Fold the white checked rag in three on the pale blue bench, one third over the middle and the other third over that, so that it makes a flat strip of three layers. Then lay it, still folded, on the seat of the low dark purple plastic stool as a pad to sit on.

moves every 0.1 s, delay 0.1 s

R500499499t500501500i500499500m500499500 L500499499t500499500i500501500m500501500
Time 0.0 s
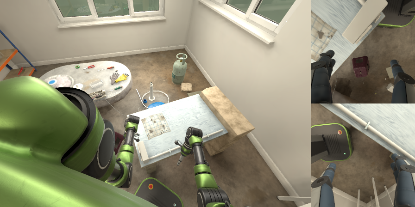C552 R553735315500600500553500585126t500425646i512574647m488574647e559655247 L456741339500600500447500415126t500575645i512426647m488426647e464661271

R501494507501503499500t500509500i500491500m500491500 L502496512505494501500t500491500i500509500m500509500
R503485519502508498500t500512500i500488500m500488500 L506492532513485503500t500488500i500512500m500512500
R504477531502513498500t500511499i500489499m500489499 L509487550520476504500t500489500i500511500m500511500
R505473536502516498500t500510499i500490499m500490499 L511482559524470504500t500489500i500511500m500511500
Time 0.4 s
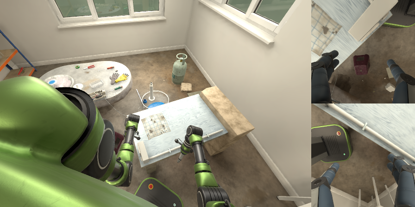C552 R553733317501600501555499584115t500433646i512565647m488565647e559654248 L456740343499600505452504412116t500567646i512435647m488435647e464661273

R505471538502517498500t500511500i500489500m500489500 L512478562525467503500t500489500i500511500m500511500
R505469536502517498500t500512500i500488500m500488500 L513474561524464501500t500497500i500502500m500502500
R505467535503517499500t500512500i500488500m500488500 L514470558523461499500t500485501i500511501m500511501
R505466534502517499500t500512500i500488500m500488500 L515466555522457497500t500498500i500500499m500500499
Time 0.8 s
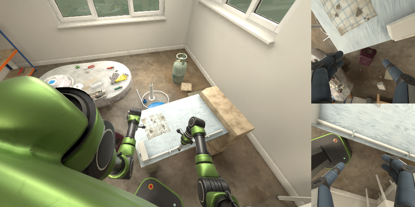C552 R554724329504600502569496572088t500447646i512552647m488552647e560651256 L459734364488595529485527405093t500555646i512446647m488446647e464661279

R505465534502518499500t500512500i500488500m500488500 L518464550520455494500t500488500i500510500m500510500
R504464533501518500500t500512500i500488500m500488500 L521463546518454492500t500502499i500499499m500499499
R504463532501518501500t500512500i500488500m500488500 L524463540515453489500t500503499i500499500m500499500
R504462530501517501500t500512500i500488500m500488500 L527463534512453487500
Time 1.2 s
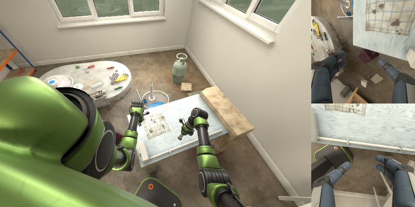C552 R556712342505600503584494554055t500463646i512535647m488535647e561646263 L465721384472587541538549421079t500548646i512451647m488451647e465660287

R504461529500517501500t500502500i500499500m500499500 L531462528508453484500i500499500m500499500
R503460528500517502500t500510498i500493499m500493499 L536462523505453482500
R503459527500517502500t500504500i500496500m500496500 L541462518501454480500
R503459526500516503500t500504500i500495500m500495500 L546462513498455478500
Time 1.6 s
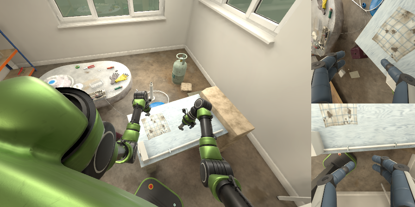C552 R557699352504600502593495537037t500474645i512527646m488527646e563641270 L475709393467589532579545459085t500551645i512450647m488450647e467658296

R503458524499516503500t500504499i500496499m500496499 L551461509494457476500
R502458523499516504500t500517494i500487496m500487496 L553460505492460475500
R501465517499513503500t500505499i500496499m500496499 L554460502490464475500
R501478510500508502500t500509497i500492498m500492498 L552461499489469477500
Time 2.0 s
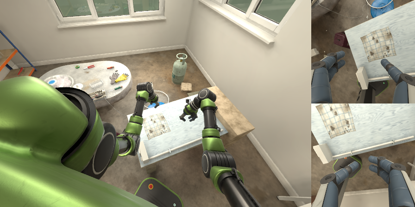C552 R557686360501600500598499519017t500484642i512518644m488518644e564635277 L492697396481597514598519501085t500551645i512450647m488450647e470655304

Rt500490503i500506502m500506502 L541468498490477481500
Rt500491503i500506502m500506502 L527478498493485488500
L514489497496492493500
R500499498 L506495498
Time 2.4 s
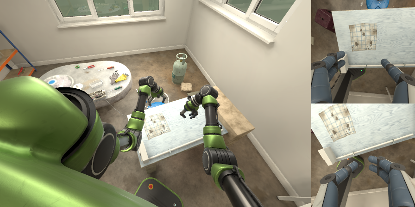C552 R557682362500600500599500514027t500478645i512521646m488521646e565633279 L505688396498600501597501525085t500551645i512450647m488450647e472653309

hold
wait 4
R501499497 L500498497
hold
hold
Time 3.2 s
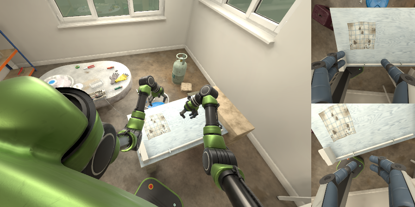C552 R557682362500600500599500515030t500476645i512523646m488523646e565633279 L506687396500600500596500527085t500551645i512450647m488450647e472652309

hold
R500499498
R500500498 L500500499
R500503498e500502502 L500503499e501503502
R500507498e500507502 L500507499e501508502
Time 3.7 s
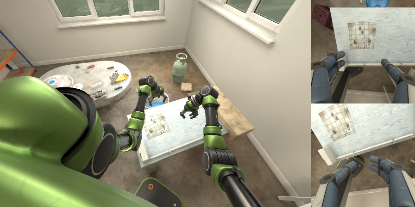C552 R557682362500600500599500515030t500476645i512523646m488523646e565634278 L506687396500600500596500527085t500551645i512450647m488450647e472653309

R500512498e501512502 L501512498e501513502
R500517499e501517502 L501517498e501518502
R500522499e501521502 L501522498e501522502
R500527499e501524502 L500527499e501525501
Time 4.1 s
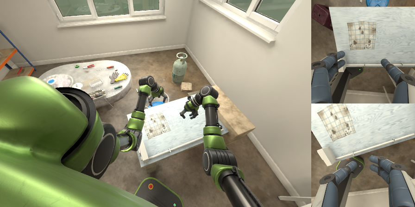C552 R557682362500600500599500515030t500476645i512523646m488523646e565634278 L506687396500600500596500527085t500551645i512450647m488450647e472653309

R500531498e501525501 L500531499e500527501
R500531498e501526501 L500531499e500527501
R501529498e501526502 L500529498e501527501
R501528498e501526502 L500528498e501527501
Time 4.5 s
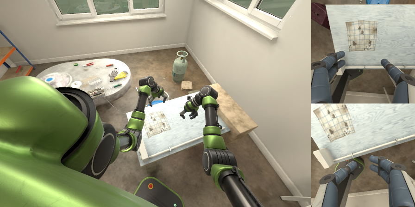C552 R557683362500600500599500515030t500476645i512523646m488523646e565634278 L506688396500600500596500527085t500551645i512450647m488450647e472653309

R501527498e501525502 L500527498e501527501
R500526498e501525502 L500526498e501526502
R500526499e500525502 L500526499e501526502
R500525499e500525502 L500525499e501526502
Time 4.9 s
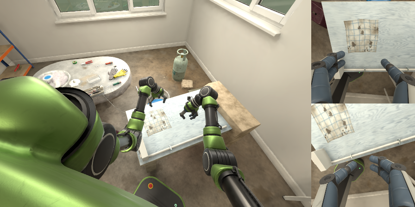C552 R557684362500600500599500515030t500476645i512523646m488523646e565634278 L506689396500600500596500527085t500551645i512450647m488450647e472653308

R500526499e501525502 L500526499e501526502
R500526498e501525502 L501525498e501526502
R500525498e501525502 L501525498e501526502
R500525498e501525502 L501525498e501526502
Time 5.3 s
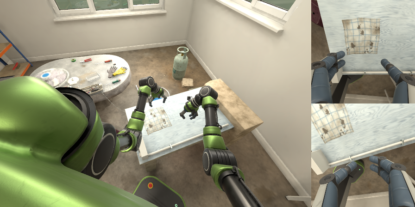C552 R557684362500600500599500515030t500476645i512523646m488523646e565635278 L506689396500600500596500527085t500551645i512450647m488450647e472654309

R500524499e501525502 L500525499e501526502
R500526499e501525502 L500526499e501526502
R501526499e501525502 L500526499e501526502
R501526498e501525502 L500526499e501526502
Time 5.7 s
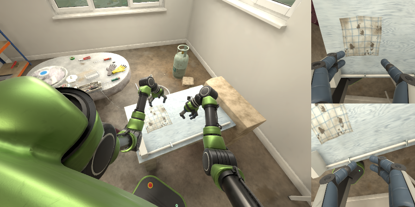C552 R557684362500600500599500515030t500476645i512523646m488523646e565634278 L506689396500600500596500527085t500551645i512450647m488450647e472653309

R501525498e501525502 L500525499e501526502
R500526498e500525502 L500525499e501526502
R500526499e500525502 L500525498e501526502
R500526499e500525502 L500526498e501526502
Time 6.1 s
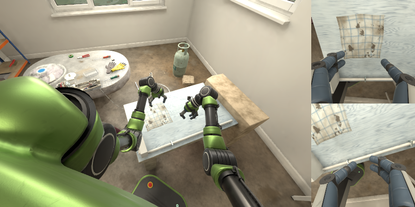C552 R558684362500600500599500515030t500476645i512523646m488523646e565635278 L506689396500600500596500527085t500551645i512450647m488450647e472654309

R500526499e500525502 L500526498e501526501
R500525498e500525502 L500525499e501526502
R500526498e500525501 L501525499e501526502
R500525498e501525502 L501525499e501526502
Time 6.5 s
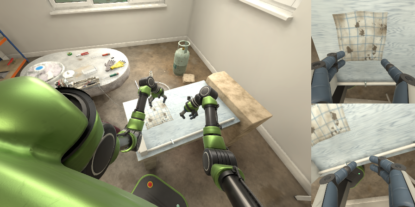C552 R557684362500600500599500515030t500476645i512523646m488523646e565634279 L506689396500600500596500527085t500551645i512450647m488450647e472653309

R500526499e501525502 L501525499e501526502
R500526499e501525502 L500526499e501526502
R500525499e501525502 L500525499e501526502
R500526499e501525502 L500526499e500526501
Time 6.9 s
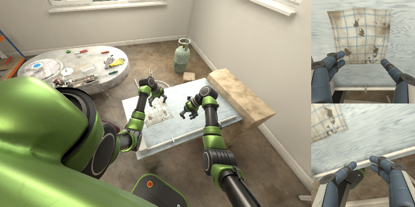C552 R557684362500600500599500515030t500476645i512523646m488523646e565635279 L506689396500600500596500527085t500551645i512450647m488450647e472654309

R501525499e501525502 L500525499e501526502
R501523499e501525502 L500523499e501526502
R501518499e501524502 L500518499e501525503
R500513498e500519502 L500513499e501519503
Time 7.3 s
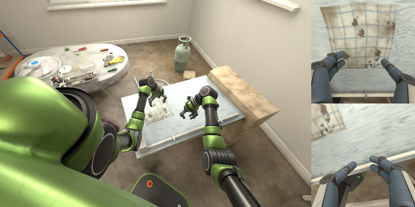C552 R558683362500600500599500515030t500476645i512523646m488523646e565634279 L506688396500600500596500527085t500551645i512450647m488450647e472653309

R500508498e500511501 L500508499e501512502
hold
hold
hold
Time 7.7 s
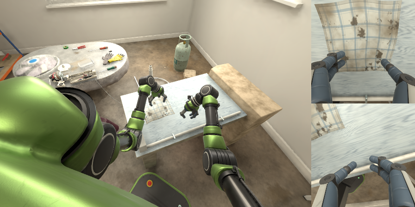C552 R558682362500600500599500515030t500476645i512523646m488523646e565634279 L506687396500600500596500527085t500551645i512450647m488450647e472652309

L500517499
R500500499 L500533500
L500541499
L500536499
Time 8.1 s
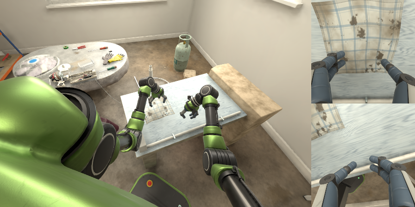C552 R558682362500600500599500515030t500476645i512523646m488523646e565634279 L506691396500600500596500527085t500551645i512450647m488450647e472653309

L500526499
L500518499
L500513499
L500510499
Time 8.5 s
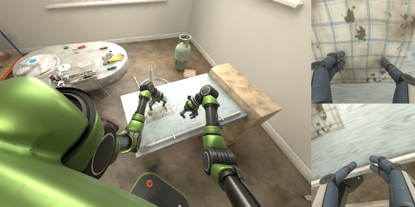C552 R557682362500600500599500515030t500476645i512523646m488523646e565634279 L506701396500600500596500527085t500551645i512450647m488450647e471653307

L500506499
hold
L500505499500501500500
hold
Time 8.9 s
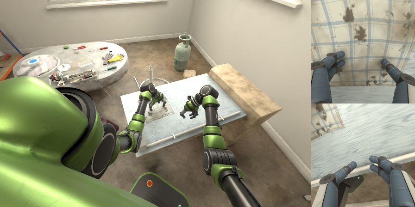C552 R557682362500600500599500515030t500476645i512523646m488523646e565634279 L506703397499600500596501527085t500551645i512449646m488449646e471653308

hold
hold
L504503495
L510503491
L519502484500503499500
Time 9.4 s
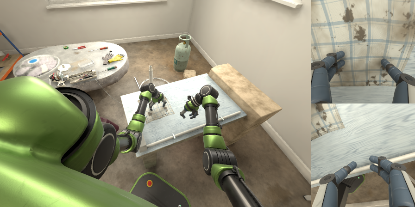C552 R558682362500600500599500515030t500476645i512523646m488523646e565634279 L506703397499600500596501527085t500551645i512449646m488449646e472653308

L526503478500505499500
L531503474500506499500
L533503473500507499500m500502501
L534503473500507499500i500502501
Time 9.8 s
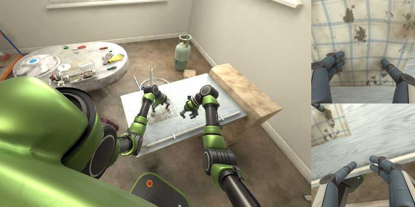C552 R558682362500600500599500515030t500476645i512523646m488523646e565634279 L513703392499600501597501523086t500551645i512449646m488449646e473655304

L533503474499507499500t500501501
L528503477499505499500i500502500
L521501481499504499500m500503500
L513492488i500501500m500501500
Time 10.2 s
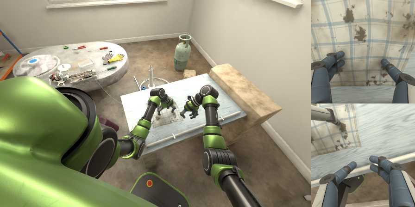C552 R558682362500600500599500515030t500476645i512523646m488523646e565634279 L524703384499600500599501515086t500551646i512449647m488449647e476655301

L507482493t500495500i500503500m500504500
L503472497t500490499i500506500m500506500
L501469498t500501499i500499500m500499500
L500476499
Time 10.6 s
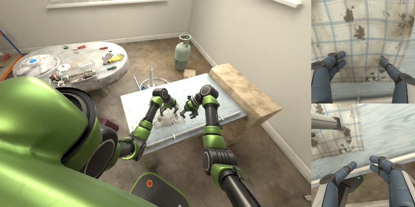C552 R557682362500600500599500515030t500476645i512523646m488523646e565634279 L527699381500600500599500513078t500547646i512452647m488453647e476656300

L500485499
Lt500502500
hold
hold
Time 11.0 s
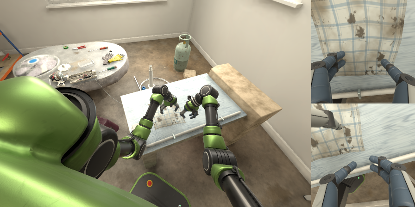C552 R557682362500600500599500515030t500476645i512523646m488523646e565634279 L527693381500600500599500513085t500551645i512450647m488450647e477655301

hold
R497507510500506500500 L508499517500500501500t500491500i500508500m500508500
R495513519500511500500 L516499534t500488500i500512500m500512500
R495513519500511500500 L522497549500500502500t500488500i500512500m500512500
R498507512500507500500 L524495552t500488500i500512500m500512500
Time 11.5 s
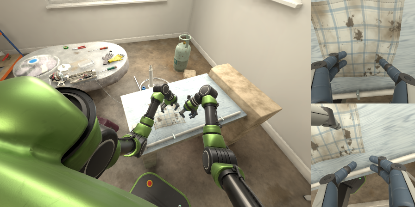C552 R557684365500600500600500510030t500476645i512523646m488523646e565632281 L529693386499600500599501513072t500545645i512456647m488456647e479653306

L524490553501500502500t500488500i500512500m500512500
R500499499 L524486551t500488500i500512500m500512500
L524482551501499502500t500497499i500503499m500503499
L522480547t500487497i500510498m500510498
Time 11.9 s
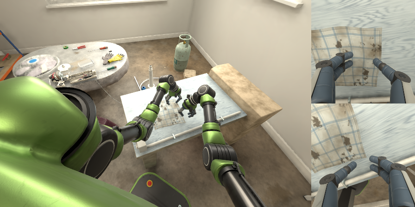C552 R556686368500600500600500503030t500476645i512523646m488523646e565630282 L537691403497600499599503513043t500530646i512470647m488470647e486643322

L516483533t500497500i500502500m500502500
L508490517501500501500t500489497i500509498m500509498
Lt500501502i500501501m500501501
Lt500493499i500506499m500506499
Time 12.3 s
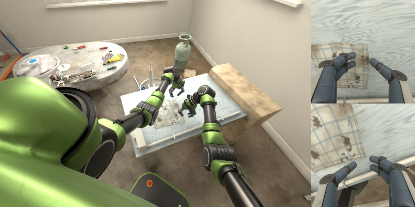C552 R556686367500600500600500503030t500476645i512523646m488523646e564630282 L542686415495600499599505514029t500522644i512476646m488476646e492630334

Lt500504502i500499501m500498501
hold
hold
hold
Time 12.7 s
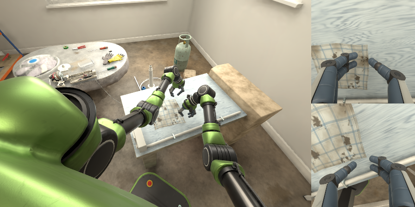C552 R556686368500600500600500504030t500476645i512523646m488523646e565630282 L542686416495600500599505514027t500522645i512479646m488478646e492630334

R500517499 L500516497
R500533498 L500533496
R501542498 L500542496
R501538498 L500538497i500499500
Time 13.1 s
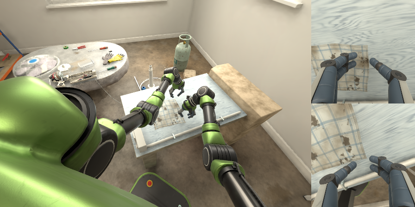C552 R556690368500600500600500503030t500476645i512523646m488523646e565630282 L542690416495600500599505514029t500524646i512478646m488477646e492630334

R501528498 L500528498
R500520498 L500519498
R500513498 L500513498
R500510499 L500509499
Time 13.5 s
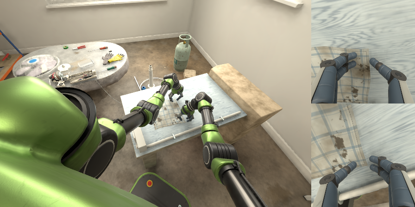C552 R556701367500600499600500504030t500476645i512523646m488523646e565628283 L542701415495600499599505514030t500524646i512477646m488477646e492630335

L500506499
L499504499500499500500
hold
Rt500499501 L499504498t500502501
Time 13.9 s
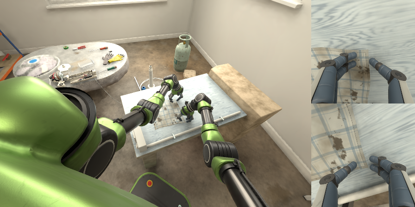C552 R556703368500600500600500504029t500477645i512523646m488523646e565627285 L543703416496600500599504514029t500523645i512477646m488477646e493629336

R500504498
Ri500500501 Lt500503501
Rt500504501i500496501m500496501 L498504498t500497501i500504500m500504500
R498504498 L497503498
R496504498t500505500i500495500m500495500 L495503498t500496500i500504500m500504500
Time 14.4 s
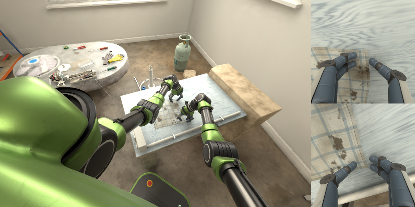C552 R556703368500600500600500504028t500477645i512522647m488522646e565627285 L543703416496600500599504515028t500522645i512478646m488477646e493629336

R495505498t500506500i500494500m500494500 L493503498t500495500i500504500m500504500
R495504497t500505500i500494500m500494500 L493503498t500495500i500504500m500504500
R495504497t500505500i500494500m500495500 L493503497t500496500i500504500m500504500
R495504497t500504500i500494500m500495500 L493503497t500496500i500504500m500504500
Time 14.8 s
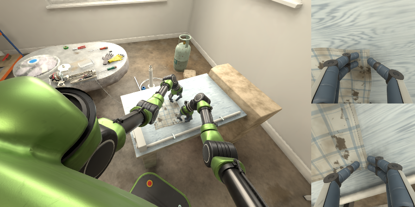C552 R555703368500600500600500504015t500484645i512517647m488516647e565627285 L542703416496600500599504515018t500518645i512483646m488483646e492630335

R494504497t500504500i500495500m500495500 L493503497t500496500i500504500m500504500
R494504497t500504501i500495500m500495500 L493503497t500496500i500504500m500504500
R494504497t500504501i500495500m500495500 L493503497t500496500i500504500m500504500
R495504497t500504501i500495500m500495500 L493503498i500504500m500504500
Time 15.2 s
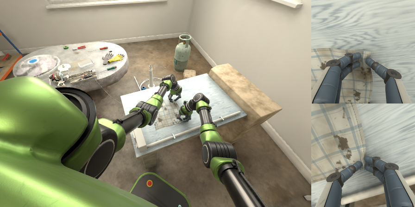C552 R554703368500600500600500503005t500489645i512511647m488512647e564628285 L540703415496600500599504515010t500514645i512487646m488487646e491631334

R496504497t500504500i500495500m500495500 L494502498t500497500i500504500m500504500
R497504497t500504500i500495500m500495500 Lt500497501i500504501m500504501
Rt500505500i500494499m500494499 Lt500497501i500504501m500504501
R497502497500499499500t500499500i500493499m500493499 L497500498500500499500t500496500i500504500m500505500
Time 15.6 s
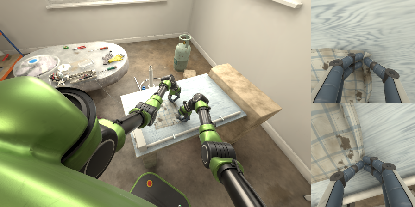C552 R552703368500600500600500503000t500494646i512507647m488508647e563628285 L539703415496600500599504515000t500510645i512493646m488492646e490632334

R495498496500499497500t500499500 L495496498500500498500t500495500i500506500m500506500
R493494496501499496500t500508497i500493497m500493497 L493492497501500496500t500494500m500506500
R493490496501500495500t500521490i500485492m500485492 L493488497501500495500t500493497i500506497m500506497
R493486496502500494500t500531480i500477486m500477486 L493485497502500494500t500480489i500517491m500516491
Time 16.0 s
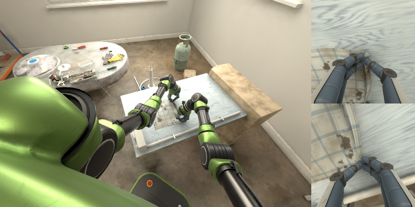C552 R551702367502600500600497504000t500493646i512504648m488506648e562630283 L537702414498600500599502515000t500509647i512494648m488496648e489634332

R493484496502500494500t500532479i500475485m500474485 L493484497502500494500t500469481i500526486m500525486
R495487496501500495500t500531479m500475485 L494487497501500495500t500467478i500528484m500526484
Lm500526485
hold
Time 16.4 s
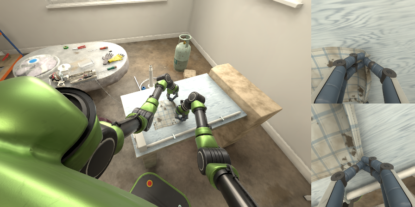C552 R549698367508600502600492504000t500495646i512504647m488506647e559633280 L536698414504600502599496515000t500507646i512495648m488498647e485638329

R499499498
hold
hold
hold
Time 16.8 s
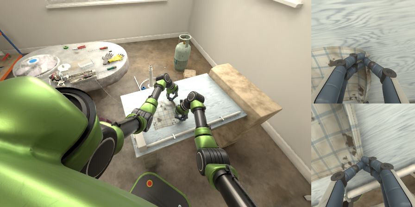C552 R549697366510599502599490504000t500495646i512504647m488506647e559633279 L535697414505600502599494515000t500507646i512495647m488498647e485638328

hold
R488494495502500494500 L489494496502500494500
R476490490504500488500 L477489492504500488500
R464490487505500483500 L465490489505500483500
R460494485505500482500 L461494487505500482500
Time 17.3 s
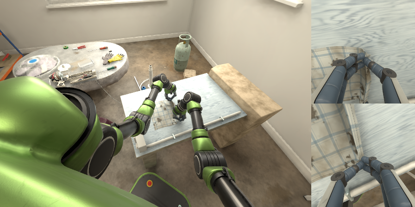C552 R544696365517598505598483504000t500495646i512504647m488506647e556635277 L531695412513599504598487515000t500507646i512495647m488498647e482641326

R460502486504500482500 L462502488505500482500
R463510487504500482500 L465510489504500482500t500468479
R470515490504500483500 L472515492504500483500
R478517491504500485500 L479516494504500485500
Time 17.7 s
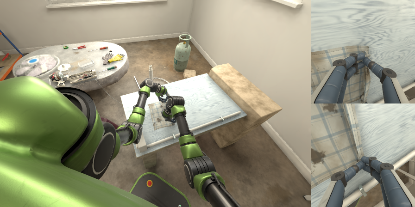C552 R532696361537592510593463502000t500495646i512504647m488506647e547639272 L520696409532594509593466513000t500507646i512496647m488498647e472649317

R487514494503500489500 L488513496503500489500
R494509496 L494508497502500493500
R498504498501500497500
hold
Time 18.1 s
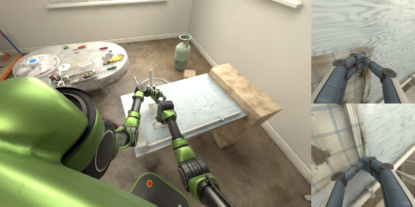C552 R528701360548587513588452501000t500495646i512504647m488506647e541640270 L516700408544589512589455512000t500507646i512496647m488498647e468651313

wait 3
Rt500525483i500481488m500480488 Lt500473483i500522487m500520488
Rt500507493i500497495m500495495 Lt500491493i500505495m500503496
Rt500487499i500514499m500512499 Lt500511499i500487499m500485499
Rt500481501i500518500m500517500 Lt500517500i500482499m500484499
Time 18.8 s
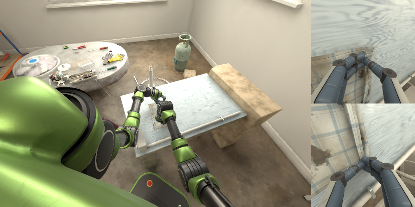C552 R528701360548587513587451501000t500495645i512505646m488506646e541640270 L516700408544589512588454512000t500507645i512495647m488497647e468651313

Rt500479502i500519502m500518501 L500499499t500519501i500481500m500478501
R500499499t500489501i500510501m500510501 Lt500510501i500490501m500488501
Rm500503501 L500499499
Lt500499500
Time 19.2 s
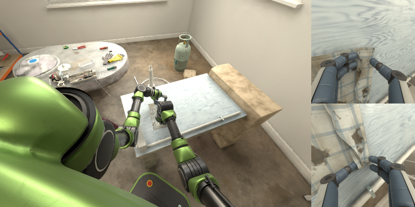C552 R528701360548587513587451501026t500479645i512522646m488522646e541640270 L516700408544589513588454512028t500524645i512478646m488479646e468651313

Rt500496501m500499500 Lt500499500i500501500
hold
R501500499499500506500t500495502 L501499499499500506500
R502500499496500516500i500499500 L502499499496500515500
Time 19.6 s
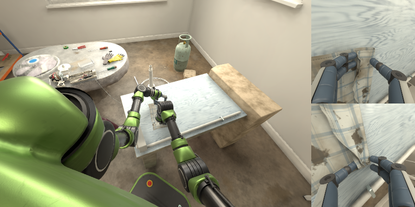C552 R528701360548587513587451501029t500478644i512523646m488523647e541640270 L516700408544589512588455512030t500524645i512477647m488477646e468651313

R503500499494500526500t500495502 L503499500494500524500
R504500500492500531500 L504499500493500528500
R505500500492500533500t500496501 L503499500492500530500
R504499501492500533500 L503499500492500530500
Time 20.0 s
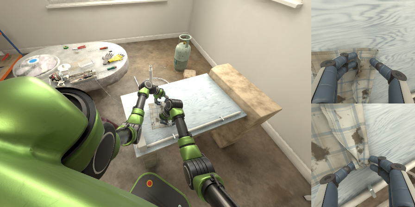C552 R528701359528596507596472503031t500475646i512523646m488523647e546640271 L516701408525597507596475514030t500524645i512477647m488477646e471649316

R499498499494500527500t500500499 L498499498494500524500
R491498497496500517500t500502499 L490498496496500515500
R483499495t500503499 L483499494
R479499494 L479498494
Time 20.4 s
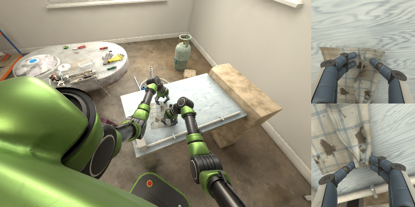C552 R527701359497600499600503504032t500474646i512523646m488523647e553638274 L514701407497600499599503514030t500524645i512477647m488477646e477645321

R478500493 L478500493
R478500493 L478500493
R478501493 L478500493
R479500493 L478499494
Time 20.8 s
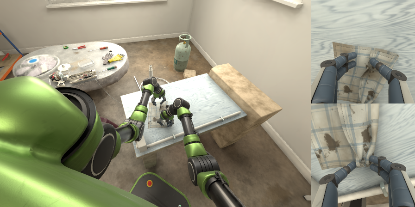C552 R519701357495600499600505504030t500476645i512523646m488523647e551639273 L507701405495600498599505514030t500524645i512477647m488477646e475647319

R480495494 L480496494
R484488494 L483489495
R483480495500498498500 L482480495501496500500
R479475494501495496500 L476474493501490498500
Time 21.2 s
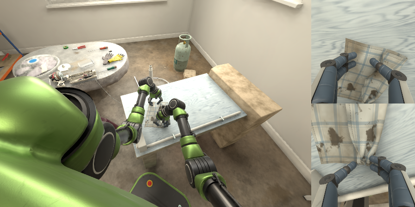C552 R513699355495600499600505504030t500476645i512523646m488523647e548640272 L500700404495600499599505515030t500524645i512477647m488477646e472649317

R474472494502492494500 L470471491501485497500
R473472493502491493500 L467471490501483496500
R478477494501492494500 L474476492501486497500
R486484495500495496500 L483484495501490498500
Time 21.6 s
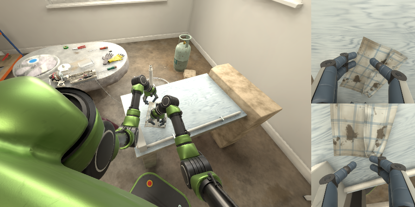C552 R505691354502600500599498513030t500476645i512523646m488523647e544639272 L491691401499600500595501530030t500524645i512477647m488477646e468651312

R493492497500497498500 L492492497
hold
hold
R500499499
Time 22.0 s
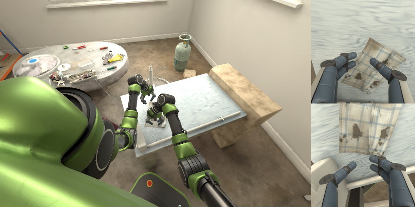C552 R502688353504600500599496516030t500476645i512523646m488523647e541638272 L488688400500600500593500536030t500524645i512477647m488477646e466652310

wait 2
R506501501500502501500t500505500i500495500m500495500
R512503503500503503500t500512500i500489500m500488500
R518506505500504504500t500507498i500495499m500494498
R519506506500503504500t500502500i500498500m500497500
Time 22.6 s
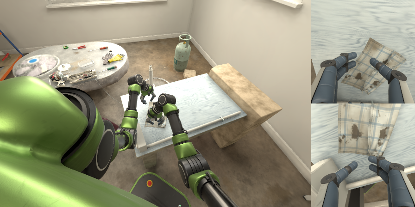C552 R504689353504600500599497515021t500481645i512518647m488519647e542638272 L488688400500600500593500536030t500524645i512477647m488477646e467652310

R519506506500503504500t500502499i500498499m500497499
R519506506500503504500t500514495i500489497m500489497
R518508505500504505500t500501501i500498501m500498501
R517510505500504504500t500501500i500498500m500498500
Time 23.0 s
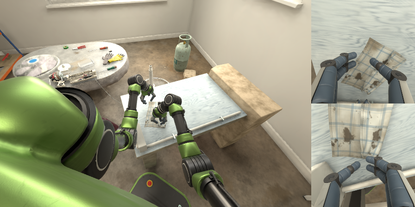C552 R510691356499600500599501511007t500488643i512513645m488512645e545638273 L488688400500600500593500536030t500524645i512477647m488477646e466652310

R513512503500503503500t500510496i500491497m500491497
R509515502t500502500i500498500m500498500
R505516501t500507497i500493497m500493497
R502517500t500492504i500505502m500506502
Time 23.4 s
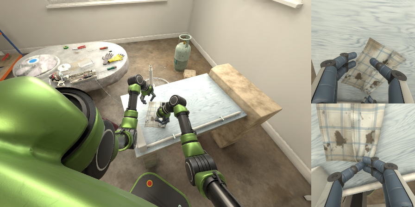C552 R514694357495600500600505507000t500494642i512507644m488506644e548638273 L488688400500600500593500536030t500524645i512477647m488477646e466652310

R501515500i500505502
R501513499
R501510499
R500509498
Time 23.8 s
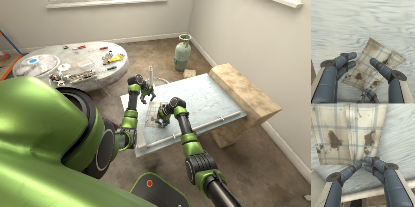C552 R515701358495600500600505507005t500488645i512510646m488510646e548638274 L488688400500600500593500536030t500524645i512477647m488477646e466652310

hold
R500503499
hold
Rm500501501
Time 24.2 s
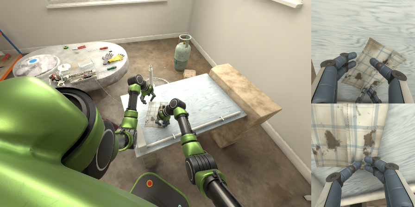C552 R515703358495600500600505507007t500487646i512511646m488511646e548638274 L488688401500600500593500536030t500524645i512477647m488477646e466652310

Ri500501501
hold
R500501498500500502500t500491500i500511501m500512501
R499502498500500504500t500484500i500522500m500522501
R498503498i500524500m500524501
R497503498i500521500m500521501
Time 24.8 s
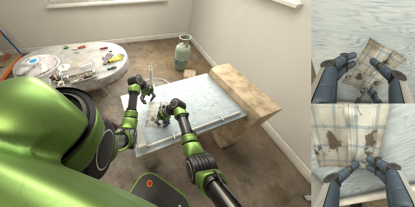C552 R514703358493600500599507507021t500479646i512518646m488517646e549638274 L488688401500600500593500536030t500524645i512477647m488477646e466652310

R497504498500500499500i500515500m500517501
R496504497500500498500
R496504497500500497500t500502499i500505500m500507500
R496504497t500511497i500492500m500493500
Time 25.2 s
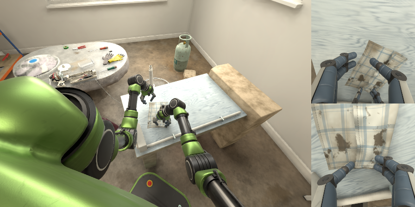C552 R513702358493600500599507507046t500471646i512536646m488533645e548637275 L488688401500600500593500536030t500524645i512477647m488477646e467652310

R496504497499500498500t500499500i500498501m500498501
R496503497i500496501m500497501
R495503497500500499500i500496501m500497501
R496503497
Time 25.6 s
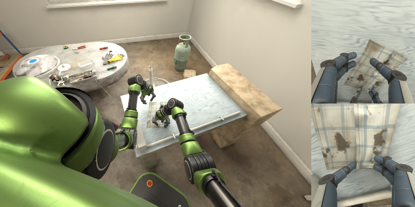C552 R512703358496600500600504507042t500473645i512534646m488532646e547637275 L488688401500600500593500536030t500524645i512477647m488477646e466652310

R496504497500500500500
Rt500509498i500494499m500495500
R499504497500500499500t500519494i500487497m500488498
R499504497500500498500t500522493i500485497m500485497
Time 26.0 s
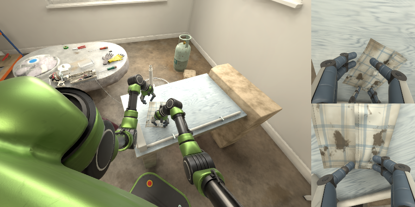C552 R511703358497600500600503507039t500473645i512529646m488529646e546637275 L488688401500600500593500536030t500524645i512477647m488477646e466652310

R501503498500499498500t500511497i500491499m500491499
R506502498500496499500t500502501i500497500
R512501499500492500500t500497504i500501502m500501502
R520501500500488500500t500496503
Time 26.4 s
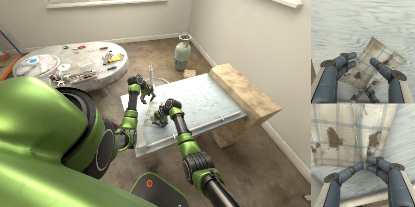C552 R511703358500600500600500508008t500491640i512516644m488515643e546637275 L488688401500600500593500536030t500524645i512477647m488477646e466652310

R525501501500485500500t500497502i500503502m500504502
R528501503500483500500m500503503
R526502503500483500500t500498502m500504503 L500499499
R523502504499485500500i500504502
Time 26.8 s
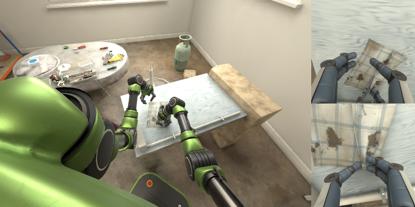C552 R518703359499600500597500523011t500487643i512516644m488514644e548634278 L488688401500600500593500536030t500524645i512477647m488477646e466652310

R519502503499488500500
R514502502499491500500i500502502
R510500500m500504502
R506496499
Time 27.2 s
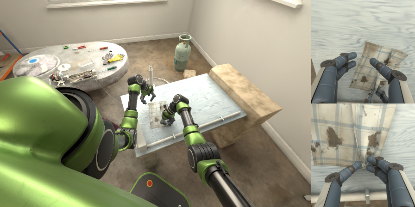C552 R524703361499600500593501538012t500487644i512517645m488514645e550629283 L488688401500600500593500536030t500524645i512477647m488477646e466652310

R503492498
R500488497m500502501
R495483497
R489478496t500494500i500501500m500502500
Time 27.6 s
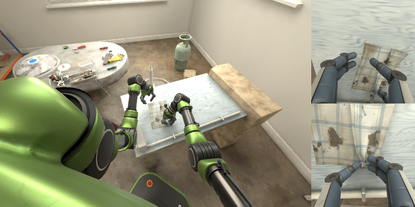C552 R525701360499600499592501539015t500486645i512518647m488517646e551629283 L488688400500600500593500536030t500524645i512477647m488477646e466652310

R484475495t500485501i500510500m500510500
R482474495m500510500
R484478495t500491500
R488485496 L501499499
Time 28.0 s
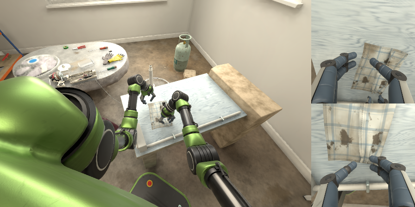C552 R521694359499600500592501540033t500474646i512525647m488524647e549631281 L488688400500600500593500536030t500524645i512477647m488477646e466652310

R494491497
hold
R500498499
hold
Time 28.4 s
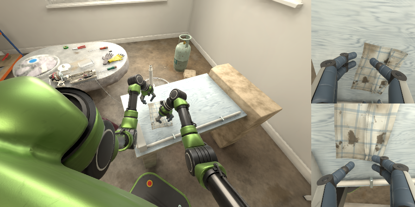C552 R518690359499600499592501540040t500471645i512528647m488528647e548632280 L488688400500600500593500536030t500524645i512477647m488477646e466652310

hold
R500499499
hold
hold
R500499500
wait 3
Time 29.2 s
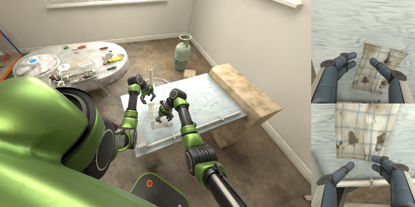C552 R518690359499600499592501539040t500471645i512528647m488528647e548631281 L488688400500600500593500536030t500524645i512477647m488477646e466652310

hold
R483504495501508499500t500501500i500499500m500499500 L501514503500505500500
R466509492501516497500t500509498i500493499m500493499 L501528506500510500500
R451513489501523496500t500503500i500496500m500497500 L501536507
R449515490501525496500t500507498i500493498m500494498 L501533504500506500500
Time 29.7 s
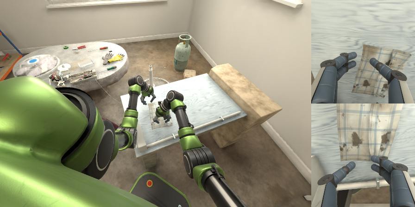C552 R512692358501600500595499530032t500475645i512525646m488524646e546633279 L488693402500600500595500530030t500524645i512477647m488477646e466652311

R458519491501521497500t500517494i500486496m500486496 L500525501
R471522494501514499500t500503500i500497500m500498500 L501517499
R485522496501508500500t500494503i500504502m500504502 L500511499
R494519498t500490504 L501509499
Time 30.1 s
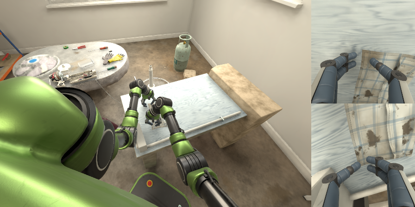C552 R499698355505600500600495508016t500484643i512517645m488517645e540636274 L488702403500600500596500527030t500524645i512477647m488477646e467652312

R498514498
R500511499
hold
hold
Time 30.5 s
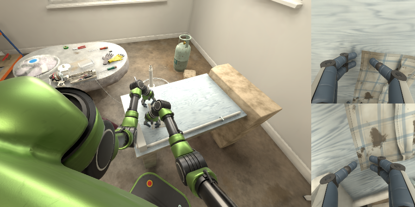C552 R498703356504600500600496506028t500477645i512522647m488523646e539636275 L488703403500600500596500527030t500524645i512477647m488477646e466652312

hold
Rt500497501
R502504499500500499500 Lt500501501
hold
Rt500503501i500495500m500495500 Lt500496500i500505500m500504500
R504504499 L502502499t500495500
R505504499t500504501i500495500m500495500 L503502500i500505500m500505500
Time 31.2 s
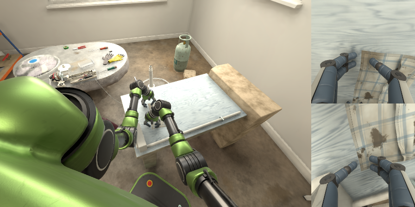C552 R498703356504600500600496506027t500478645i512522647m488522647e539635275 L489703404500600500596500527028t500523645i512478647m488477646e466652313

R507504499t500504500i500495500m500495500 L504502500t500496500i500505500m500504500
R508504498t500505500i500495500m500495500 L505502500t500496500i500505500m500504500
R508504498t500505500i500495500m500495500 L505502500t500496500i500505500m500504500
R507504498t500505500i500494500m500495500 L505502500t500496500i500505500m500504500
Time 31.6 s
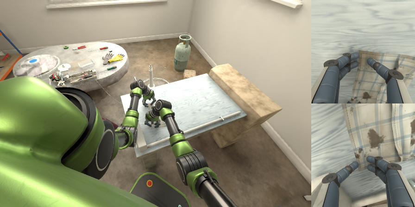C552 R499703356503600501600497506017t500481645i512515647m488516647e539636275 L490703404500600500596500527017t500517645i512484646m488483646e467651313

R507504498t500504500i500495500m500495500 L505502500t500497501i500505500m500504500
R507504498t500504500i500494500m500495500 L505502500t500497501i500504500m500504500
R507503498t500504500i500495500m500495500 L505502500t500497501i500504500m500504500
R507503498i500495500m500496501 L505502500t500497500i500504500m500504500
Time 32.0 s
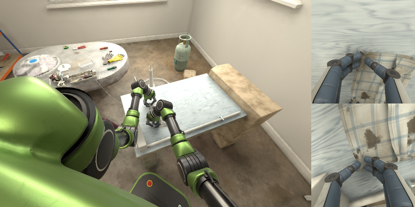C552 R500703356504600501600496506006t500486645i512509647m488509646e540636275 L491703404500600500596500527006t500511645i512489646m488487646e467651313

Rt500504501i500495500m500496501 L504502500t500497501i500504500m500504500
R504503498i500495500m500496500 L503502499t500497501i500504500m500504500
Rt500505500m500495500 L502502499t500497501i500505500m500505500
R504502498t500506500 L503500499500500501500t500496500i500505500m500506500
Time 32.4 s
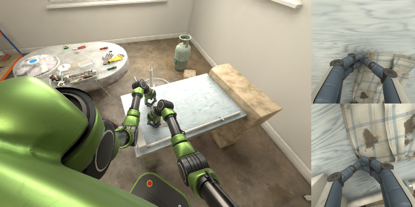C552 R502703356504600501600496506000t500489646i512503647m488504647e541636274 L492703404500600500596500527000t500506645i512493647m488489647e468651314

R506498499499500502500 L504496499500500503500t500499500i500506499m500507499
R508493499499500503500t500508496i500494497m500494497 L506492500500500505500i500507499m500508499
R509489499499500505500t500519489i500484492m500484492 L507488500500500506500t500500499i500503498m500509498
R507485499500500505500t500528481i500477486m500476486 L508485500499500506500t500497499i500504498m500505499
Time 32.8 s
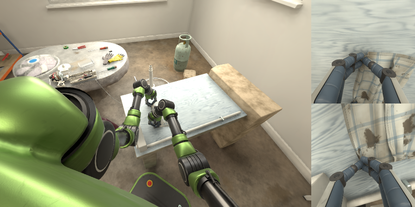C552 R503702356502600500600498506000t500492646i512502647m488502647e542637274 L493702404497600500596503527000t500507646i512494648m488493648e469651314

R507485499499499505500t500528481i500476486m500476486 L507484499499500506500t500486493i500512494m500508495
R505487500499500504500 L505486499499499505500t500475486i500521490m500516491
R504492500t500522485i500481488m500481488 L504491500t500469479i500527485m500521487
R502496500500500501500m500481488
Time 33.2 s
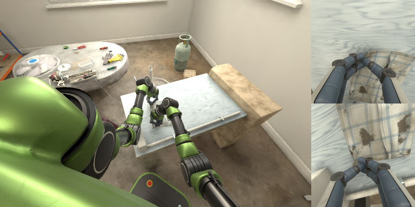C552 R505698356497600499600503506000t500499642i512496644m488496645e544638273 L495698404491600499596509527000t500505645i512495647m488499645e471650315

Li500526485
R500499499t500504499i500501499m500501499 L500499499t500473482
hold
hold
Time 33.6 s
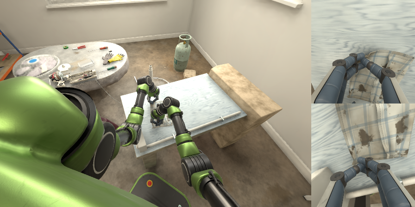C552 R505697356496600499600504506000t500498642i512496645m488497645e544638273 L496697404490599498596510527000t500502644i512495647m488500644e471649316

Rt500509496i500494496m500493496
Rt500507495i500494496m500493496
R498499499t500501498i500500499m500499498
R496498499500500499500t500486502i500514502m500514501
R494498499501500498500t500475503i500520502m500523502
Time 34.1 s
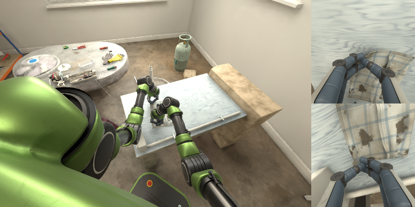C552 R505697356496600499600504506000t500499641i512500644m488501645e544638273 L496697404490599498596510527000t500502644i512495647m488500644e471649316

R493498499501500497500t500473504i500526503
R492498499m500518502
R492498499500500498500
R492498499500500498500i500504500m500505500
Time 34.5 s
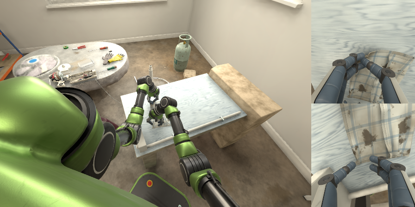C552 R503697356499600499600501506034t500473645i512525647m488524647e542637274 L496697404490599498596510527000t500502644i512495647m488500644e471649316

R492497498501500497500 L500499499
R492497498501500497500
R493497499501500497500t500500501
R493498499t500501500i500499499m500499499
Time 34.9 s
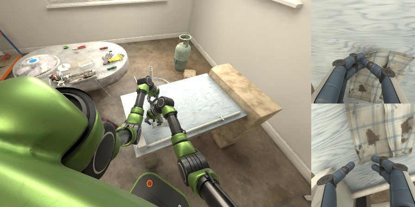C552 R500696356502600500600498506038t500472645i512527647m488527647e541636274 L496697404490599498596510527000t500502644i512495647m488500644e471649316

R493498499500500498500t500501500
R494498499
hold
hold
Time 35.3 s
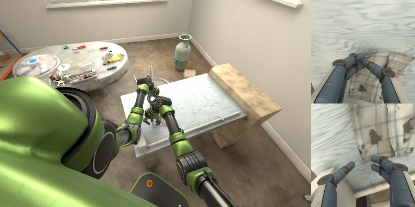C552 R498696356504600500600496506036t500472645i512526646m488526646e539636274 L496697404490599498596510527000t500502644i512495647m488500644e471649316

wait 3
R501501499
R503508501501499500500
R506515502
R505518502
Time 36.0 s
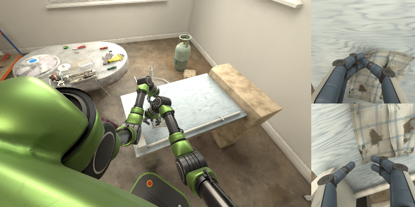C552 R498696356504600500600496506036t500472645i512526646m488526646e539635274 L496697404490599498596510527000t500502644i512495647m488500644e471649316

R504517501
R501514500
R500510499
R500506499
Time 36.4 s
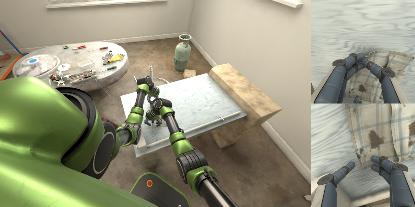C552 R499702357504600500600496507036t500472645i512526646m488526646e539634276 L496697404490599498596510527000t500502644i512495647m488500644e471649315

hold
Rm500500501
Rt500499501
hold
hold
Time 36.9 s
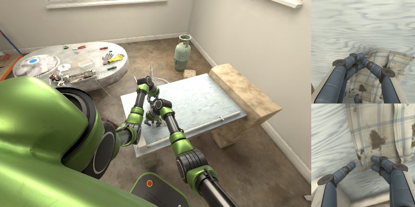C552 R499703357503600501600497507035t500474645i512526646m488526647e539634276 L496697405490599498596510527000t500502644i512495647m488500644e471649316

hold
R502504499t500500501i500499500m500498499
R504504499t500504501i500496501m500495500
R505504499m500495500
R506504499t500504500i500495500m500495500
R507504498t500505500i500494500m500495500
R507504498t500505500i500494500m500495500
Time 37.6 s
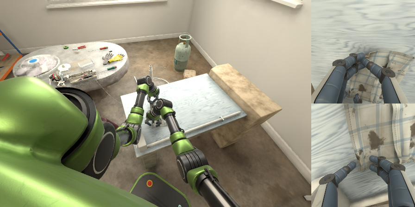C552 R500703358503600501600497507029t500475646i512522647m488521647e540634276 L496697405490599498596510527000t500502644i512495647m488500644e471649316

R507504498t500505500i500494500m500495500
R507504498t500505500i500494500m500495500
R507504498t500505500i500494500m500495500
R507504498i500494499m500495500
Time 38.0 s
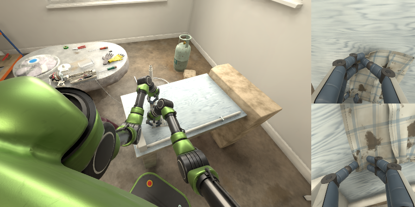C552 R501703358503600501600497507019t500479645i512515647m488515647e540634276 L496697405490599498596510527000t500502644i512495647m488500644e471649316

R506504498t500504500i500494499m500495500
R506503498t500504500i500495500m500495500
R506503498i500495500m500495500
R506503497t500504500i500495500m500496500
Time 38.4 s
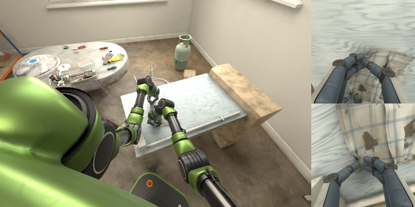C552 R502703358503600501600497507009t500483645i512509646m488509646e541635276 L496697405490599498596510527000t500502644i512495647m488500644e471649316

R505503497i500495500m500496500
R505503497t500504500i500496500m500496500
Rt500503501i500496501m500496501
Rt500504500i500497500
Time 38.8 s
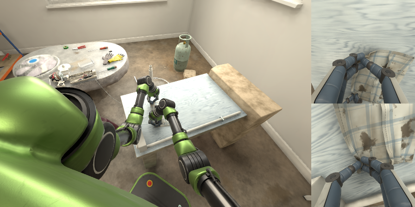C552 R504703358504600501600496507000t500487645i512503646m488503646e541635276 L496697404490599498596510527000t500502644i512495647m488500644e471649316

R502500498t500505500
R502497498t500506500
R504492498499500501500t500507497i500494497m500494497
R506488498499500504500t500519490i500485492m500485492
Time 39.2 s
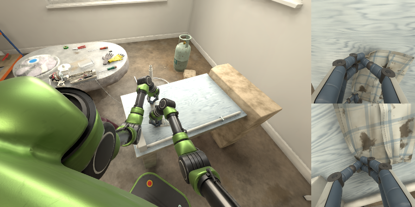C552 R505702358504600501600496507000t500489647i512501647m488502648e542635275 L496697404490599498596510527000t500502644i512495647m488500644e471649316

R508484500499500506500t500528482i500477486m500477486
R510484500499500507500t500530480i500476485m500475484
R508488500t500526483
R504493499499499503500t500522486i500481488m500479487
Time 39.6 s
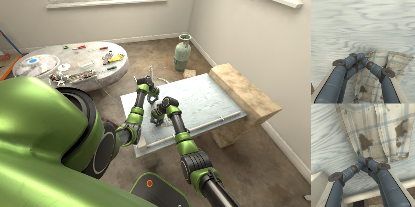C552 R506699358500600500600500507000t500494644i512497645m488501647e544636275 L496697404490599498596510527000t500502644i512495647m488500644e471649315

Ri500483489m500481488
hold
Rt500520487i500486490m500484489
Ri500487491m500486490
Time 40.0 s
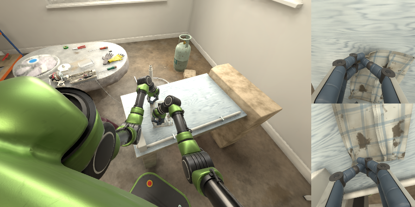C552 R507697358496600499600504508000t500498641i512494643m488496644e545636275 L496697404490599498596510527000t500502644i512495647m488500644e471649315

Ri500487490m500485489
R498500499t500516490i500491493m500489492
R494500498501501498500t500500499i500507500m500505499
R491501498501501497500t500482504i500519503m500521503
R489501497501500496500t500477505i500524504m500523503
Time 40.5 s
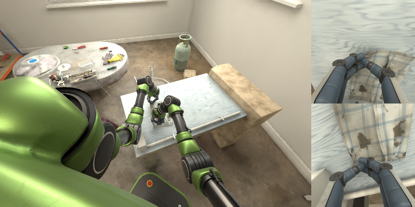C552 R506697358497600499600503508000t500499640i512499643m488501644e544636275 L496697404490599498596510527000t500502644i512495647m488500644e471649315

R488501498501500496500t500477505i500523504m500521503
R488500498501500496500t500489502m500511501
R488500498501500497500
R489501497501500497500i500502500m500501500
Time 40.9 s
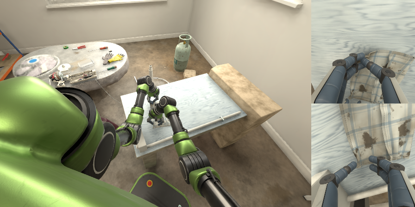C552 R503697357502600500600498507029t500476645i512522647m488522647e542635275 L496697404490599498596510527000t500502644i512495647m488500644e471649315

R491504497500500497500
R495508498i500499500
R498510499500500499500t500501500m500499500
R499511499
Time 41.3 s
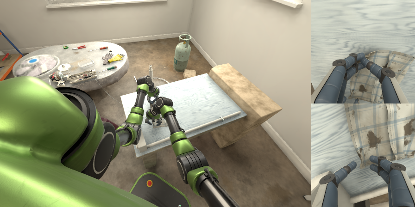C552 R500699357504600500600496507030t500476645i512523647m488523647e540635275 L496697404490599498596510527000t500502644i512495647m488500644e471649316

R500510499
R500509499
R500507499
hold
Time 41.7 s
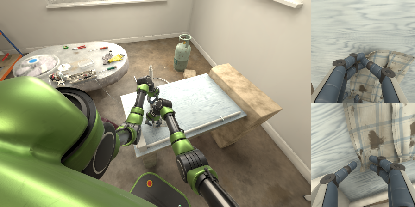C552 R500703357504600500600496508028t500477645i512522647m488522647e539634276 L496697404490599498596510527000t500502644i512495647m488500644e471649316

hold
hold
R503503498t500500501i500498500m500497500
R504503499t500503501i500494500m500494500
R506503499
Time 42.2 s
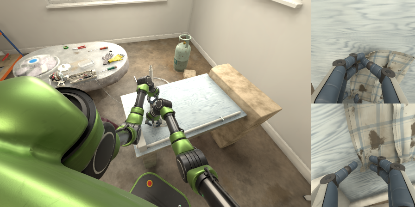C552 R500703357504600500600496508027t500478645i512522647m488522647e539634276 L496697405490599498596510527000t500502644i512495647m488500644e471649316

R506503499t500505500i500494500m500494500
R507503498t500505500i500494500m500494500
R507503498t500505500i500494500m500494500
R507503498t500505500
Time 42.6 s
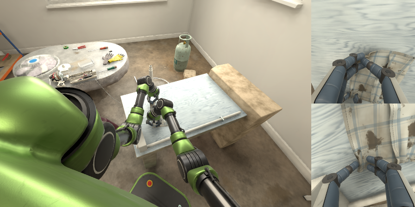C552 R501703358504600500600496508016t500482645i512515647m488515647e540634276 L496697405490599498596510527000t500502644i512495647m488500644e471649316

R506503498t500504501i500497500
R505503498t500504500
Rt500509496i500491497m500492497
Rt500519491i500484493m500484493
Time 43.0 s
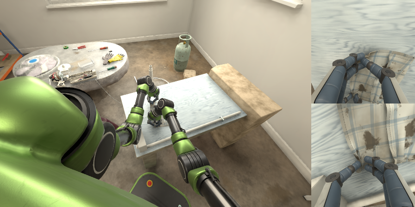C552 R502703358504600500600496508007t500486646i512510647m488510647e541634276 L496697405490599498596510527000t500502644i512495647m488500644e471649316

Rt500517491i500485493m500485493
Rt500510495i500492496m500490496
Rt500506497i500495498m500493498
Rt500504499i500497499m500495499
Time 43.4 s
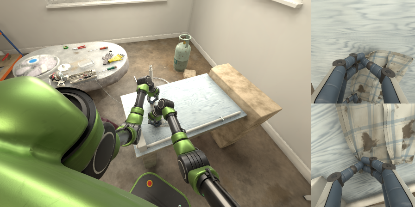C552 R503703358504600500600496507000t500492643i512504645m488505645e541635276 L496697404490599498596510527000t500502644i512495647m488500644e471649316

R501501498t500503499i500498499m500496499
R501500498t500502499i500499499m500498499
R501499498t500496501i500506501m500505501
R501497498t500489502i500513502m500512501
R501493498t500488502i500515502m500514501
R501491498500497500500t500490501m500513501
R500490497500491500500t500495501m500506501
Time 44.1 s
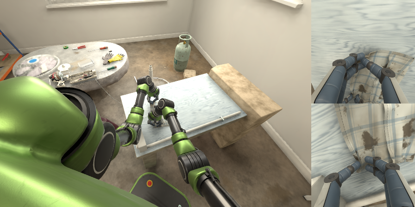C552 R503703357505600500600495508014t500483645i512514646m488514646e541635275 L496697404490599498596510527000t500502644i512495647m488500644e471649316

R500491496500486501500
R500490495500483501500
R501491495500482501500
R501490495500482501500t500501500
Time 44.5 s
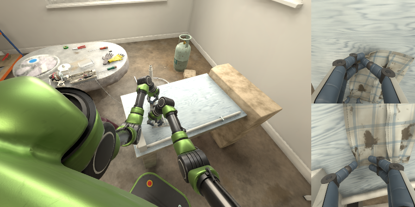C552 R503700356504600501598496520025t500478646i512520647m488520647e541634276 L496697404490599498596510527000t500502644i512495647m488500644e471649316

R501491495500482501500
R500492495499483501500
R500493496499486501500
R500495497500490500500
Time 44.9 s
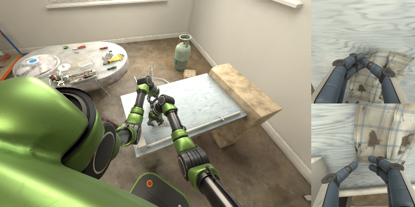C552 R503697355503600501592497539024t500479646i512520647m488520647e540632278 L496697404490599498596510527000t500502644i512495647m488500644e471649316

hold
hold
hold
hold
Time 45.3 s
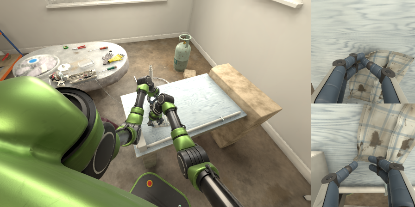C552 R503696355502600502588497547024t500479646i512520647m488520647e540631279 L496697404490599498596510527000t500502644i512495647m488500644e471649316

R501506499
R502513500
R502517499
R501515500
R500513499
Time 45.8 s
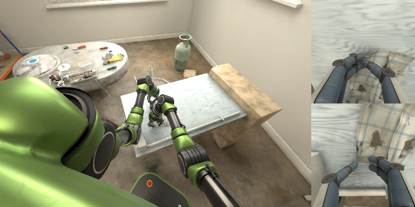C552 R503699355503600501588497547024t500479646i512520647m488520647e540631280 L496697404490599498596510527000t500502644i512495647m488500644e471649316

R500510499
R500507499
R501504498500500500500
Rt500499500
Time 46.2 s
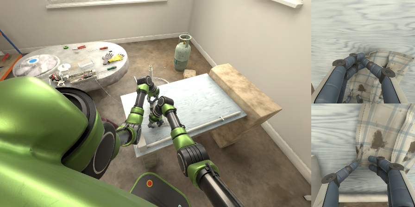C552 R503703355502600502588497547023t500480645i512520647m488520647e540630281 L496697404490599498596510527000t500502644i512495647m488500644e471649316

hold
Rt500498501
hold
Rt500506501i500495500m500495500
R503503499t500503501
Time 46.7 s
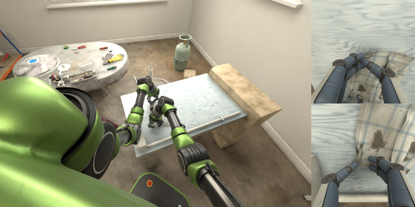C552 R503703355502600501588498547023t500480645i512520647m488520647e540629281 L496697405490599498596510527000t500502644i512495647m488500644e471649316

R504503500t500504500i500495500m500495500
R505503500t500504500i500495500m500495500
R505503500i500495500m500495500
R505503500t500504499i500496499m500496499
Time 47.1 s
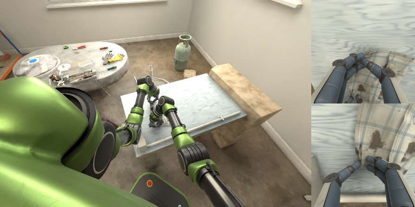C552 R504703356502600501588498547011t500486645i512513647m488514647e540629281 L496697405490599498596510527000t500502644i512495647m488500644e471649316

R505503500t500515493i500487494m500487494
R505503500t500523487i500480490m500480490
Rt500517491i500485493m500485493
R503500499t500512494i500490496m500490496
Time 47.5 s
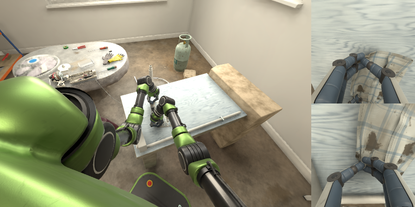C552 R505704356502600501588497547000t500495641i512506644m488505643e540629282 L496697404490599498596510527000t500502644i512495647m488500644e471649316

Rt500510496i500492497m500492497
Rt500509496i500493497m500493497
R501500499t500508497i500493498m500494498
Rt500506497i500495498m500495498
Rt500505499i500496499m500496499
Rt500503499i500497499m500497499
Rt500505499i500496499m500496499
R502501499t500514493i500488495m500488495
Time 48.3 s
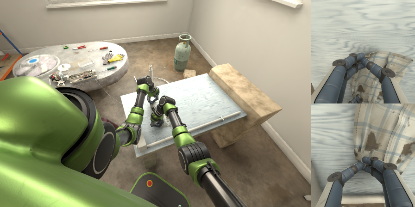C552 R506703357502600501588497547000t500494642i512506645m488506644e541628282 L496697404490599498596510527000t500502644i512495647m488500644e471649316

R503501499t500521487i500481491m500482491
Rt500522486i500481490m500481490
R502500499
hold
R502498499
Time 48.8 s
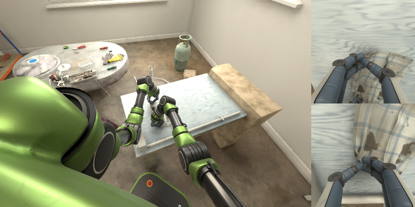C552 R506703357502600501588497547000t500495642i512505644m488504644e541628282 L496697404490599498596510527000t500502644i512495647m488500644e471649316

R504492499500500501500
R507487500499500503500
R509482500499500504500
R509481500499500505500
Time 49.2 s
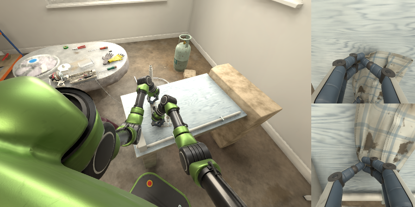C552 R508701357501600501588499547000t500495642i512505644m488504644e542629281 L496697404490599498596510527000t500502644i512495647m488500644e471649315

R506486499
hold
R501497499
hold
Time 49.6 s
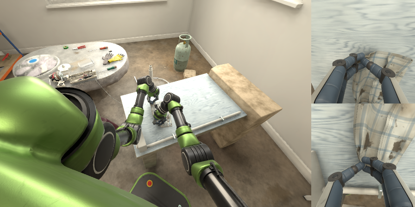C552 R509697357497600500588503547000t500495642i512505644m488504644e544630281 L496697404490599498596510527000t500502644i512495647m488500644e471649315

hold
R504494500499505505500 L510494500500500505500
R508490500498510509500 L520489501499500510500
R513488501496514513500 L529488502498501514500
R517491501495516513500 L532490503498500515500
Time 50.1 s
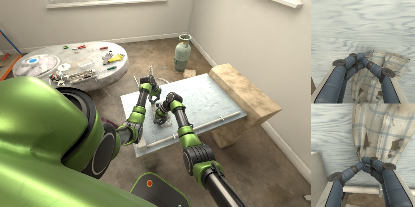C552 R511695357491600499591508542000t500495642i512505644m488504644e546631281 L499695405484599497595517527000t500502644i512495647m488500644e473649317

R519495502494516513500 L533495504498500514500
R521500502494517512500 L533500504498500514500
R520505502494517512500 L531506503498500514500
R519510502493517512500 L528511503498500515500
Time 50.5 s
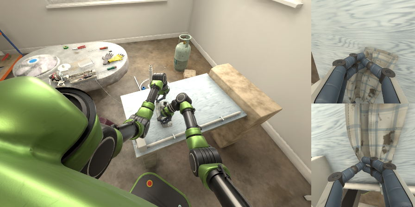C552 R516694358477597495594524523000t500495642i512505644m488504644e552633279 L509694406468594494591533526000t500502644i512495647m488500644e481644322

R515514501493516511500 L522514502498500514500
R512515501493515510500 L516514501499500512500
R507512500495511507500 L509510499499500509500
R504507499497507505500 L505505498
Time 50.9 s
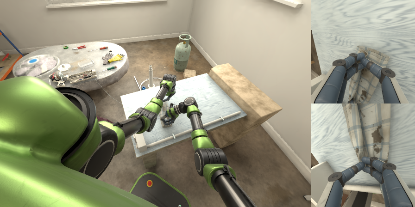C552 R521699359464593493593537504000t500496642i512505644m488504644e557633279 L515699407453588492584547525000t500502644i512495647m488500644e490637328

L502501499
hold
hold
hold
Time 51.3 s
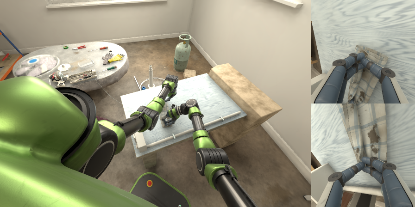C552 R521700359461592492592539499000t500496641i512505644m488504644e558633279 L516700407451587491583550525000t500502644i512495647m488500644e492635330

hold
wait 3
Rt500520488m500484492 Lt500475483i500525486m500517490
Rt500508495i500493496m500495497 Lt500486491i500514492m500506495
Rt500488502i500512501m500513502 Lt500508499i500493498m500488501
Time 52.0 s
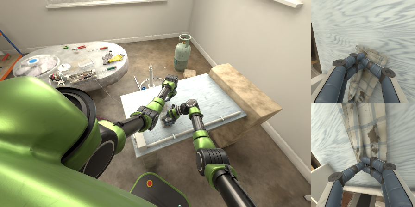C552 R521700359461592492592539499000t500496641i512505644m488504644e558633279 L516700407451587491583550525000t500502644i512495647m488500645e492635330

Rt500475504i500520502m500520502 Lt500521501i500485499m500479502
Rt500472504i500525502m500526502 Lt500525502i500481500m500480502
Rt500482502i500517501m500518501 Li500483501m500484502
Rt500493500m500509500 Lt500507501i500491501
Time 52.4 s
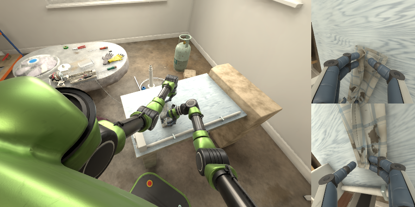C552 R521700359461592492592539499037t500472645i512525646m488525646e558633279 L516700407451587491583550525025t500523645i512481646m488481646e492635330

Rt500499500i500503500m500502500 Li500497500m500496500
hold
hold
R500499499500500499500
R499499499500500497500i500502501 L499499498501500496500
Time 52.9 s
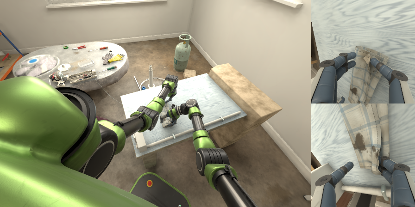C552 R521700359461592493592539499044t500469645i512529646m488529646e558633279 L516700407451587492583550525034t500526645i512475646m488475646e492635330

R498498498501500494500 L498499498502500492500
R497498498502500491500 L497498498502500488500
R496497498503500488500 L496498499502500485500
R495497498503500487500 L496498498503500483500
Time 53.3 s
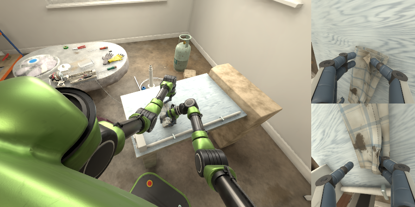C552 R521700359466594493594534499044t500469645i512530647m488530646e557635278 L516700407457590493586543526034t500526646i512475646m488475646e489638327

R495497498503500486500i500500499 L495498499503500481500
R495497498503500485500 L495498498503500480500
R495497498503500485500 L495498498503500480500
R496498498502500486500i500499500 L496498498503500482500
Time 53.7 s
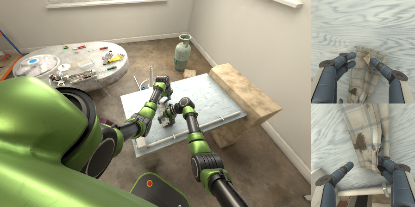C552 R520699359481598496598519500044t500469645i512531646m488530646e553637275 L515700407476597496593524527034t500526646i512475646m488475646e483643323

R497498499502500489500 L497498499503500486500
R498498499 L498498499502500491500
hold
hold
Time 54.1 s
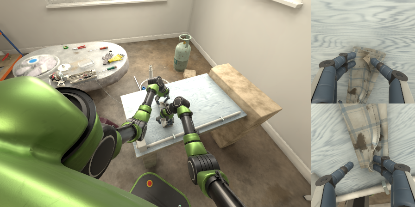C552 R519699359494600499600506501044t500469645i512530646m488530646e550638274 L515699407493600499596507527034t500526646i512475646m488475646e478646319

hold
R501499499 L501499499
R507500500 L505501500
R514502501 L511502501
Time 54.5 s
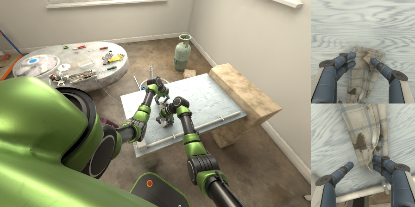C552 R519699359495600499600505501044t500469645i512530646m488530646e550638274 L515699407495600499596505527034t500526646i512475646m488475646e477647319

R521503502 L517502502
R526502503 L521502502
R528501504 L523502502
R530501504 L524500502
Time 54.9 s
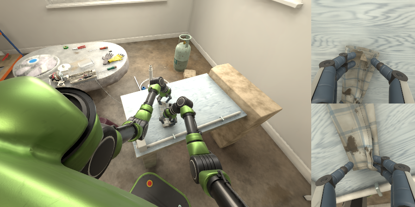C552 R525700360494600499600506501044t500469645i512530646m488530646e552638274 L520701408495600499596505527034t500526646i512475646m488475646e479645320

R530500504 L524499503
R530500504 L525499502
R529499504 L524499503
R528498504 L523498502
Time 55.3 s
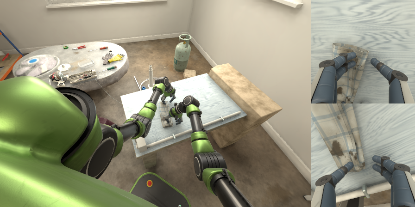C552 R535700362494600499600506501044t500469645i512530646m488530646e556637276 L528701409495600499596505527034t500526646i512475646m488475646e483643323

R523492503 L519492502
R518485501 L515484502
R512474500 L511474501
R508468500 L508468500
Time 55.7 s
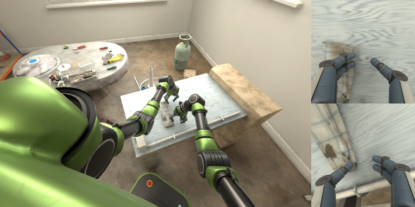C552 R542698363494600499600506501044t500469645i512530646m488530646e560635277 L534698410495600499596505527034t500526646i512475646m488475646e486640325

R505472500 L505472499
R503482499 L503481499
hold
hold
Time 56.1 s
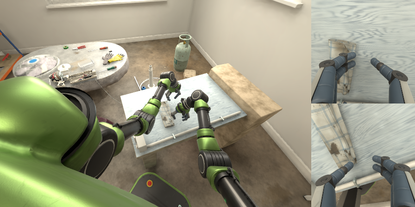C552 R544690363494600499600506501044t500469645i512530646m488530646e561635277 L536690411495600500596505527034t500526646i512475646m488475646e487639326

R500498499
hold
hold
hold
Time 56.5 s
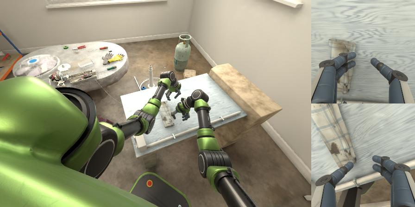C552 R544689363494600499600506501044t500469645i512530646m488530646e561635277 L536690410495600499596505527034t500526646i512475646m488475646e488639326

R525496500502505499500 L496499506511515507500t500497499i500501500m500501500
R551493501504510499500 L493499513523531514500t500494498i500504499m500504499
R573490499506514499500 L494497518532543519500t500498500i500501500m500501500
R579489496507515499500 L499492519534548521500t500501500
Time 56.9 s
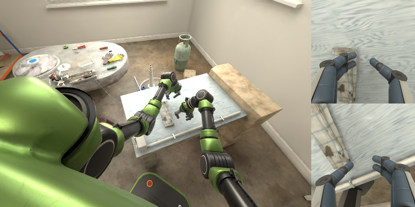C552 R554688364495600502600505494044t500469645i512530646m488530646e563636276 L534690413488598515599511509029t500523644i512477646m488477646e488640325

R579488492507515499500 L504487517534549522500t500503501
R578488489507515498500 L508483515533550523500
R578487485507515498500 L514481509531551523500
R577488481506515497500 L519479505530551524500
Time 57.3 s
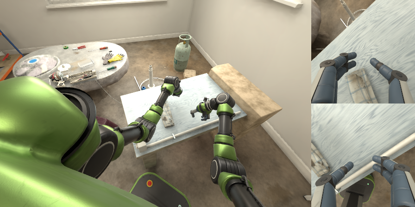C552 R579684362497599510597505478044t500469645i512530646m488530646e573639271 L535686421486580558585540466031t500525645i512477646m488477646e488644318

R576487477506515497500 L524478498529551525500
R575487473506515496500 L527479492528551526500
R573486469506516496500 L529480485526552527500
R571486466506516496500 L531482479525552528500
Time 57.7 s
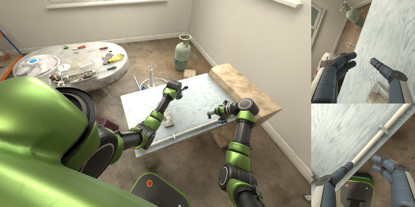C552 R601681357502599517593505464044t500469645i512530646m488530646e581642264 L541680421505558581548570447032t500525645i512477646m488477646e487648311

R569486463506516496500 L530486472524552529500
R567485460506515496500 L529490466523552530500
R565485456505515495500 L526495460521551531500
R560485456505514495500 L523499454519551532500
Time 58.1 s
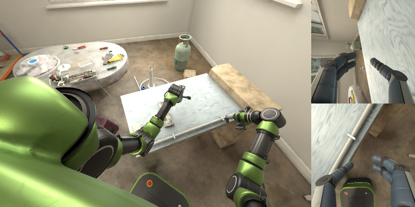C552 R628676344510597523584504446044t500469645i512530646m488530646e587645255 L553674412543541580484591462032t500525645i512477646m488477646e486652305

R542489467503511496500 L517503451518551533500
R522494481 L511507448517551534500
L503511446516551535500
L496513445515550537500
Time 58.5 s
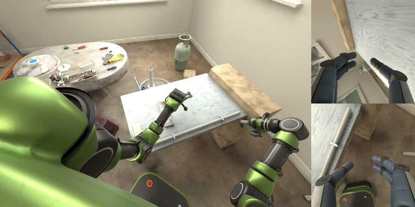C552 R641673335516595525578504437044t500469645i512530646m488530646e590647249 L560675396566549557439579503032t500525645i512477646m488477646e483655298

L487515446513549538500
R499499500 L479516447512548540500
L470515449510548541500
L462514452509547542500
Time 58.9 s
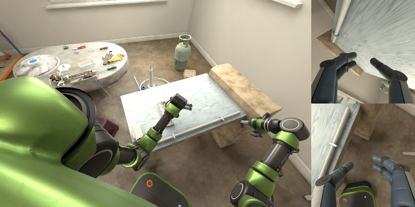C552 R641673334517595525578503437044t500469645i512530646m488530646e590647249 L556681378564572528427545552032t500525645i512477646m488477646e480657291

L454510456508546543500
L448507461507545544500
L444501466505543544500
L444497472504538542500
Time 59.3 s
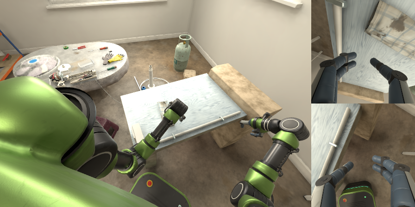C552 R641673335517595525578503437044t500469645i512530646m488530646e590647249 L541685363532594509452507587032t500525645i512477646m488477646e476659284

L457495481502528532500
L473496489501517520500
L487498495
L495499498
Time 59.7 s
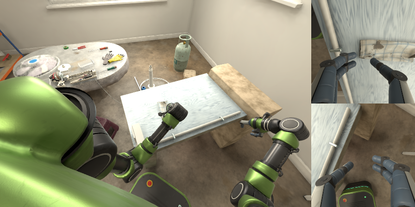C552 R641673335517595525578503437044t500469645i512530646m488530646e591647249 L527684357500600507480493598032t500525645i512477646m488477646e472660280

L498500499500501501500
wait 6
R499499500 L499499500
hold
hold
L502518502500499500500
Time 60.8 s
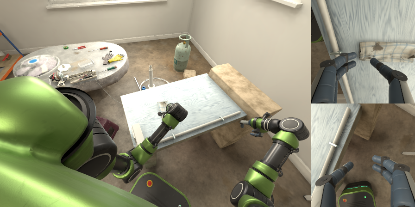C552 R641673335517595525578503437044t500469645i512530646m488530646e590647249 L526684356498600507482493598032t500525645i512477646m488477646e472660279

L505535503500498500500
L505545503
L504542502
L501532501
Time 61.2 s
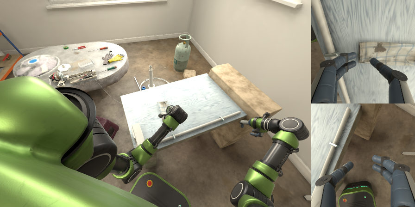C552 R641673335517595525578503437044t500469645i512530646m488530646e590647249 L527692357498600506481493598032t500525645i512477646m488477646e471660279

L500523500
L499516500
L499512499
hold
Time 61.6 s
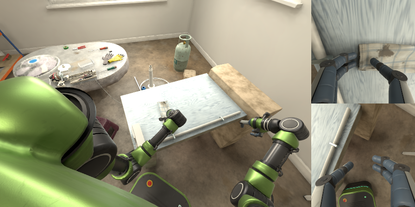C552 R641672335517595525578503437044t500469645i512530646m488530646e590647249 L528702358498600507480493598032t500525645i512477646m488477646e471661278

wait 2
Lm500498501
Li500498501
hold
L499503501t500495500i500503501m500503501
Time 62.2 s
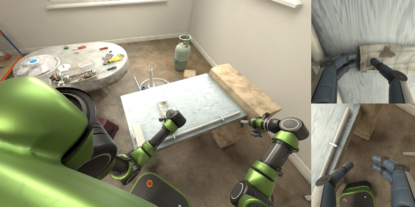C552 R641673335517595525578503437044t500469645i512530646m488530646e591647250 L528703358498600507480493598031t500525645i512477646m488477646e470661278

L499503502
L499504503t500495500i500504500m500504500
L498504504t500495500i500505500m500505500
L498504504t500495500
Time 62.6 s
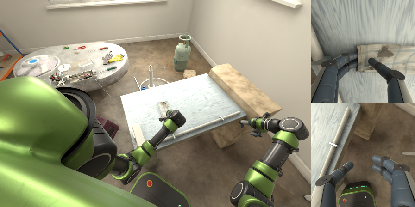C552 R641673335517595525578503437044t500469645i512530646m488530646e591647250 L528703359499600506480493598025t500521645i512479646m488479646e471661279

L498504504t500495500i500504500m500504500
L498503503t500495500i500504501m500504501
L498503503t500495500
L498503503t500496500i500504500m500504500
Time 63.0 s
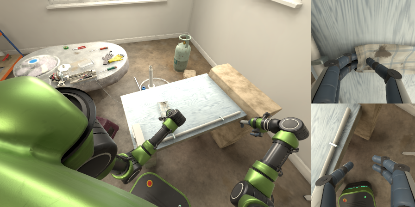C552 R641673335517595525578503437044t500469645i512530646m488530646e591647250 L528703360498600507480493598013t500515645i512485646m488484646e471661279

L498504504t500495500i500505500m500505500
L498504504t500495500i500505500
L498503504i500504500m500504500
L498503503t500496500i500504500m500504500
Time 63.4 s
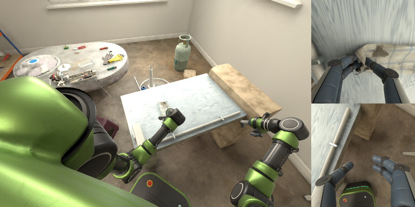C552 R641673335517595525578503437044t500469645i512530646m488530646e591647250 L527703361498600507480493598003t500509645i512490646m488489646e471660279

L498503503t500496500i500505500m500505500
Li500505500
L498504501t500501501i500506500m500506500
L498500501501500500500i500507499m500501499
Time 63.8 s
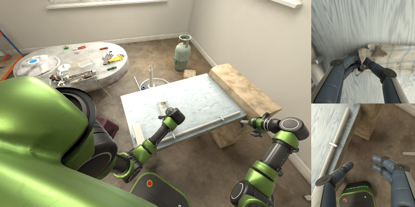C552 R641672335517595525578503437044t500469645i512530646m488530646e591647250 L527703363499600507480493598000t500507645i512492647m488489647e472660280

L498493501504500501500t500501500i500507499m500501499
L498485501506500501500t500488494i500510495m500511495
L499478501508500502500t500477487i500518490m500520491
L499475501508500502500t500469480i500524485m500525487
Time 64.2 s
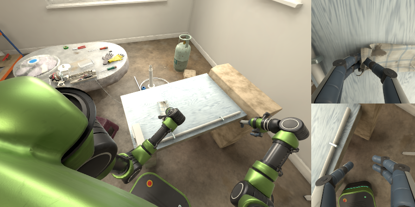C552 R641673335517595525578503437044t500469645i512530646m488530646e590647249 L527700363498599511481489597000t500507645i512495647m488492646e471660279

L499475501508500502500
L500480501506500501500i500523486
L500487501
L499493500502500500500
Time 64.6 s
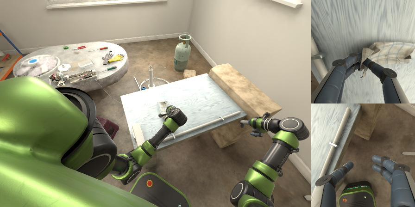C552 R641672335517595525578503437044t500469645i512530646m488530646e590647249 L527693363496598519481481596000t500506645i512496647m488493646e471661278

L499497500
hold
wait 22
L499478507505500501500
L499456514509501501500
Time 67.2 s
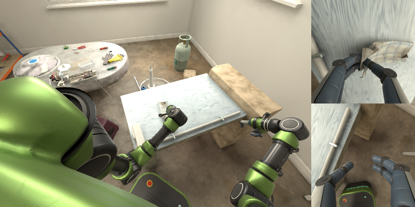C552 R641673335517595525578503437044t500469645i512530646m488530646e590647249 L527692364496598520481479596000t500506645i512496647m488493646e471661278

L498437519512502502500
L495431519513502502500
L492430517513501503500
L488430516513500503500
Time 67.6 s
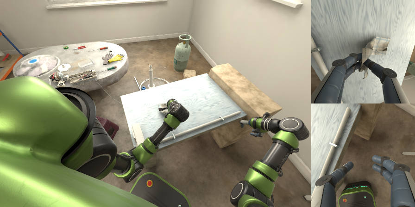C552 R641673335517595525578503437044t500469645i512530646m488530646e590647249 L526675369495595531483469593000t500506645i512496647m488493646e473660281

L484432517513498503500
L479436520512497502500
L472446530511494503500
L466458541510492503500
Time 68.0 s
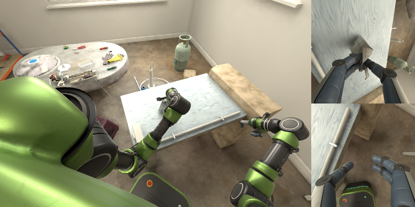C552 R641673335517595525578503437044t500469645i512530646m488530646e590647249 L521653375491589544483455588000t500506645i512496647m488493646e478659285

L461472550508490503500
L458482554506489503500
L455488555505488503500
L453493554504489503500
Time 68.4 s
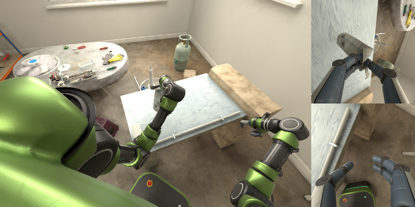C552 R641673335517595525578503437044t500469645i512530646m488530646e590647249 L509641390484585551476447581000t500506645i512496647m488493646e481657294

L450497552504489502500
L448500550503490502500
L445501548502490502500
L443502545502490502500
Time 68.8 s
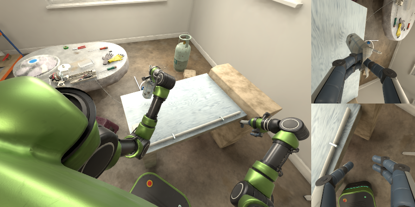C552 R641673335517595525578503437044t500469645i512530646m488530646e590647249 L493640407475582551468443576000t500506645i512496647m488494646e480654303

L441502542502490501500
L439502539502490501500
L437502536502490501500
L435501533502491501500
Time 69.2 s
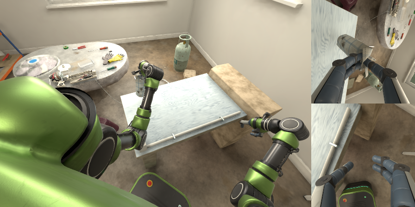C552 R641672335517595525578503437044t500469645i512530646m488530646e590647249 L474640422468581549461441571000t500506645i512496647m488494646e476651312

L434502530501491501500
L433501526501491501500
L432501523501491501500
L430501520501491501500
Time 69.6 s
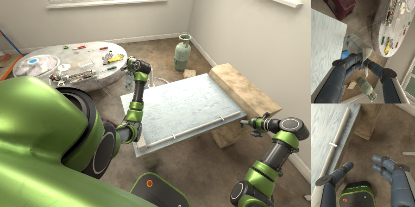C552 R641672335517595525578503437044t500469645i512530646m488530646e591647249 L452641432462580546454440566000t500506645i512496646m488494646e471647319

L429501517501491501500
L429502514501492501500
L429501511502492501500
L428502508501492501500
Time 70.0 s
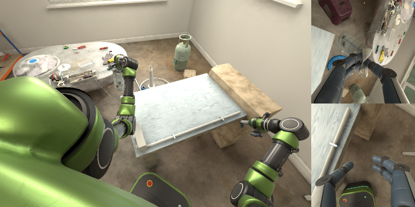C552 R641672335517595525578503437044t500469645i512530646m488530646e591647249 L429642438457580542448440561000t500506645i512496646m488493646e463644325

L428502504501492501500
L427503501501492501500
L428504498501492501500
L428505496501492500500
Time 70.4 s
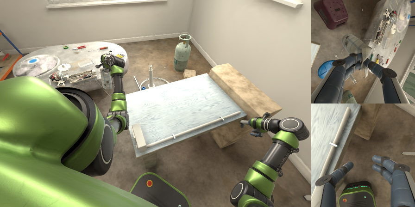C552 R641672335517595525578503437044t500469645i512530646m488530646e591647249 L405643440453579539443439555000t500506645i512496646m488493646e454640329

L428506493501492500500
L429508490501492500500
L430511487501492500500
L431514484501492500500
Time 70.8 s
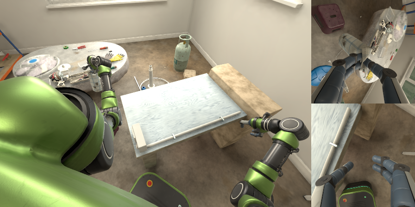C552 R641672335517595525578503437044t500469645i512530646m488530646e591647249 L382646439449579535439439550000t500506645i512496646m488493646e445637331

L433518481501493500500
L434522479501493500500
L437525476501493499500
L438525473501494499500
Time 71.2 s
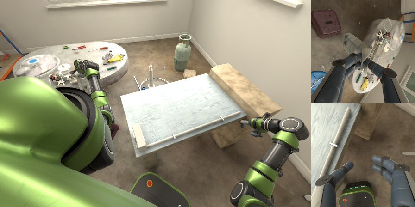C552 R642672335517595525578503437044t500469645i512530646m488530646e591647249 L362651434447579531435439544000t500506645i512496646m488493646e436634331

L440526470501494498500
L441527467500494498500
L445526466500494498500
L451524467500495498500
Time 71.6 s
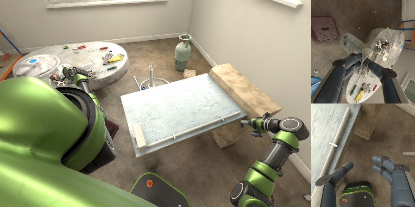C552 R642672335517595525578503437044t500469645i512530646m488530646e591647249 L339661424446580528430440539000t500506645i512496646m488493646e427632329

L465518474
L479510484501498499500
L491503492
hold
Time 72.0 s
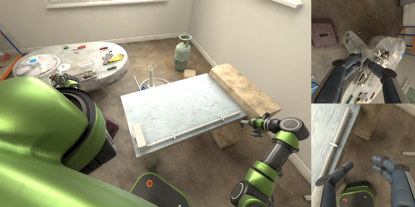C552 R642672335517595525578503437044t500469645i512530646m488530646e591647249 L326668415447581525427441535000t500506645i512496646m488493646e421630326

hold
hold
hold
hold
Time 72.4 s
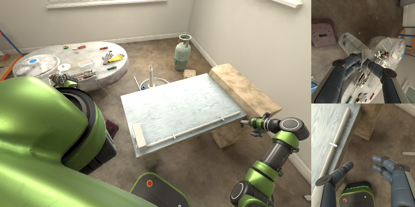C552 R642672335517595525578503437044t500469645i512530646m488530646e591647249 L325668415447581526427441535000t500506645i512496646m488493646e421630326

L501498498
L501497498
hold
hold
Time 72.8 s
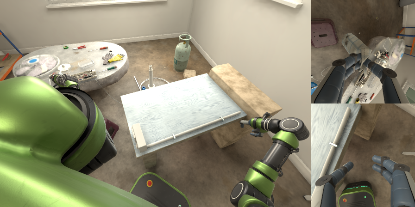C552 R642672335517595525578503437044t500469645i512530646m488530646e591647249 L325668415447581525427441535000t500506645i512496646m488493646e421630326

hold
hold
hold
hold
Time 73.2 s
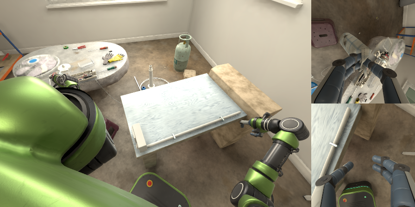C552 R642672335517595525578503437044t500469645i512530646m488530646e591647249 L325668414447581525427441535000t500506645i512496646m488493646e421630326

hold
hold
hold
hold
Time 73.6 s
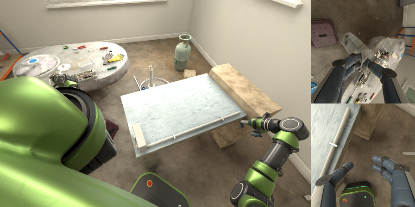C552 R642672335517595525578503437044t500469645i512530646m488530646e591647249 L325668414447581525427441535000t500506645i512496646m488493646e421630326

hold
hold
hold
hold
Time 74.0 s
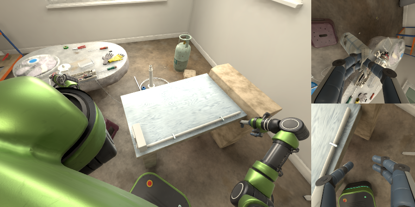C552 R642672335517595525578503437044t500469645i512530646m488530646e591647249 L325668414447581525427441535000t500506645i512496646m488493646e421630326

hold
hold
hold
hold
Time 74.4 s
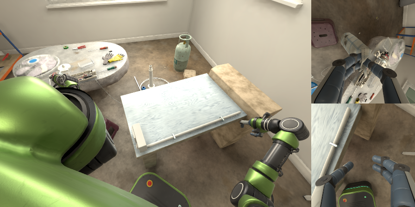C552 R642672335517595525578503437044t500469645i512530646m488530646e591647249 L325668414447581525427441535000t500506645i512496646m488493646e421630326

hold
hold
R500501499 L500500498
R500504499e500504501 L500503498e500504501
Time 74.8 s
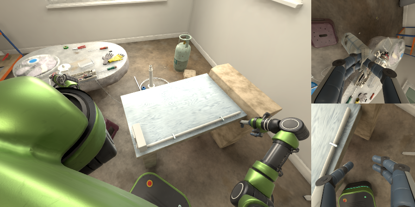C552 R642672335517595525578503437044t500469645i512530646m488530646e591647249 L325668415447581525427441535000t500506645i512496646m488493646e421630326

R500509499e500509501 L500508498e500509501
R500515499e501516501 L501514499e500515501
R500520499e501521501 L501519499e500520501
R500525499e500524500 L501523499e500524501
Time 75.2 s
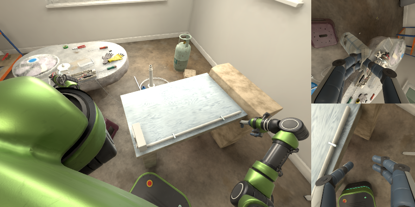C552 R642673335517595525578503437044t500469645i512530646m488530646e591647249 L325668414447581525427441535000t500506645i512496646m488493646e421630326

R500529499e500526500 L500528499e500525501
R500532499e499527499 L500531499e500525501
R500530499e500527500 L500530499e500525501
R500528499e500527500 L500527499e500526501
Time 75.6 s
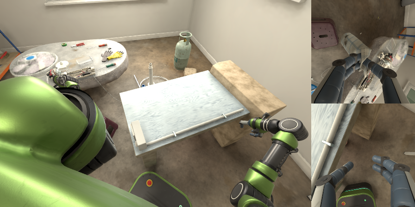C552 R642674335517595525578503437044t500469645i512530646m488530646e591647249 L325669414447581525427441535000t500506645i512496646m488493646e421630326

R500526499e501527501 L500524499e500527501
R500526498e501527501 L500525499e500527501
R501527498e501527500 L501526499e500527501
R501526499e501527501 L501525499e500527501
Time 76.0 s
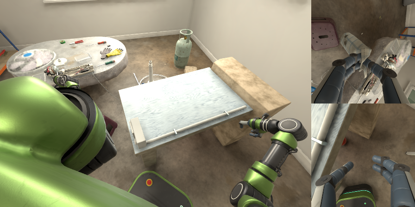C552 R642674335517595525578503437044t500469645i512530646m488530646e591648249 L325670414447581525427441535000t500506645i512496646m488493646e421630326

R500527499e501527501 L501526499e500527501
R500526499e501527501 L500525499e500527501
R500528499e500527500 L500526498e500527501
R500527499e500527500 L500525498e500526501
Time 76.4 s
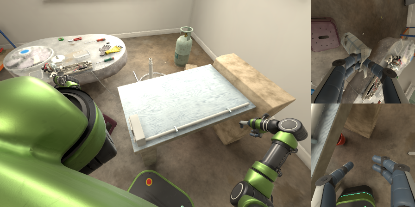C552 R642674335517595525578503437044t500469645i512530646m488530646e591649249 L325670415447581525427441535000t500506645i512496646m488493646e421631326

R500526499e500526501 L500525498e500526501
R500525499e501526501 L500524499e500526501
R500526499e501527501 L500526499e500526501
R500526499e501527501 L500525499e500527501
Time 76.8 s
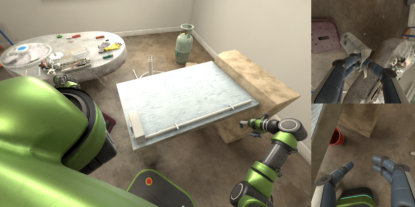C552 R642674335517595525578503437044t500469645i512530646m488530646e591648249 L325670414447581525427441535000t500506645i512496646m488493646e421630326

R500527499e501527501 L501526499e500527501
R500527499e500527501 L501526499e500527501
R500526499e501527501 L501525499e500526501
R500526499e501526501 L500525499e500526501
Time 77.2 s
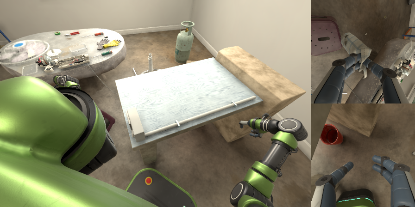C552 R642674335517595525578503437044t500469645i512530646m488530646e591649249 L325670414447581525427441535000t500506645i512496646m488493646e421631326

R500526499e501526501 L500524499e500526501
R500527500e501526501 L500525499e500526501
R500527500e501526501 L500526499e500526501
R500526499e501526501 L500525499e500526501
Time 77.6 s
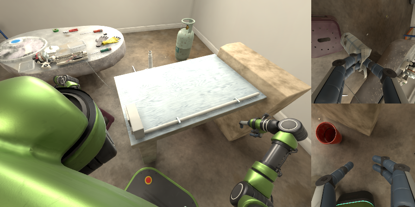C552 R642674335517595525578503437044t500469645i512530646m488530646e591648249 L325670414447581525427441535000t500506645i512496646m488493646e421630326

R501525499e501526501 L500525499e500526501
R501525499e501526500 L500524499e500526501
R500525499e501526501 L501524499e500526501
R500523499e501526501 L501521499e500526501
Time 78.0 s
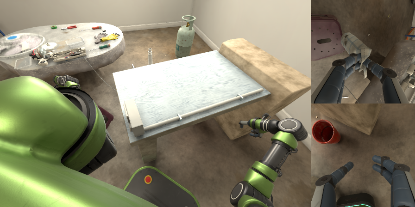C552 R642674335517595525578503437044t500469645i512530646m488530646e591648249 L325670415447581525427441535000t500506645i512496646m488493646e421630326

R500518499e501524502 L501517499e500525501
R500513499e502518502 L500512499e500519501
R500507500 L500507499
hold
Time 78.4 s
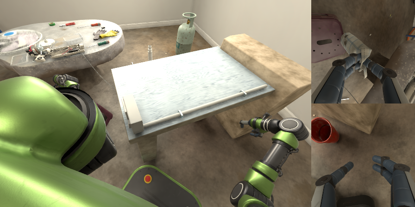C552 R642673335517595525578503437044t500469645i512530646m488530646e591648249 L325668415447581525427441535000t500506645i512496646m488493646e421631326

hold
hold
hold
hold
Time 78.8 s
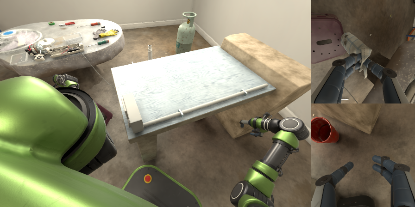C552 R642672335517595525578503437044t500469645i512530646m488530646e591647249 L325668415447581525427441535000t500506645i512496646m488493646e421630326

L495500501502499503500
L490500503503499506500
L486501505504499508500
L485500507504500509500
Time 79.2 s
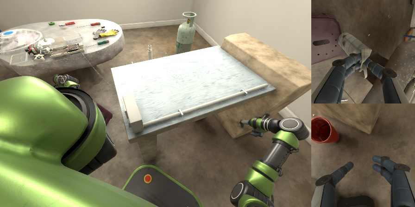C552 R642672335517595525578503437044t500469645i512530646m488530646e591647249 L323668415444578526429438533000t500506645i512496646m488493646e420629327

L486501506504500509500
L487501506504500508500
L491500504503501506500
hold
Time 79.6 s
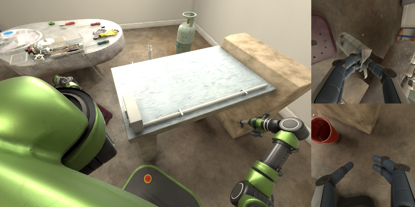C552 R642672335517595525578503437044t500469645i512530646m488530646e591647249 L319669417437572529435431531000t500506645i512496646m488493646e418625329

hold
L500499500501500501500
hold
hold
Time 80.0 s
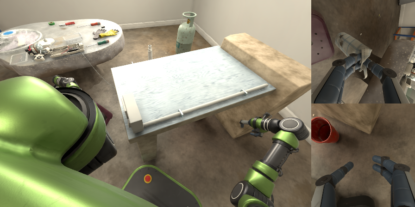C552 R642672335517595525578503437044t500469645i512530646m488530646e591647249 L317669418435570531437428530000t500506645i512496646m488493646e417624330

hold
hold
hold
hold
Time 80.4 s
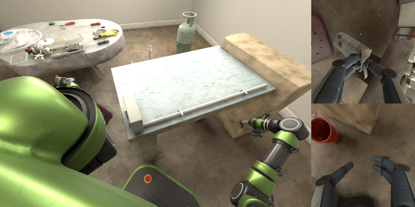C552 R642672335517595525578503437044t500469645i512530646m488530646e591647249 L317669418435569531437428530000t500506645i512496646m488493646e417623330

L502509498
L504520497
L510529494499500498500
L516529491498500496500
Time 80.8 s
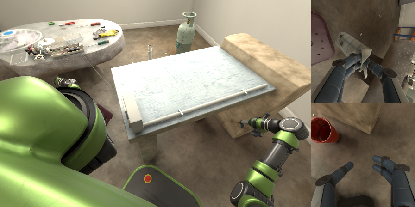C552 R642673335517595525578503437044t500469645i512530646m488530646e591647249 L318673418435569531437428530000t500506645i512496646m488493646e417623330

L524526487497500494500
L531521484497500492500
L536519482496500491500
L538518482496500491500
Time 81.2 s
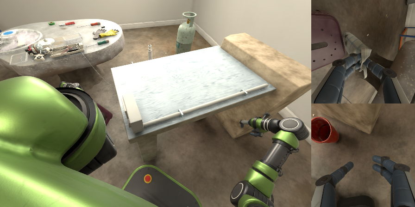C552 R642673335517595525578503437044t500469645i512530646m488530646e591647249 L326682414440575528432433532000t500506645i512496646m488493646e421629327

L537520482496500491500
L535522483496500491500
L533525483496500492500
L532527484496500492500
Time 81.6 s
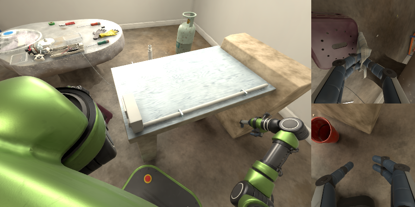C552 R642673335517595525578503437044t500469645i512530646m488530646e591647249 L338689408448582525426442535000t500506645i512496646m488493646e429640320

L530529485496500492500
L527529487496500493500
L524530488496500493500
L521530489497500493500
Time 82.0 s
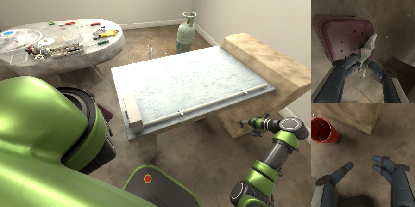C552 R642673335517595525578503437044t500469645i512530646m488530646e591647249 L348699404455587521422450537000t500506645i512496646m488493646e434644315

L520529490497500493500
L518527490497500494500
L517524491498500495500
L515521492498500496500
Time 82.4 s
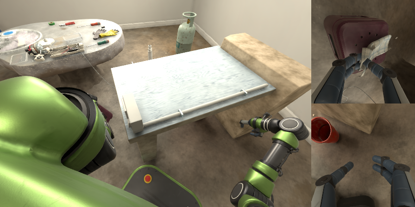C552 R642673335517595525578503437044t500469645i512530646m488530646e591647249 L354709401462591518418458539000t500506645i512496646m488493646e436646314

L513518493
L512516494499500498500
L512516494499500498500
L511516494499500497500
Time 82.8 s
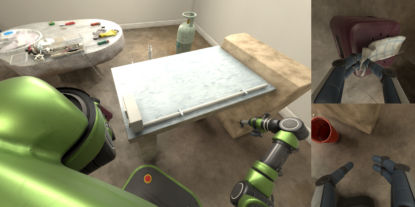C552 R642673335517595525578503437044t500469645i512530646m488530646e591647249 L358715399464592517417460539000t500506645i512496646m488493646e438647312

L508511495
hold
L502501499
L501499500
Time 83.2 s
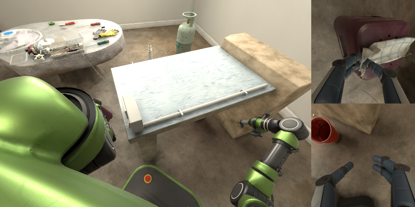C552 R642673335517595525578503437044t500469645i512530646m488530646e591647249 L361719397467593516416463540000t500506645i512496646m488493646e439648312

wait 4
L499498500
hold
hold
L500499500
hold
hold
Lt500472482i500522487m500522488
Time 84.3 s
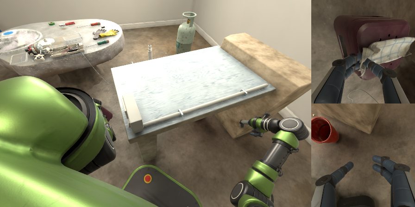C552 R642673335517595525578503437044t500469645i512530646m488530646e591647249 L361719398467593516416463540000t500506645i512496646m488493646e438648312

Lt500482489i500513492m500513493
Lt500504498i500493498m500495499
Lt500519501i500480500m500483501
Lt500522502i500480501m500481501
Lt500518502i500483502
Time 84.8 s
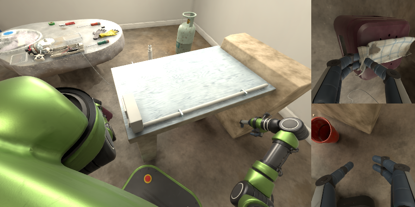C552 R642673335517595525578503437044t500469645i512530646m488530646e591647249 L361719398467593516416463540005t500511644i512490645m488488645e438648312

Lt500507500i500493500m500494500
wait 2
L501498499
L502497499
L503497498
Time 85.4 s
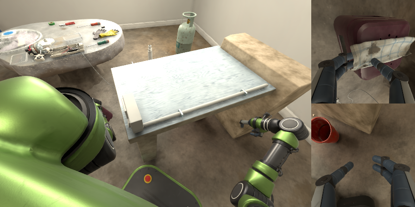C552 R642673335517595525578503437044t500469645i512530646m488530646e591647249 L361719398467593516416463540036t500527645i512474646m488474646e438648312

L503496498
L503497498
L504496498
L507494496
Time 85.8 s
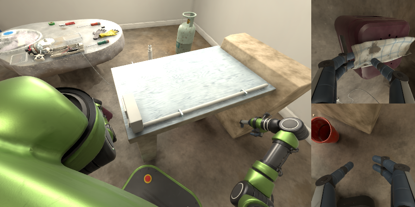C552 R642673335517595525578503437044t500469645i512530646m488530646e591647249 L362719397467593516416463540036t500527645i512474646m488474646e439649311

L511491494
L515489493
L515486493
L515478493499500498500
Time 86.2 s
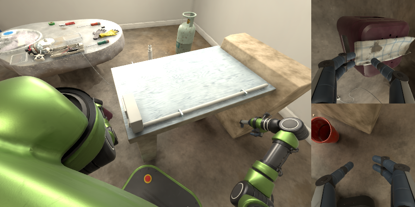C552 R642673335517595525578503437044t500469645i512530646m488530646e591647249 L365716396467593516416463540036t500527645i512474646m488474646e442651308

L513468493497500495500
L511456494496499492500
L508449495495500489500
L507447496494500488500
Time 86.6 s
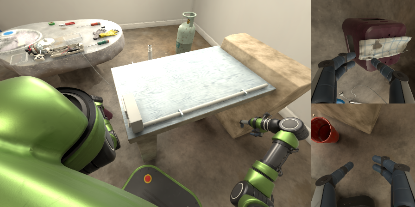C552 R642673335517595525578503437044t500469645i512530646m488530646e591647249 L370708394470594514415467540036t500527645i512474646m488474646e445653304

L506450497494501488500
L505462498
L503476498498500495500
hold
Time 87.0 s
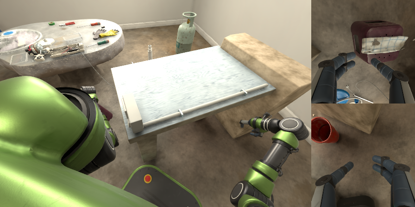C552 R642673335517595525578503437044t500469645i512530646m488530646e591647249 L372692393482598509411480542036t500527645i512474646m488474646e442651307

hold
hold
hold
hold
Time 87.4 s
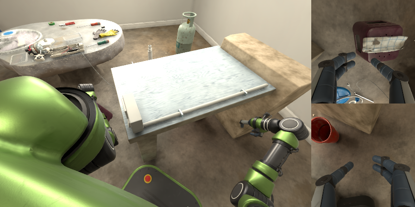C552 R642673335517595525578503437044t500469645i512530646m488530646e591647249 L372689392484598508411482542036t500527645i512474646m488474646e441651308

hold
hold
hold
hold
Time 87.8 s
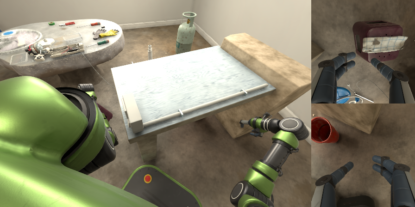C552 R642673335517595525578503437044t500469645i512530646m488530646e591647249 L372689392484598508411482542036t500527645i512474646m488474646e441651308

hold
hold
hold
hold
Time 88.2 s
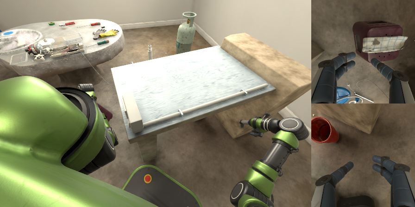C552 R642673335517595525578503437044t500469645i512530646m488530646e591647249 L372689392484598508411482542036t500527645i512474646m488474646e441651308

done
